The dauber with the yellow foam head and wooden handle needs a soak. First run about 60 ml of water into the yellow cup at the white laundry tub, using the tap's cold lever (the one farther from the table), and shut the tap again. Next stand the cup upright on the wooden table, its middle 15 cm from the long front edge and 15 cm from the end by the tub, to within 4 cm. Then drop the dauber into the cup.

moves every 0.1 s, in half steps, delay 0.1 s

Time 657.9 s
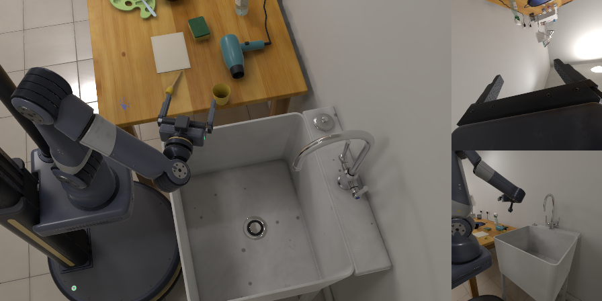C564 R476760412516510598401502516110e405703377

hold
R499504504496498497500
R500512512491492494500
R502526525481484489500
R504542539468476483500
R504554549459468475500
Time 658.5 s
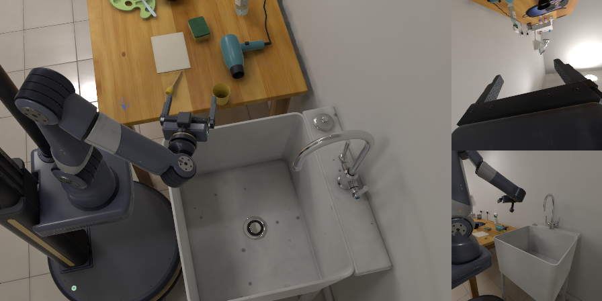C564 R477765416508519598401510506110e406703377

R504562553456462473500
R506564554454460468500
R508562554457460467500
R508560552459458463500
R508558550462456462500
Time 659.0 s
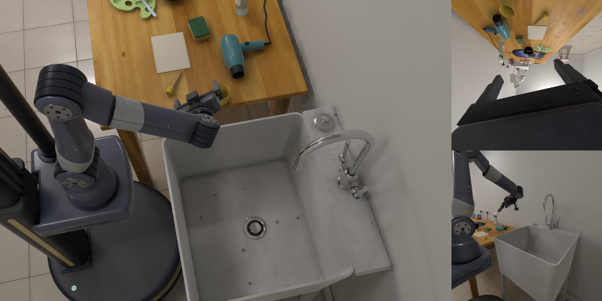C564 R478782431486558580413532462110e413704380

R509554546466454462500
R509554544467454462500
R509552544472454461500
R511548544474452459500
R512546542476450460500
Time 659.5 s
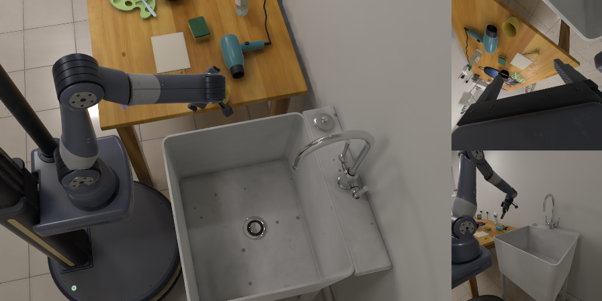C564 R481797444484584551454539420110e421707388

R512546542478450460500
R514544541482450461500
R514544541484448461500
R515542543484446459500
R515542545486446459500
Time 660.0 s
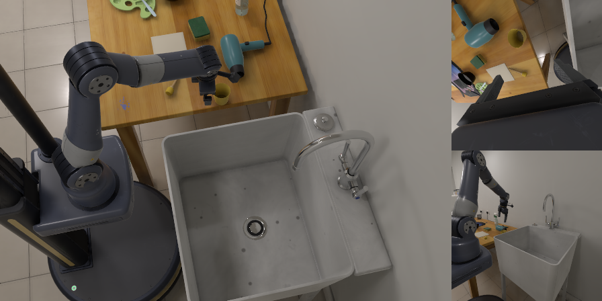C564 R485810456499596529514529405110e425710398

R515546545488448462500
R519556548488446462490
R521566546489452466500
R522576542490460472500
R519572531495474481500
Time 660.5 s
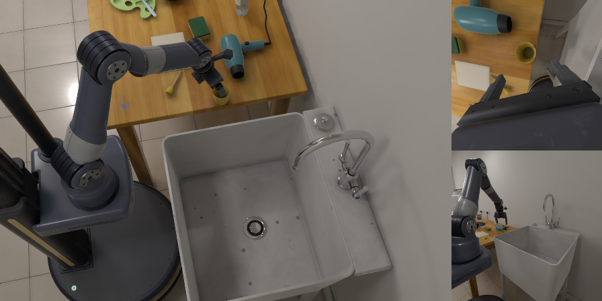C564 R490826469520595523563505423100e430715410

R515556519499490492500
R511540510
R507528505
R504514501
R500504498
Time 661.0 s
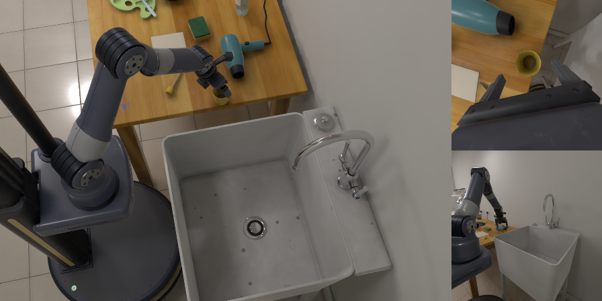C564 R494838474524594523569500428100e437723419

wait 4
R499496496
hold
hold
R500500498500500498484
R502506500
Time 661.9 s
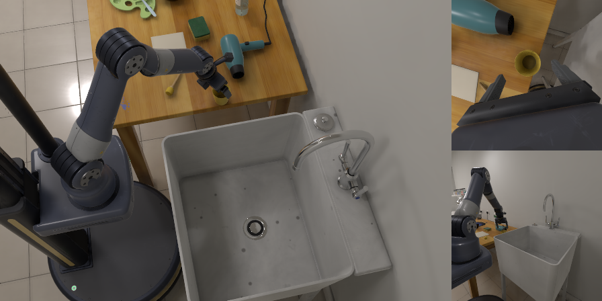C564 R494838474524594523569500428100e437723419

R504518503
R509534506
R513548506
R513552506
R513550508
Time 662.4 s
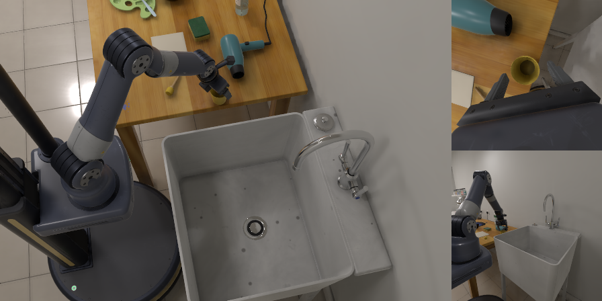C564 R496846475524594523569500428084e441727423

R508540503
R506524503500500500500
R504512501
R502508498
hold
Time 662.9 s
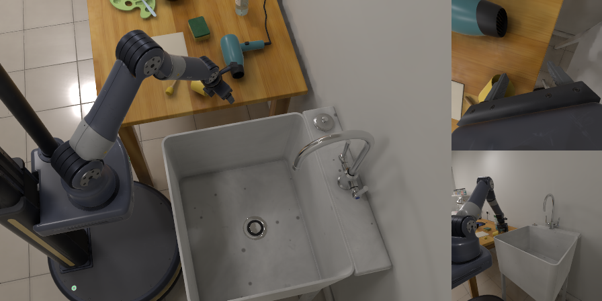C564 R498855477524594523569500428084e446734427

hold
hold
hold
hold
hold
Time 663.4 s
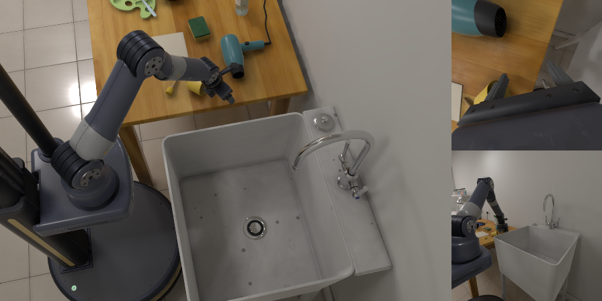C564 R498856477524594523569500428084e446734427

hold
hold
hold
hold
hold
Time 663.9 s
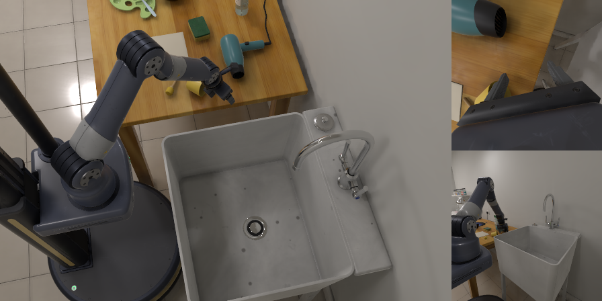C564 R498856477524594523569500428084e446734427

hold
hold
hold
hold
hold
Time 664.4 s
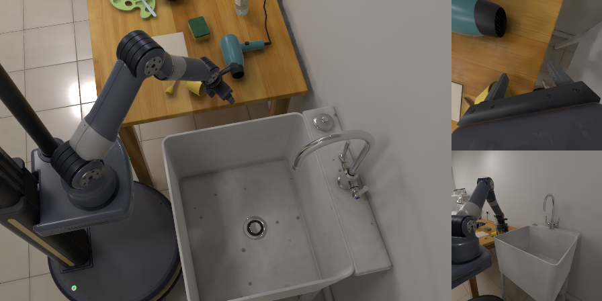C564 R498856477524594523569500428084e446734427

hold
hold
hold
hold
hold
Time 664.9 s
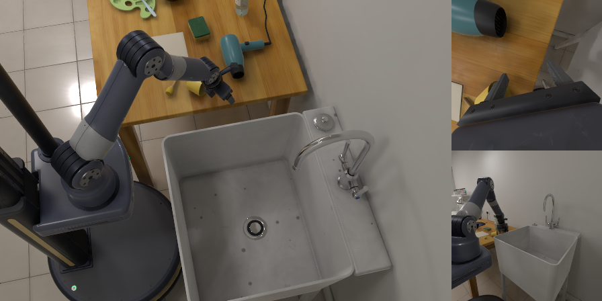C564 R498856477524594523569500428084e446734427

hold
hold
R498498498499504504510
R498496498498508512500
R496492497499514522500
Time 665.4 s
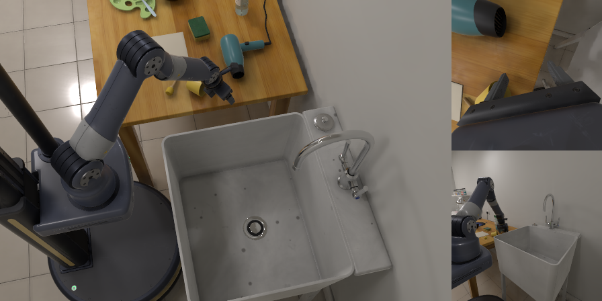C564 R498856477523595522568500427089e446734427

R493490495497522530500
R491488494496526536500
R491488494495530542500
R490490496495530544500
R488490498495530544500
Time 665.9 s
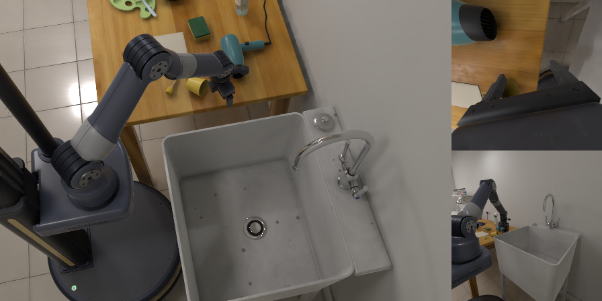C564 R497853476499599516549515414094e451738427

R486490498495532544500
R486492498495532542500
R486492500497530542500
R486492502497530542500
R484494501495530544500
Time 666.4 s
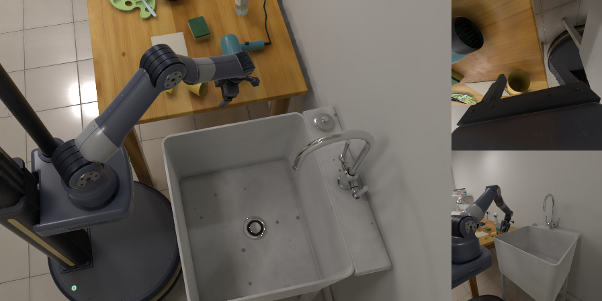C564 R493851477464592517513523404094e460747426

R483496503495530544500
R483496505497532542500
R485496504497532542500
R485498506495530544500
R485500506495528542500
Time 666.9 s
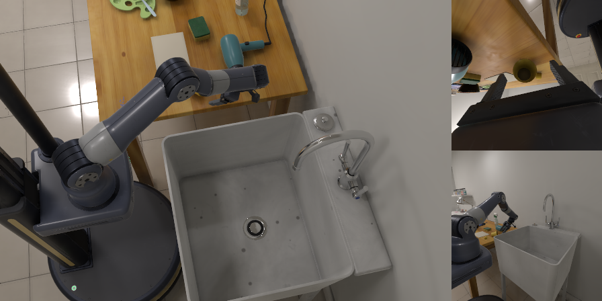C564 R489850478437572528476516404094e468759425

R485500506497526534500
R489498504498520526500
R491498503499514520500
R494500501500510514500
R496500499501506508500
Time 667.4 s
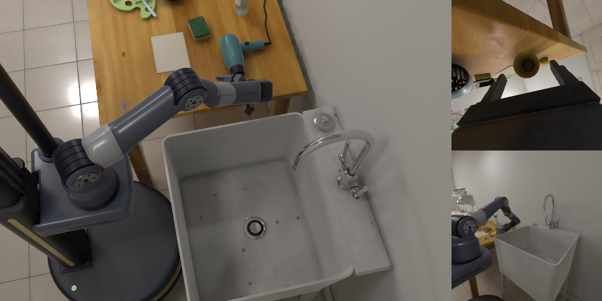C564 R486850480425553540453502412094e472768423

hold
R498498498
hold
R496498499500500500492
R487506504
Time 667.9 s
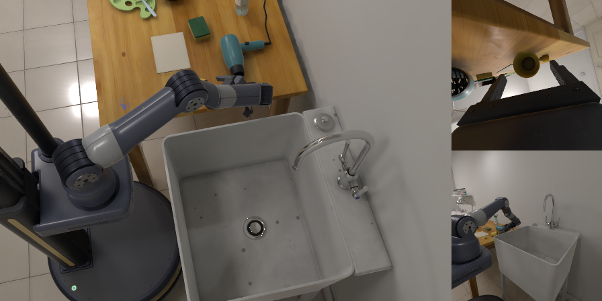C564 R486850480425550543451500413094e473768423

R478514511
R464524521
R454530525
R456528521
R467520517
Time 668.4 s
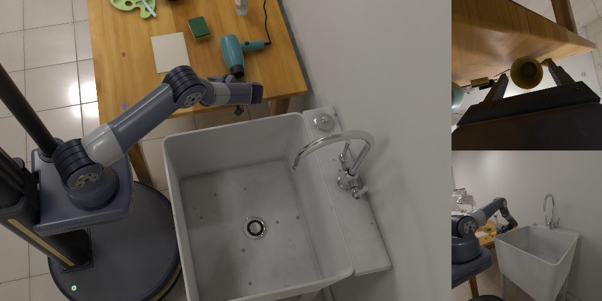C564 R477857485424550542451500413086e471769426

R478512511
R487504504
R496500499
hold
hold
hold
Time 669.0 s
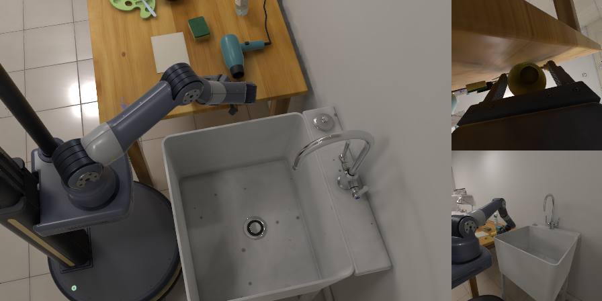C564 R473859487424550543451500413086e469770429

R498498498500500500471
hold
hold
hold
hold
hold
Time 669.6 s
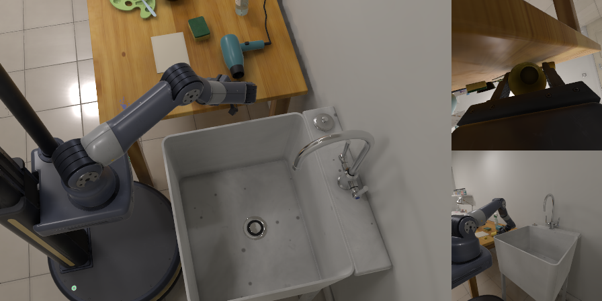C564 R473859487424550542451500413064e469770429

R498490498
R498478498
R499460496499498496500
R501438494498494489500
R504422488498490477500
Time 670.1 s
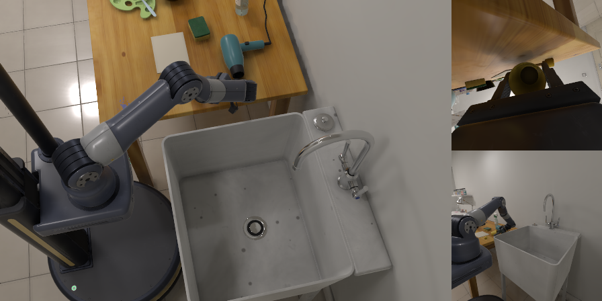C564 R473855487425551542451500413062e468766429

R505418483495486467500
R506416477494482459500
R508422475493480456500
R511424469493480454500
R512430461493480454500
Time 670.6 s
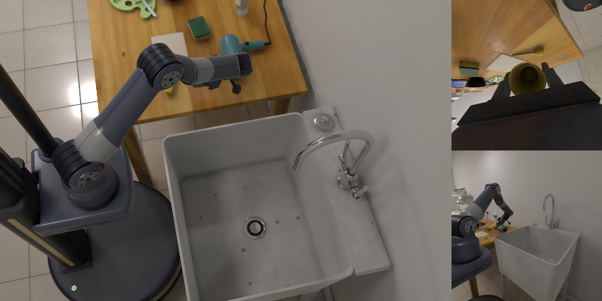C564 R475834482440574530465510407062e456741424

R516440448493480454500
R523446433493480454500
R523462417492482458500
R525478405492484462500
R528488397493486465500
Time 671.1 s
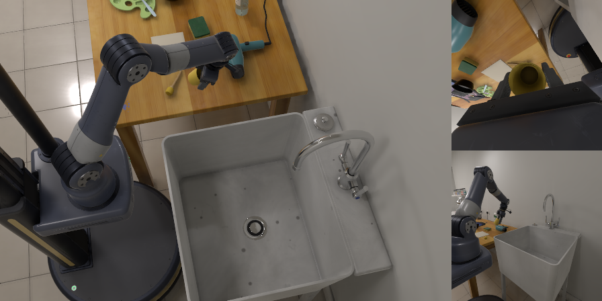C564 R481819467472595517488514402062e439720413

R529494393495486467500
R527496395495486467500
R527496395493486467500
R529496395493488468500
R529498395495488469500
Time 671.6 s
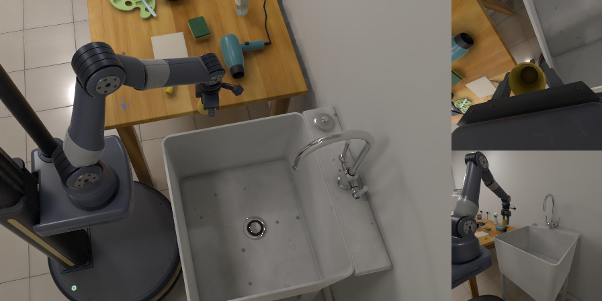C564 R489817439502599511506511401062e428710398

R528506397495488469500
R530518399495490469500
R531536408494492473500
R529554418495494479500
R527572433497498483500
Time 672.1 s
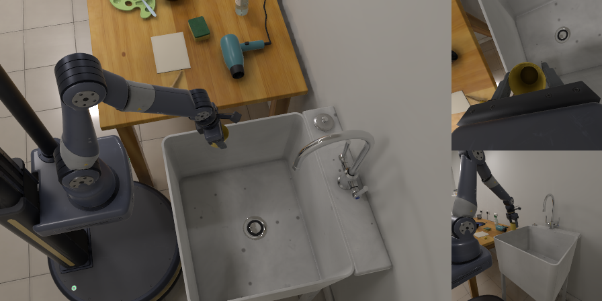C564 R497821412529595509519503402062e422707388

R523588447498502489500
R520596463499506494500
R517600472
R515596480500506500500
R515592482500506500500
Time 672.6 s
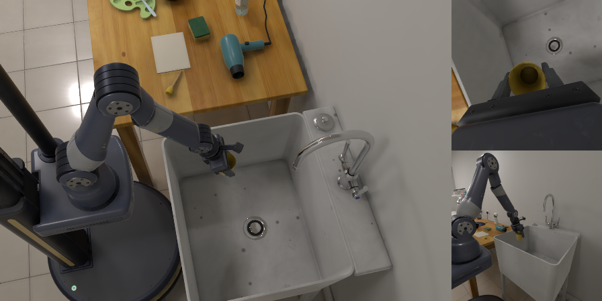C564 R504844399537593507519500402062e442716388

R510574485500506500500
R506550487
R503528492
R501516496
R498508498500502500500
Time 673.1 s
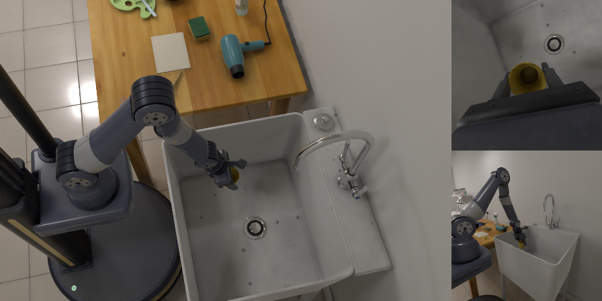C564 R507862396537593505515500401062e458728389

R498502498
hold
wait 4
R500500502
hold
hold
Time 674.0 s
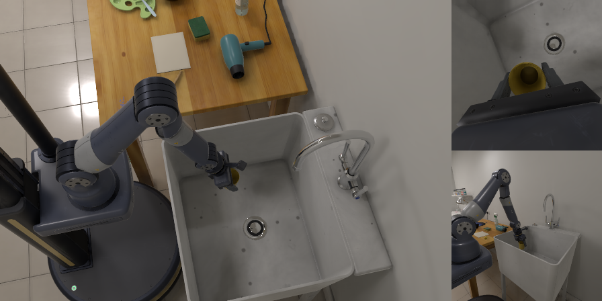C564 R507863396537593505514500401062e459729389

hold
R507504493
R518510487500502500500
R536522475500506500500
R552534466500508500500
R563542459500508500500
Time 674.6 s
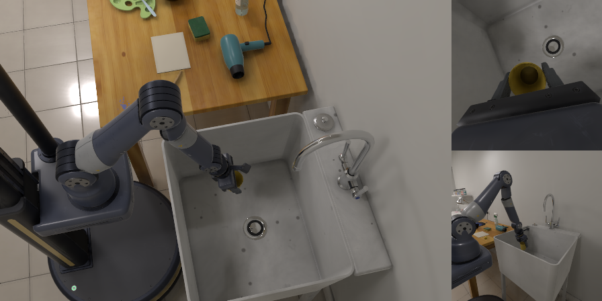C564 R511866394537593504512500401062e462732388

R570544454500510498500
R575546451500510498500
R575546451500510498500
R572546453500510500500
R570546454500510500500
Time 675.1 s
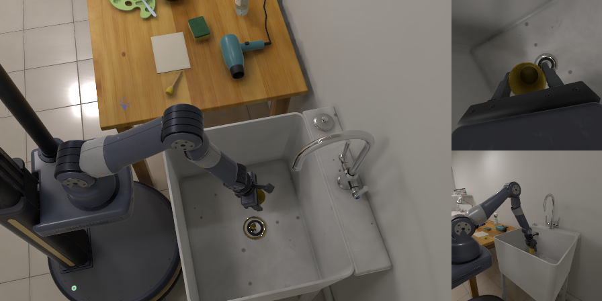C564 R531878382538593501503500400062e475747381

R568552456500510498500
R561556461500510498500
R543562472
R527564482500504500500
R511550492
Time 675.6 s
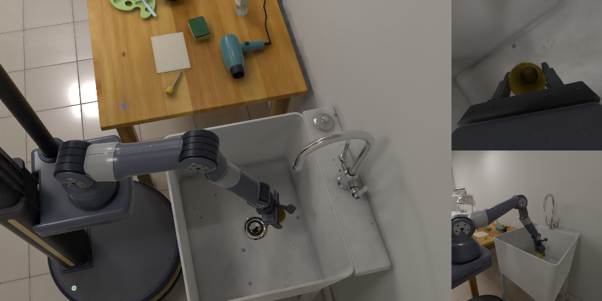C564 R548894371537593498495500400062e483767375

R503532496
R500518500
R500510500
hold
R498500500
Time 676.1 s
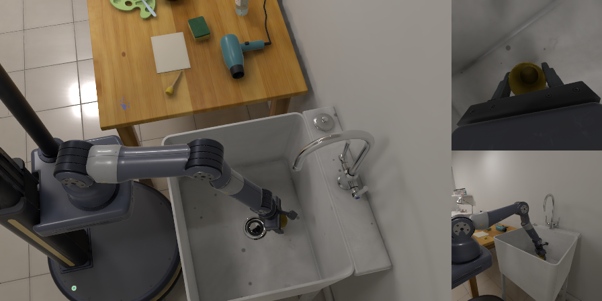C564 R550903370537593498494500400062e485776374

hold
hold
R498502500
R498506500
R498508500
R498510500
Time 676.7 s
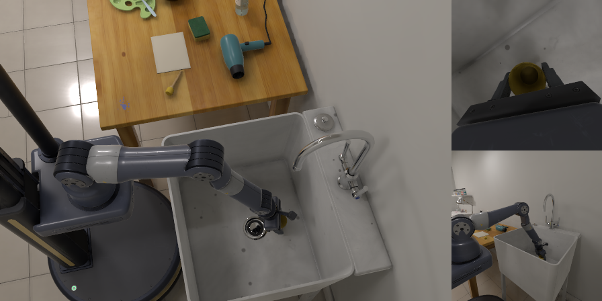C564 R550904370537593498494500400062e486777374

R500510500
R500508500
R498498500
hold
hold
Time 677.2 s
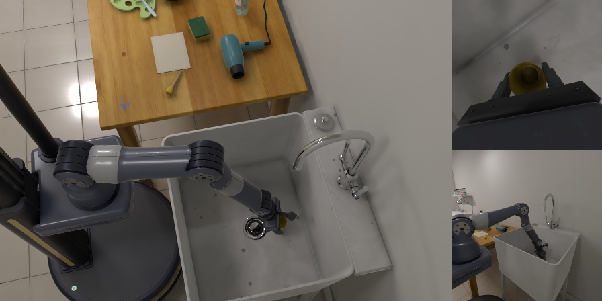C564 R550905370537593498494500400062e486778374

hold
hold
hold
R500498500500500500522
hold
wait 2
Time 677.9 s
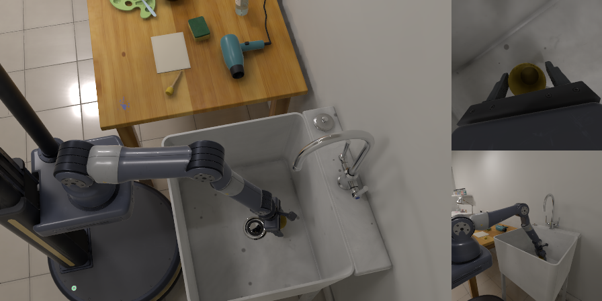C564 R550905370537593498494500400082e486778374

R498496500
R494486499
R488468500
R478444501500500498500
R474422498499498496461
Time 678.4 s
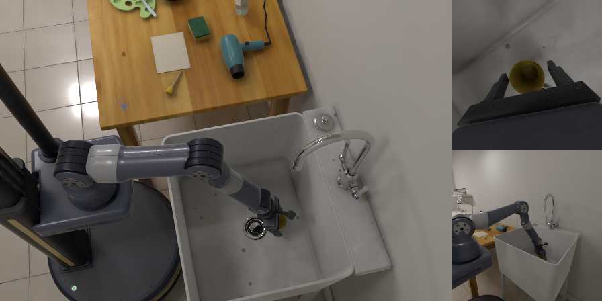C564 R548901370538593498494500400084e485775374

R475408490499494494500
R478400482501492492500
R488400476502490488500
R496404473502486486500
R501412468501484484500
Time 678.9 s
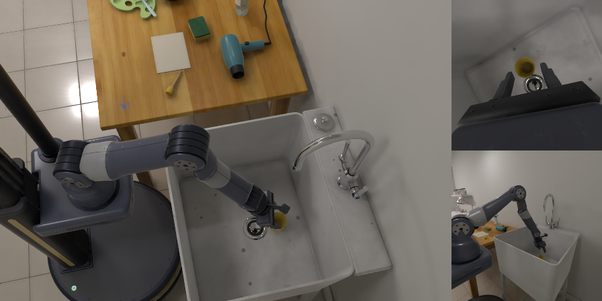C564 R543875366546589502501501400053e476751371

R505420466501484484500
R510416465503484482500
R514408466503482480500
R521402467503480478500
R531400472505482479500
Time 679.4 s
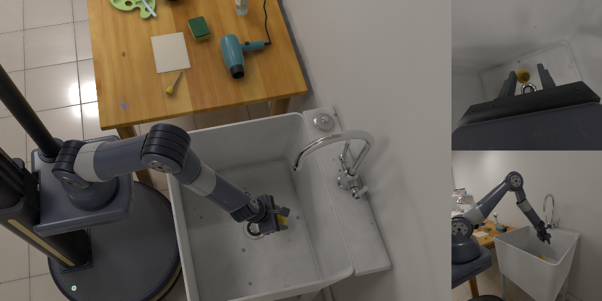C564 R546851357559580512517502402045e465737363

R542400480505484479500
R554404488507486479500
R563410498509488481500
R572418505511490481500
R577424512513492484500
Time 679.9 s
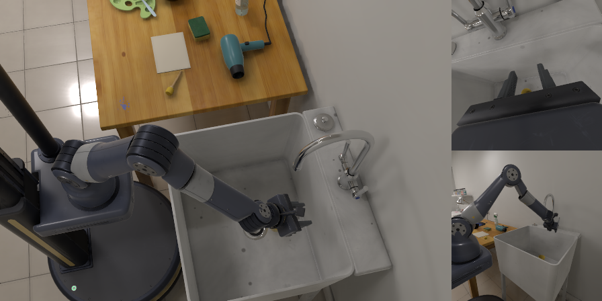C564 R561825354570566526531504405045e459731359

R582428517512494486500
R582434521512496488500
R579440523512498488500
R566448519510498487500
R546460513507498491500
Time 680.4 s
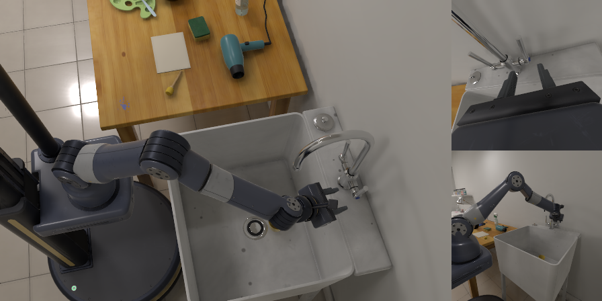C564 R583807359576554536536511407045e465737359

R529474507505498495500
R515486504
R506492501
R500494500500500498500
R498496500
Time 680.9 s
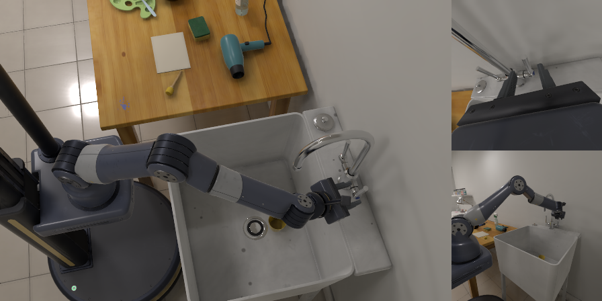C564 R589802361577550539538512408045e468742359

hold
hold
R507504505500500500487
R519512511
R532522517
R541526521
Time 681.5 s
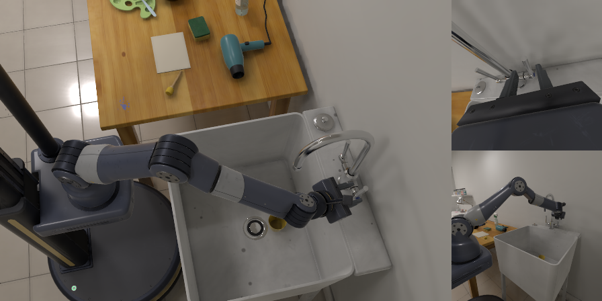C564 R591804362577550539538513408034e470744360

R538522518
R526516512
R515508508
R507504505
R504500503
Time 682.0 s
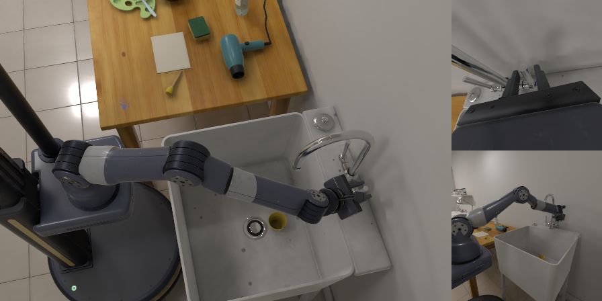C564 R600809366577550539538512408032e476754361

hold
hold
R496498499500500498468
hold
R498498498
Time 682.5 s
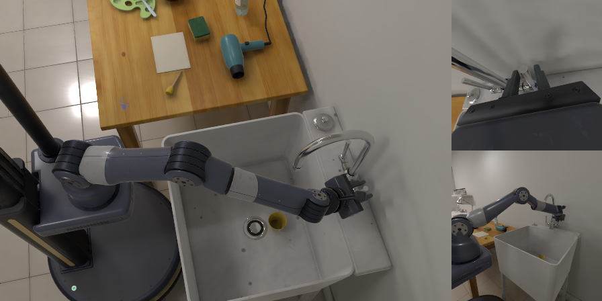C564 R601810367577550539538512408032e477755362

hold
hold
hold
hold
hold
R492498499504500488500
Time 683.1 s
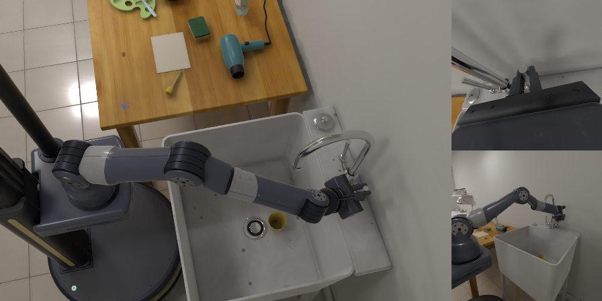C564 R601810367578550539538512408013e477755362

R486498498506500477500
R480498497506500473500
R480500497506500475500
R478502497506500477500
R478502497504500476500
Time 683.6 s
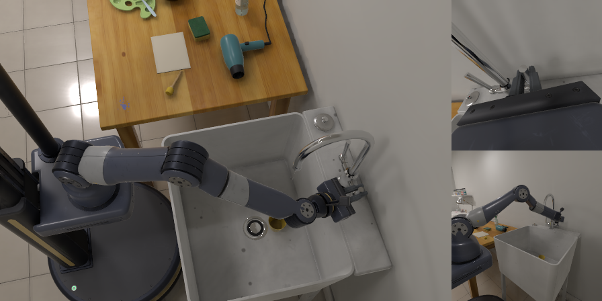C564 R598809366587529541540508409013e475752360

R482502497502500486500
hold
hold
R492502499
hold
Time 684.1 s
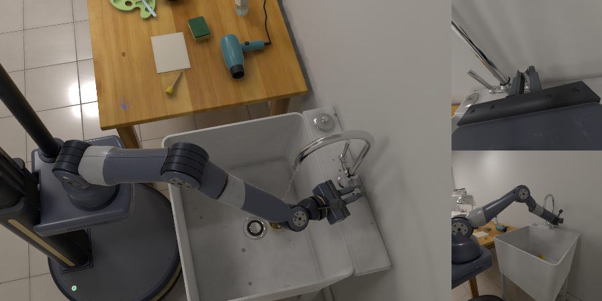C564 R597809366589519541541505409013e475753360

hold
hold
hold
hold
hold
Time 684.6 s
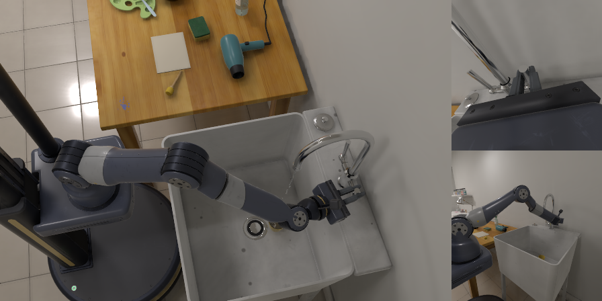C564 R597809366589519541541505409013e475753360

hold
hold
hold
hold
hold
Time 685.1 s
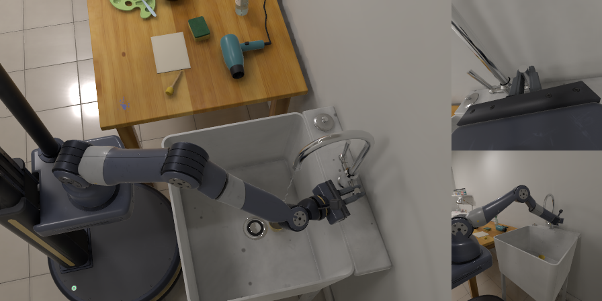C564 R597809366589519541541505409013e475753360

hold
hold
hold
hold
hold
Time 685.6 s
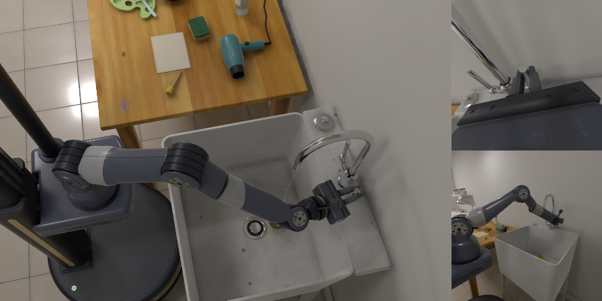C564 R597809366589519541541505409013e475753360

hold
hold
hold
hold
hold
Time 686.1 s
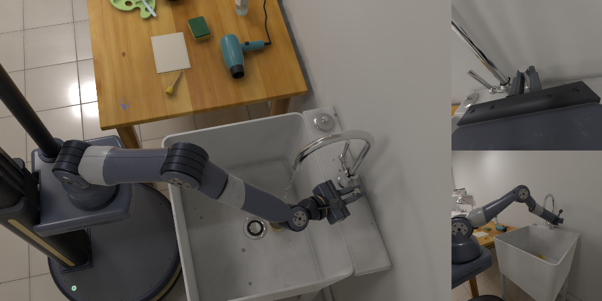C564 R597809366589519541541505409013e475753360

hold
hold
hold
hold
hold
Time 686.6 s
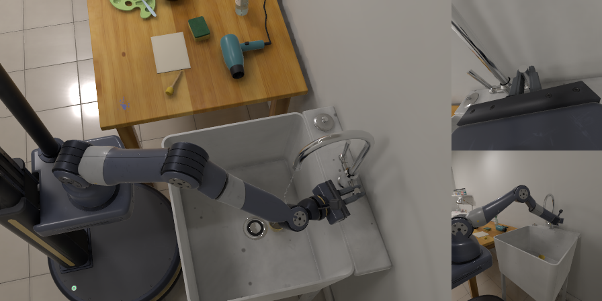C564 R597809366589519541541505409013e475753360

hold
hold
hold
hold
hold
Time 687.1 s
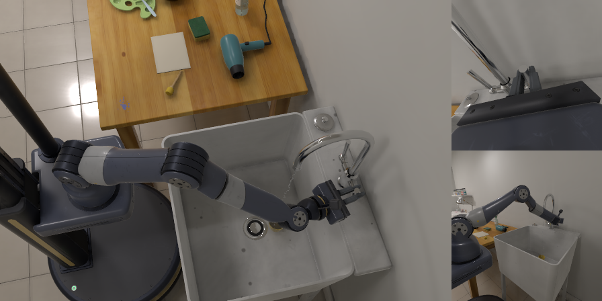C564 R597809366589519541541505409013e475753360

hold
hold
hold
hold
R492502499
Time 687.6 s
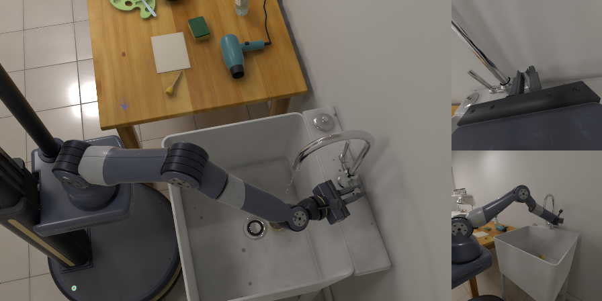C564 R597809366589519541541505409013e475753360

hold
hold
hold
hold
hold
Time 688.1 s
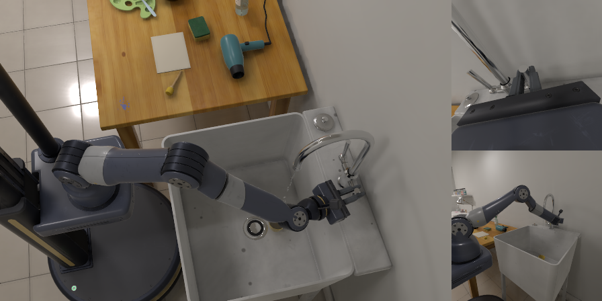C564 R597809366589519541541505409013e475753360

hold
hold
hold
hold
hold
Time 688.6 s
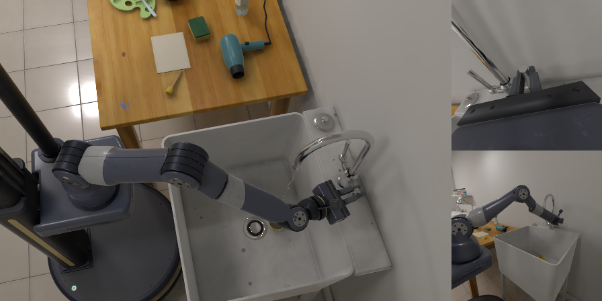C564 R597809366589519541541505409013e475753360

R494502499499500504500
R500502500498500514500
R506502503496498528500
R514500504495498534500
R515500504497500532500
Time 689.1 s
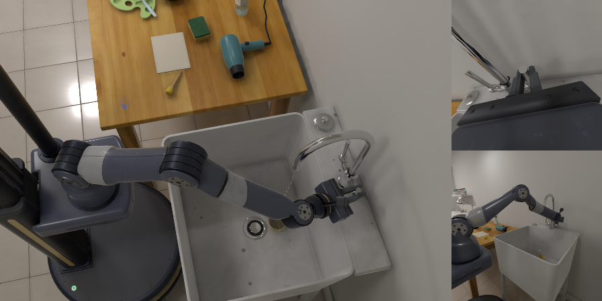C564 R598809366585533541540507409013e475752360

R515500504497502530500
R515500504498500526500
R515500506499500522500
R514500504499500516500
hold
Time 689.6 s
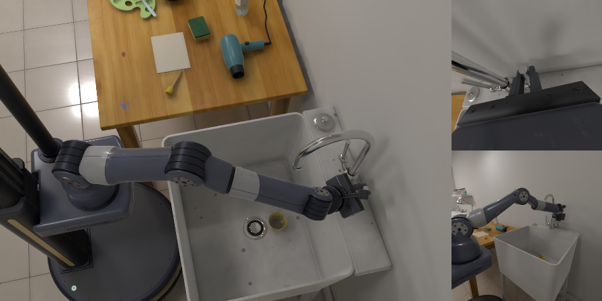C564 R600810366574557537537512408013e477756362

R510498504504502503500
R510498504504502501500
hold
R510498504504500499523
R506496503506500489500
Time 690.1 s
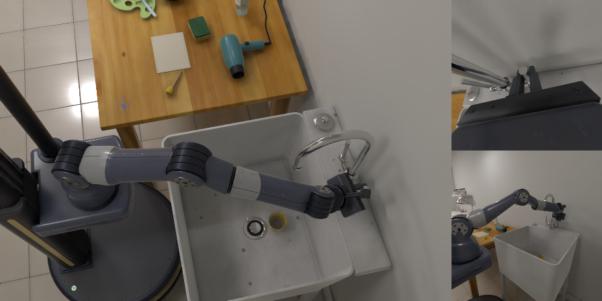C564 R600810366572558537537513408014e478757362

R494500501507500483500
R479488493504500486500
R470482487
R451478478
R430478471498502502540
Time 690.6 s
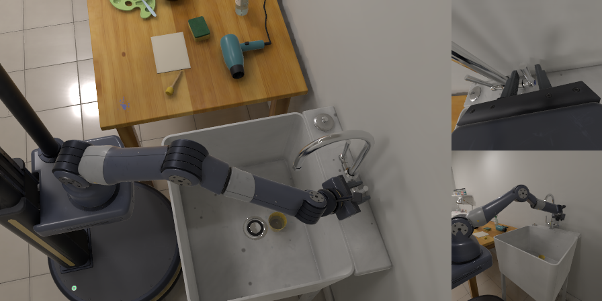C564 R597808365577550539538512408036e475752361

R414492468495502505540
R404516469493502509540
R405542473490502511540
R408560477488504512538
R412568482488504514500
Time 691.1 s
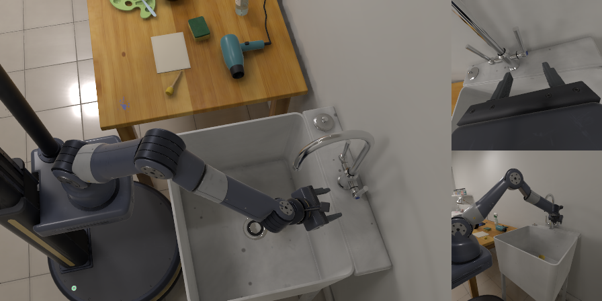C564 R573812356575557533535509407070e462735359

R415570485487504516500
R421574489487506516500
R423582498489510519500
R434586510491514521500
R442590521492516525500
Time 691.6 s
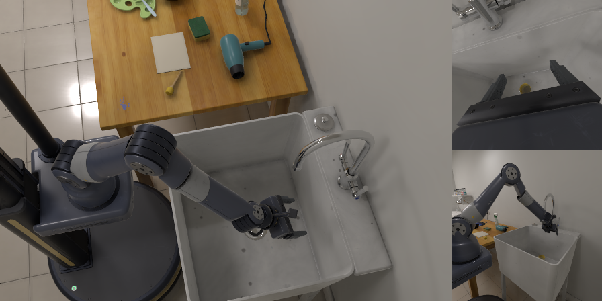C564 R552833353568571521527503404094e458730359

R452594533494520525500
R462592538494522525500
R472582538496520524500
R480570537499518520500
R484570536499516518500
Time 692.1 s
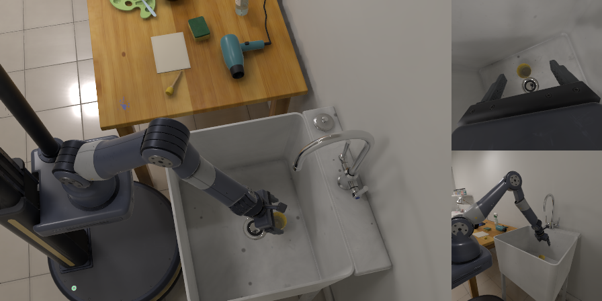C564 R542857362552585506509502400094e465736366

R490582535499516518500
R497594532499516518500
R506596525498514514500
R514588514499508508500
R517568507499504504500
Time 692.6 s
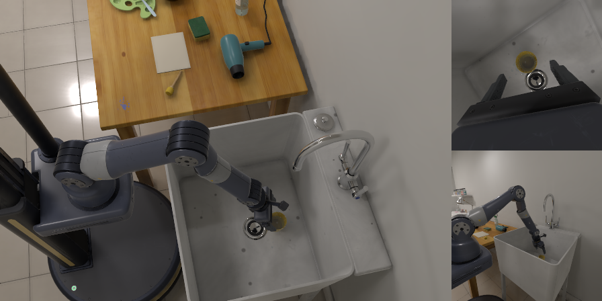C564 R541881370539592498495500400094e477751374

R514550500
R510532500
R508522499
hold
hold
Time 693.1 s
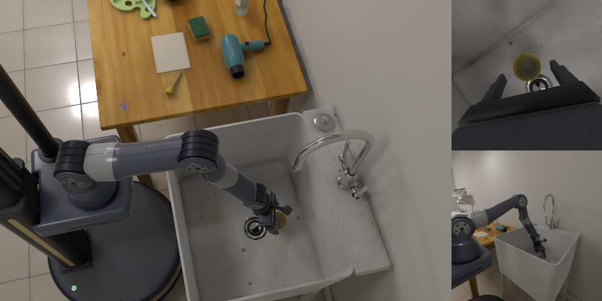C564 R545893371537593497494500400094e482764375

hold
hold
R502510498500500500490
R506522499
R512540498
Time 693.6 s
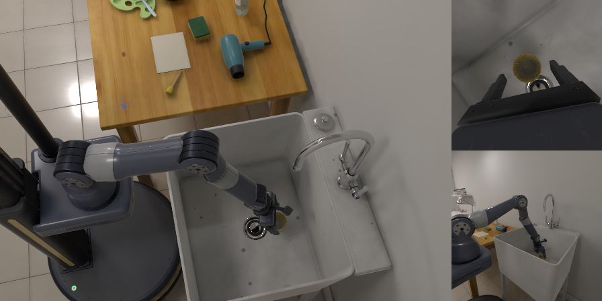C564 R545894371538593497494500400089e483765375

R519550497
R517546497
R512532498
R506520499
R502510500
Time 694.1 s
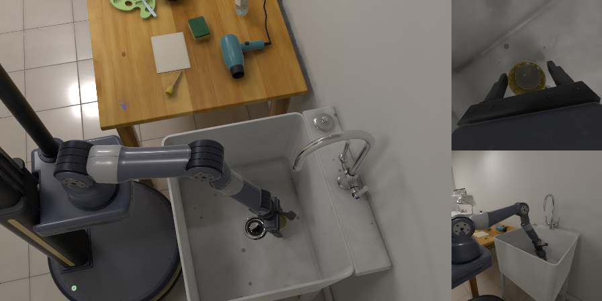C564 R550905370537593497494500400084e486777374

hold
R500500500
hold
hold
R498498500500500500473
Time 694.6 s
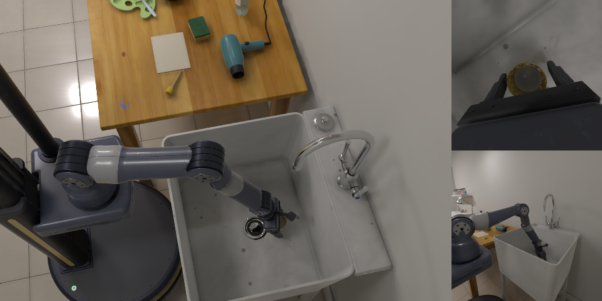C564 R550906370538593497494500400084e486779374

hold
hold
hold
hold
hold
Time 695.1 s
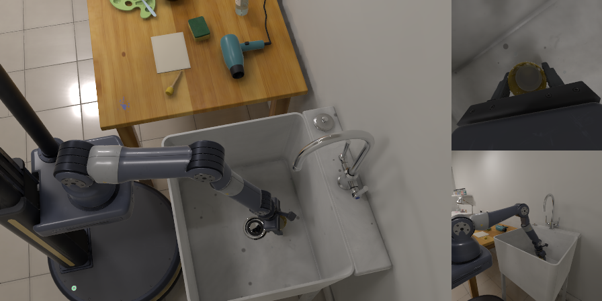C564 R550906370537593497494500400063e486779374

R500498500
R500488500
R498474500
R496452501
R493434505
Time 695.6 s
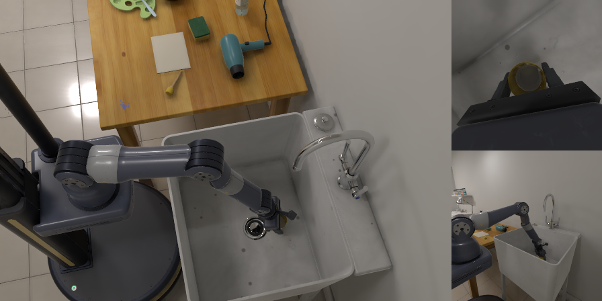C564 R550903370538593497494500400063e486777374

R490424511500498500500
R486424514
R481426519500496500500
R478434521
R481452515502498500500
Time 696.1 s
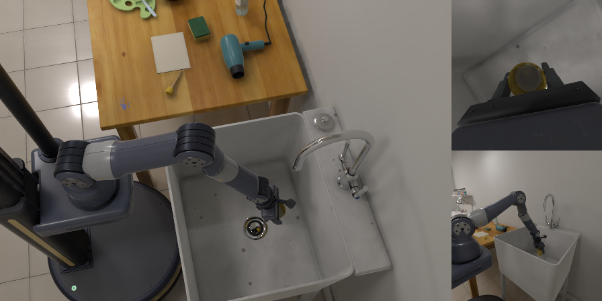C564 R546883374538593498496500400063e480759376

R488468510502498500500
R491480507500498500500
R493486503
hold
hold
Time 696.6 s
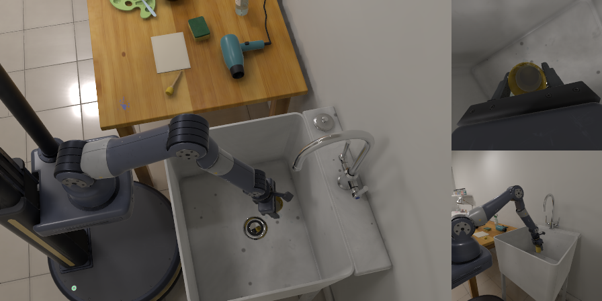C564 R544876376538593499497500400063e477751378

hold
R493488505500498500500
R486472512
R476450523500496500500
R469432531500492500500
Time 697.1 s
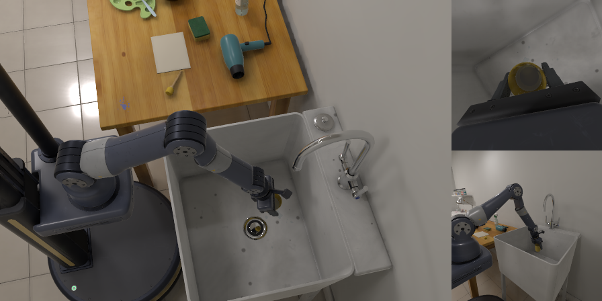C564 R542872378538593499499500400063e475748379

R462420536500490500500
R458416538500490500500
R457414540500490500500
R457412540500490500500
R457414542500490502500
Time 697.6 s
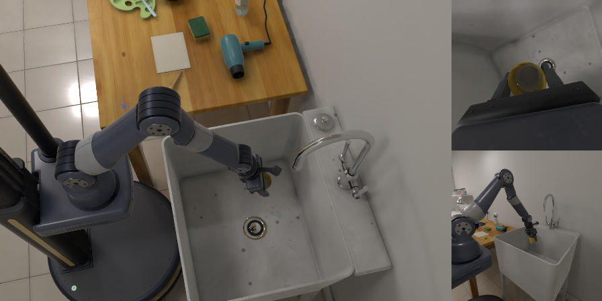C564 R531850388538592503508500400063e461730383

R457416542502490502500
R454418545502490500500
R450424547500488500500
R445432552500484500500
R440438559500482500500
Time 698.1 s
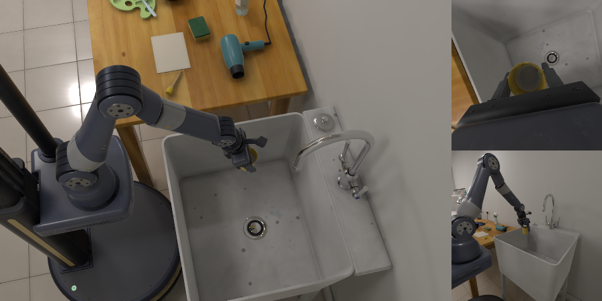C564 R518828401537593506518500402063e441715387

R435450563500480502500
R431456566500478502500
R429468568502476500500
R426480571502476500500
R426490571502474500500
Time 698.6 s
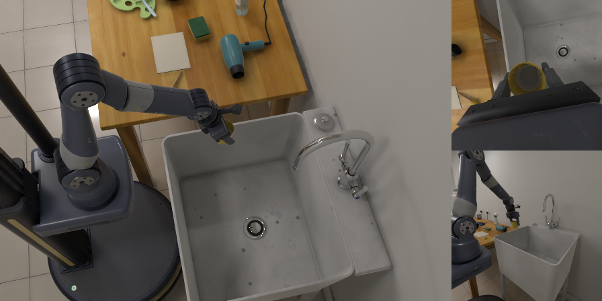C564 R499817418535593514538499407063e421707388

R426496571500474502500
R426502573500474502500
R426506571502474500500
R424510573502472500500
R426512571502472500500
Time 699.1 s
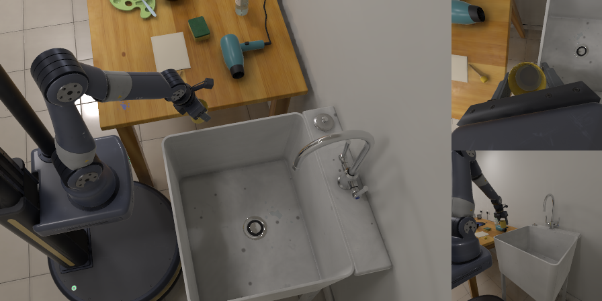C564 R479817438531593522559499419063e411705390

R428516570502474502500
R429518568502474502500
R428520570500474500500
R429522568500474500500
R429526568502474502500
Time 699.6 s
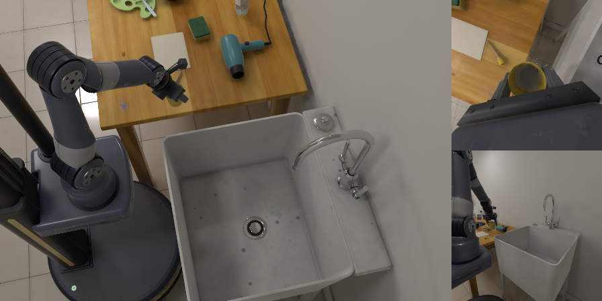C564 R459822457525593528577499436063e409705395

R431528564502476502500
R433530564502476500500
R433530562502476500500
R433532562500476502500
R433532562500476502500
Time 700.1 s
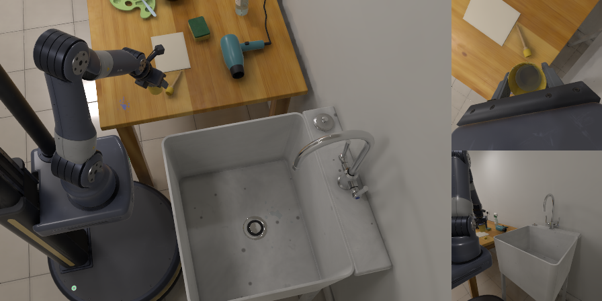C564 R440830474517593533589499455063e409708406

R433532562502476500500
R434534560502476500500
R441538555502478500500
R448546548500480502500
R462554534500486502500
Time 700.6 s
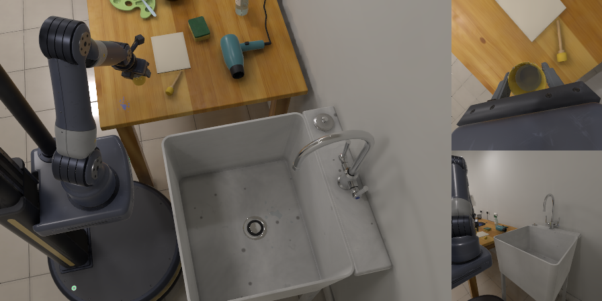C564 R422839490510593536597499476063e407714422

R474560522502490500500
R486552512
R495538505
R500524500
R500514498
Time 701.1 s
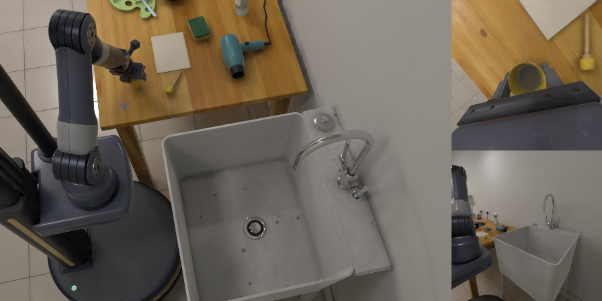C564 R417853495507593537598500482063e407722436

hold
hold
hold
hold
hold
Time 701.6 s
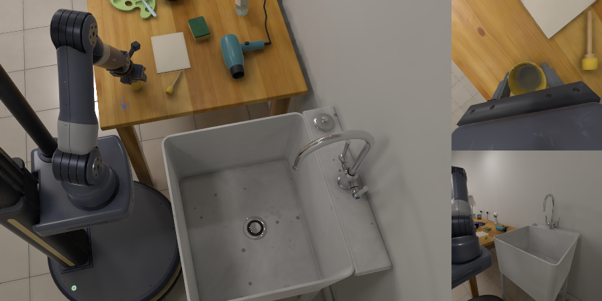C564 R417854495507593537598500482063e407724437

R502498498
hold
hold
hold
R500500498
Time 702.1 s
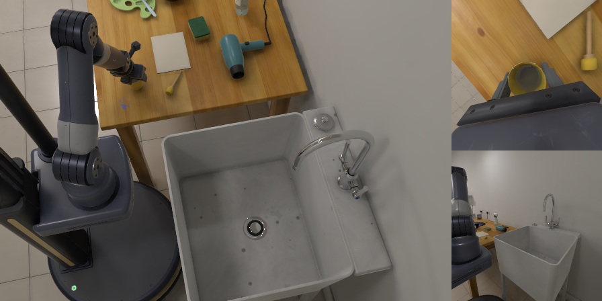C564 R418854495507593537598500482063e407724437

R500504498
R500508498
R500508498
R500506498
R500508498
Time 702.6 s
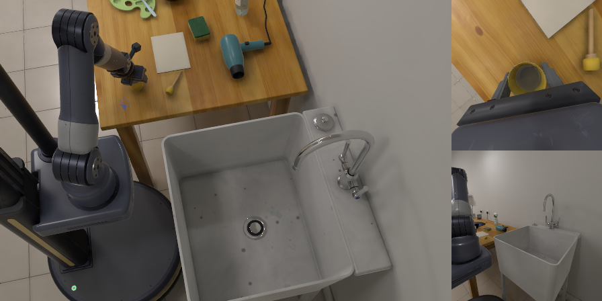C564 R418856495507593537598500482063e407725438

R500508498
R500498498
hold
hold
hold
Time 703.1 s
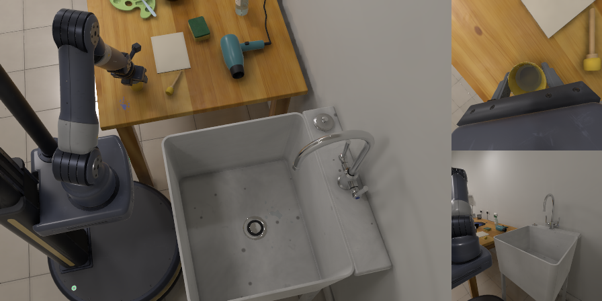C564 R418856495507593537598500482063e407725439

hold
hold
R500500498500500500522
hold
hold
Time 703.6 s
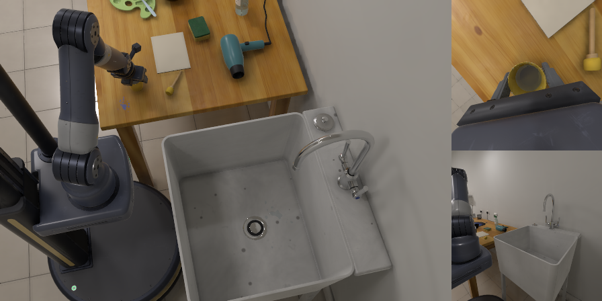C564 R418856495507593537598500482069e407725439

R500498498
hold
hold
R498496498
R499486494
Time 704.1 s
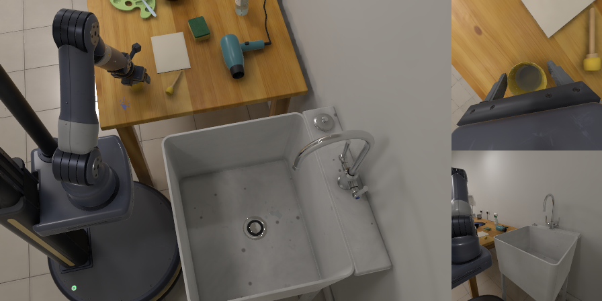C564 R418856495507593537598500482085e407725439

R498472488
R498446477
R502426472498500500460
R534432479494506501460
R570454491487510504460
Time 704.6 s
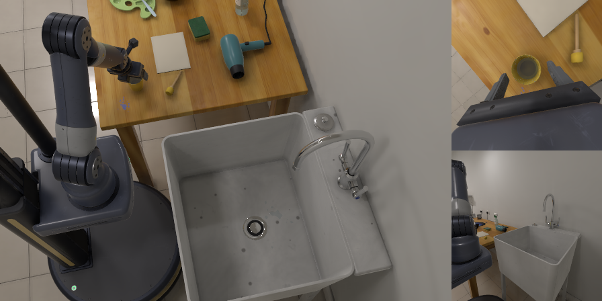C564 R418843490507593536598500481079e406717428

R594476505485514506466
R603494512483516505500
R601512516483514503500
R589526516485512504500
R570544515489510502500
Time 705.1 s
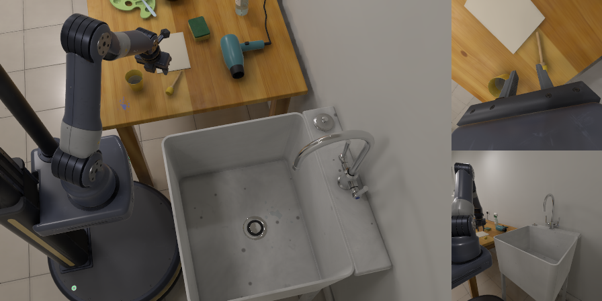C564 R444841493506598521595500469040e416719428

R548558514494508501500
R527554508
R511544506
R503530505500500498500
R500518502
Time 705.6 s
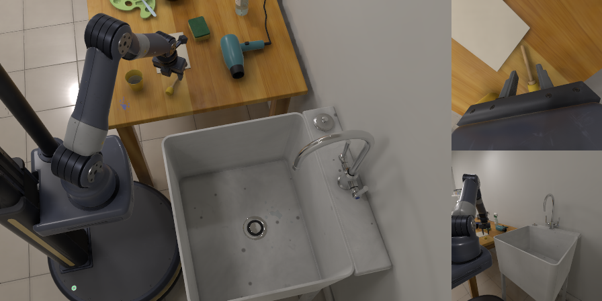C564 R453855496506598516593500464040e426731438

hold
hold
hold
hold
R500500498500500500486
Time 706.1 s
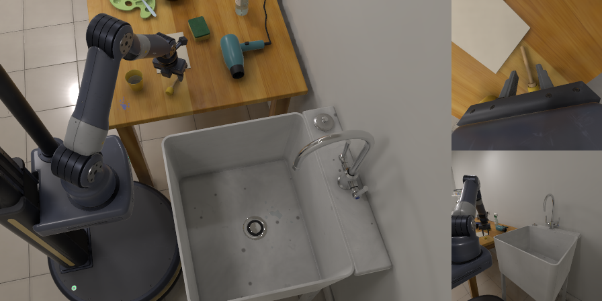C564 R453856496507598516593500464040e426732440

R502502500
R504506503
R503508505
R503508507
R503506505
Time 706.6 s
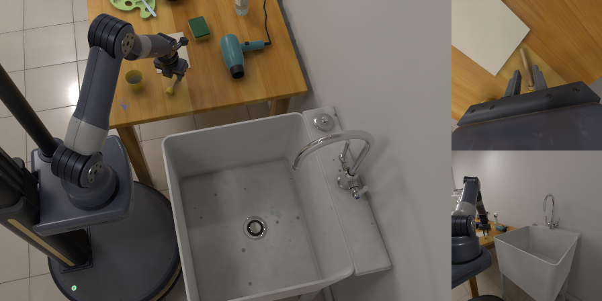C564 R454858497507599516593500464026e427734441

R503506505
R503508505
R503508505
R503506505
R504508503
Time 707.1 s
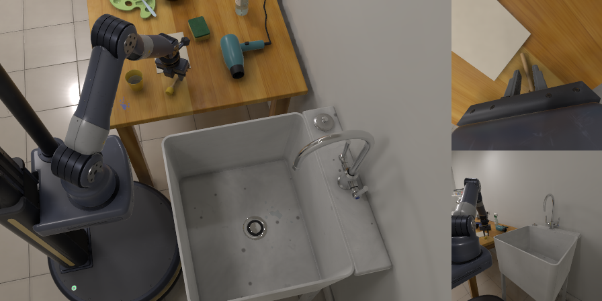C564 R455860499507599516593500464026e428736443

R502508502
R502508502
R500508502
R500510500
R500510500
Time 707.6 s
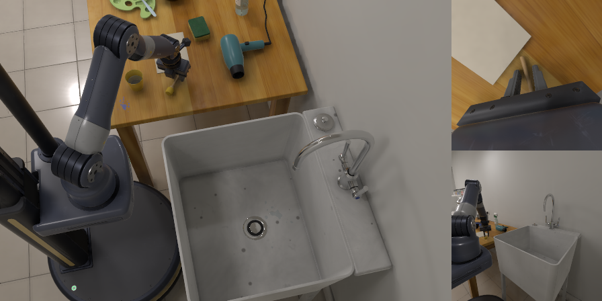C564 R456863500506599516593500464026e429738444

R500498498
hold
hold
hold
hold
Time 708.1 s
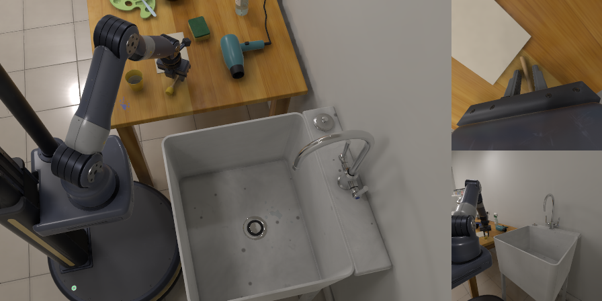C564 R456863500506599516593500464026e429738444

hold
R498498498500500500474
hold
hold
hold
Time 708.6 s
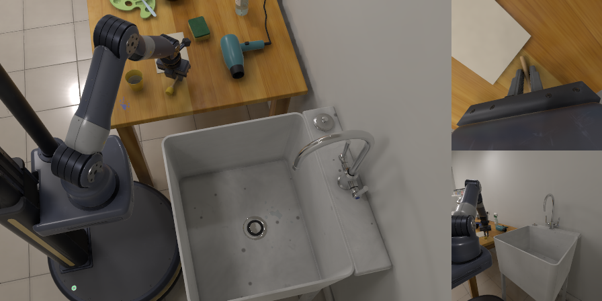C564 R456862500506599516593500464012e429738444

hold
hold
R500496498
R500486498
R498470500502500500500
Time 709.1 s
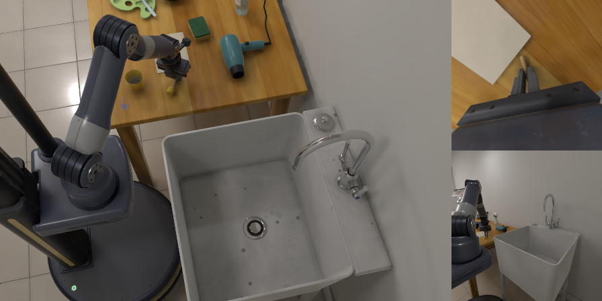C564 R456862500506599516593500464008e429738444

R494446501507502497500
R488424500513502494500
R475416502526504490500
R465418505537506486500
R459424506541502482500
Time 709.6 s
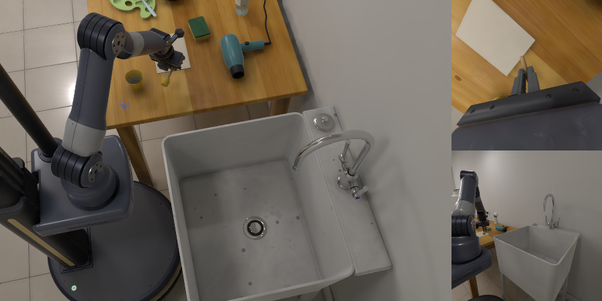C564 R452845501513594530592500462008e423727435

R459434506543496483500
R454442507545492483500
R450448506546490481500
R449460504543488483500
R442468505545488485500
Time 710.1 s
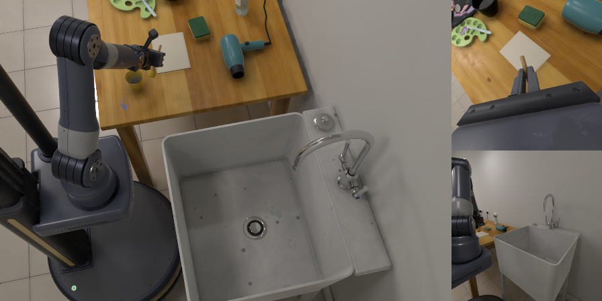C564 R439829503524571566594499467008e412715423

R439476504547486487500
R439484502545486487500
R445490501540488490500
R458496499532490493500
R468500499523492496500
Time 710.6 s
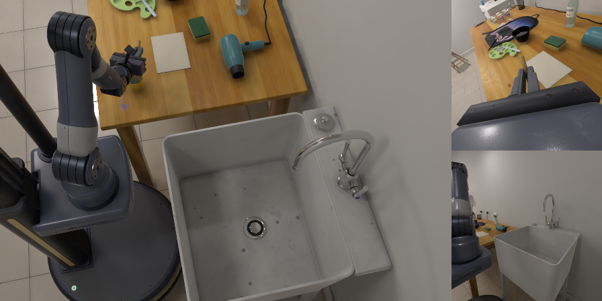C564 R424824503521537590597500478008e408719431

R478502501517494497500
R488500498
R496500497
hold
hold
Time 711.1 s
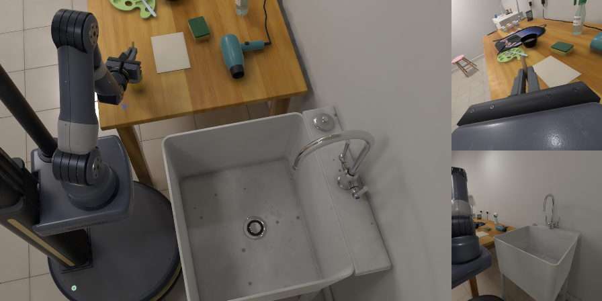C564 R420824503518528594598500481008e407724438

R500508498
R501520496
R501532496
R499542494
R499548494
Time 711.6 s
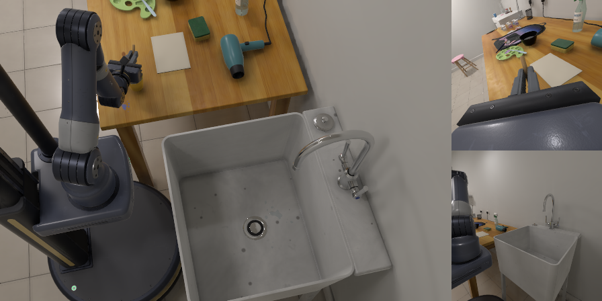C564 R420830503518528594598500481008e408728442

R499546494
R501534494
R501524496
R501516496
R498510498
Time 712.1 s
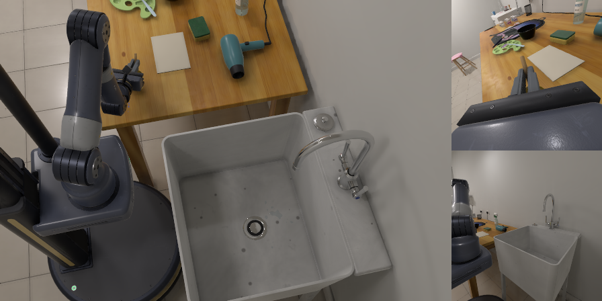C564 R419840502518528594598500481008e410739451

R500504498
R500500498
hold
hold
R500500498500500498537
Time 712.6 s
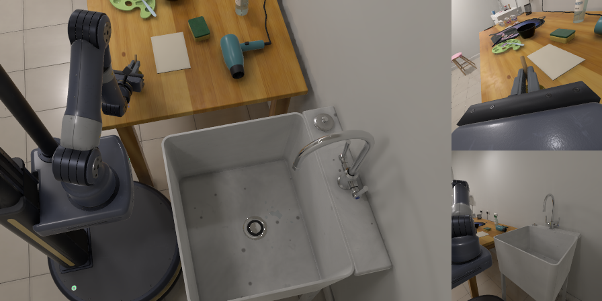C564 R419841502518528594598500481008e410740452

hold
hold
hold
hold
hold
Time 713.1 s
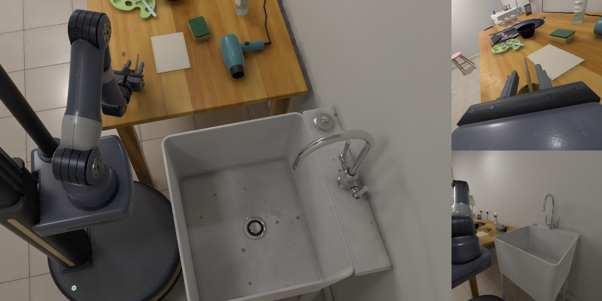C564 R419841502518528594598499481042e410741453

R499496496
R498492489
R495486479
R493476465500500502500
R491462454498500502500
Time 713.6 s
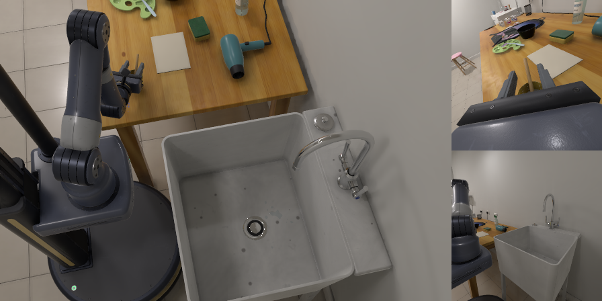C564 R419839499518528594598499481045e410739452

R491446452492500501500
R491432456485500504500
R493422467479500505500
R496420477475500504500
R497424481475500506500
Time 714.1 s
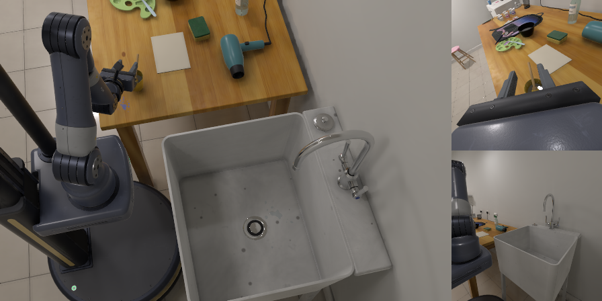C564 R417822488517540590598500481045e405718429

R497432483477500506500
R498450488483500503500
R499468492489500502500
R499482494494500501500
R501488496496500501500
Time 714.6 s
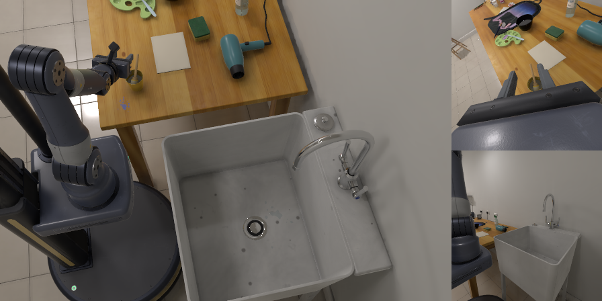C564 R416808485516554582598500481045e399704394

R500494498
hold
hold
R500498498
hold
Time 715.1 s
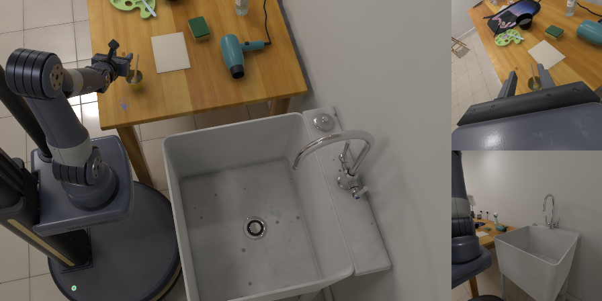C564 R416807485516556582598500481045e398704391

hold
hold
R500500498
hold
hold
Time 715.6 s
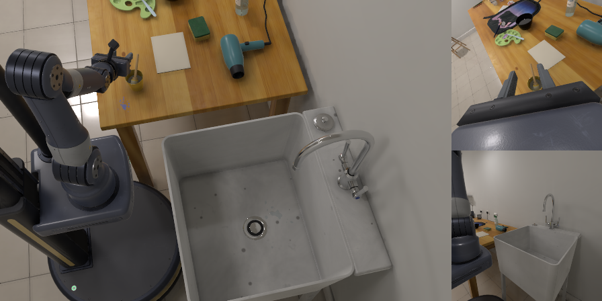C564 R416807484516556582598500481045e398704391

hold
hold
hold
hold
hold
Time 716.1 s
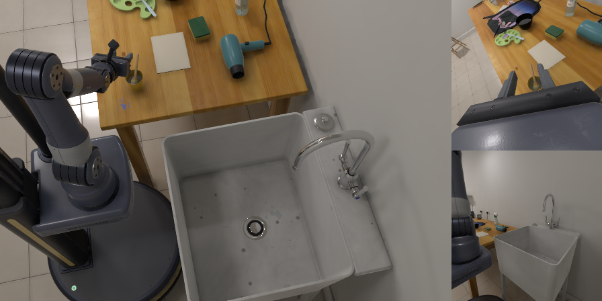C564 R416807484516556582598500481045e398704391

done
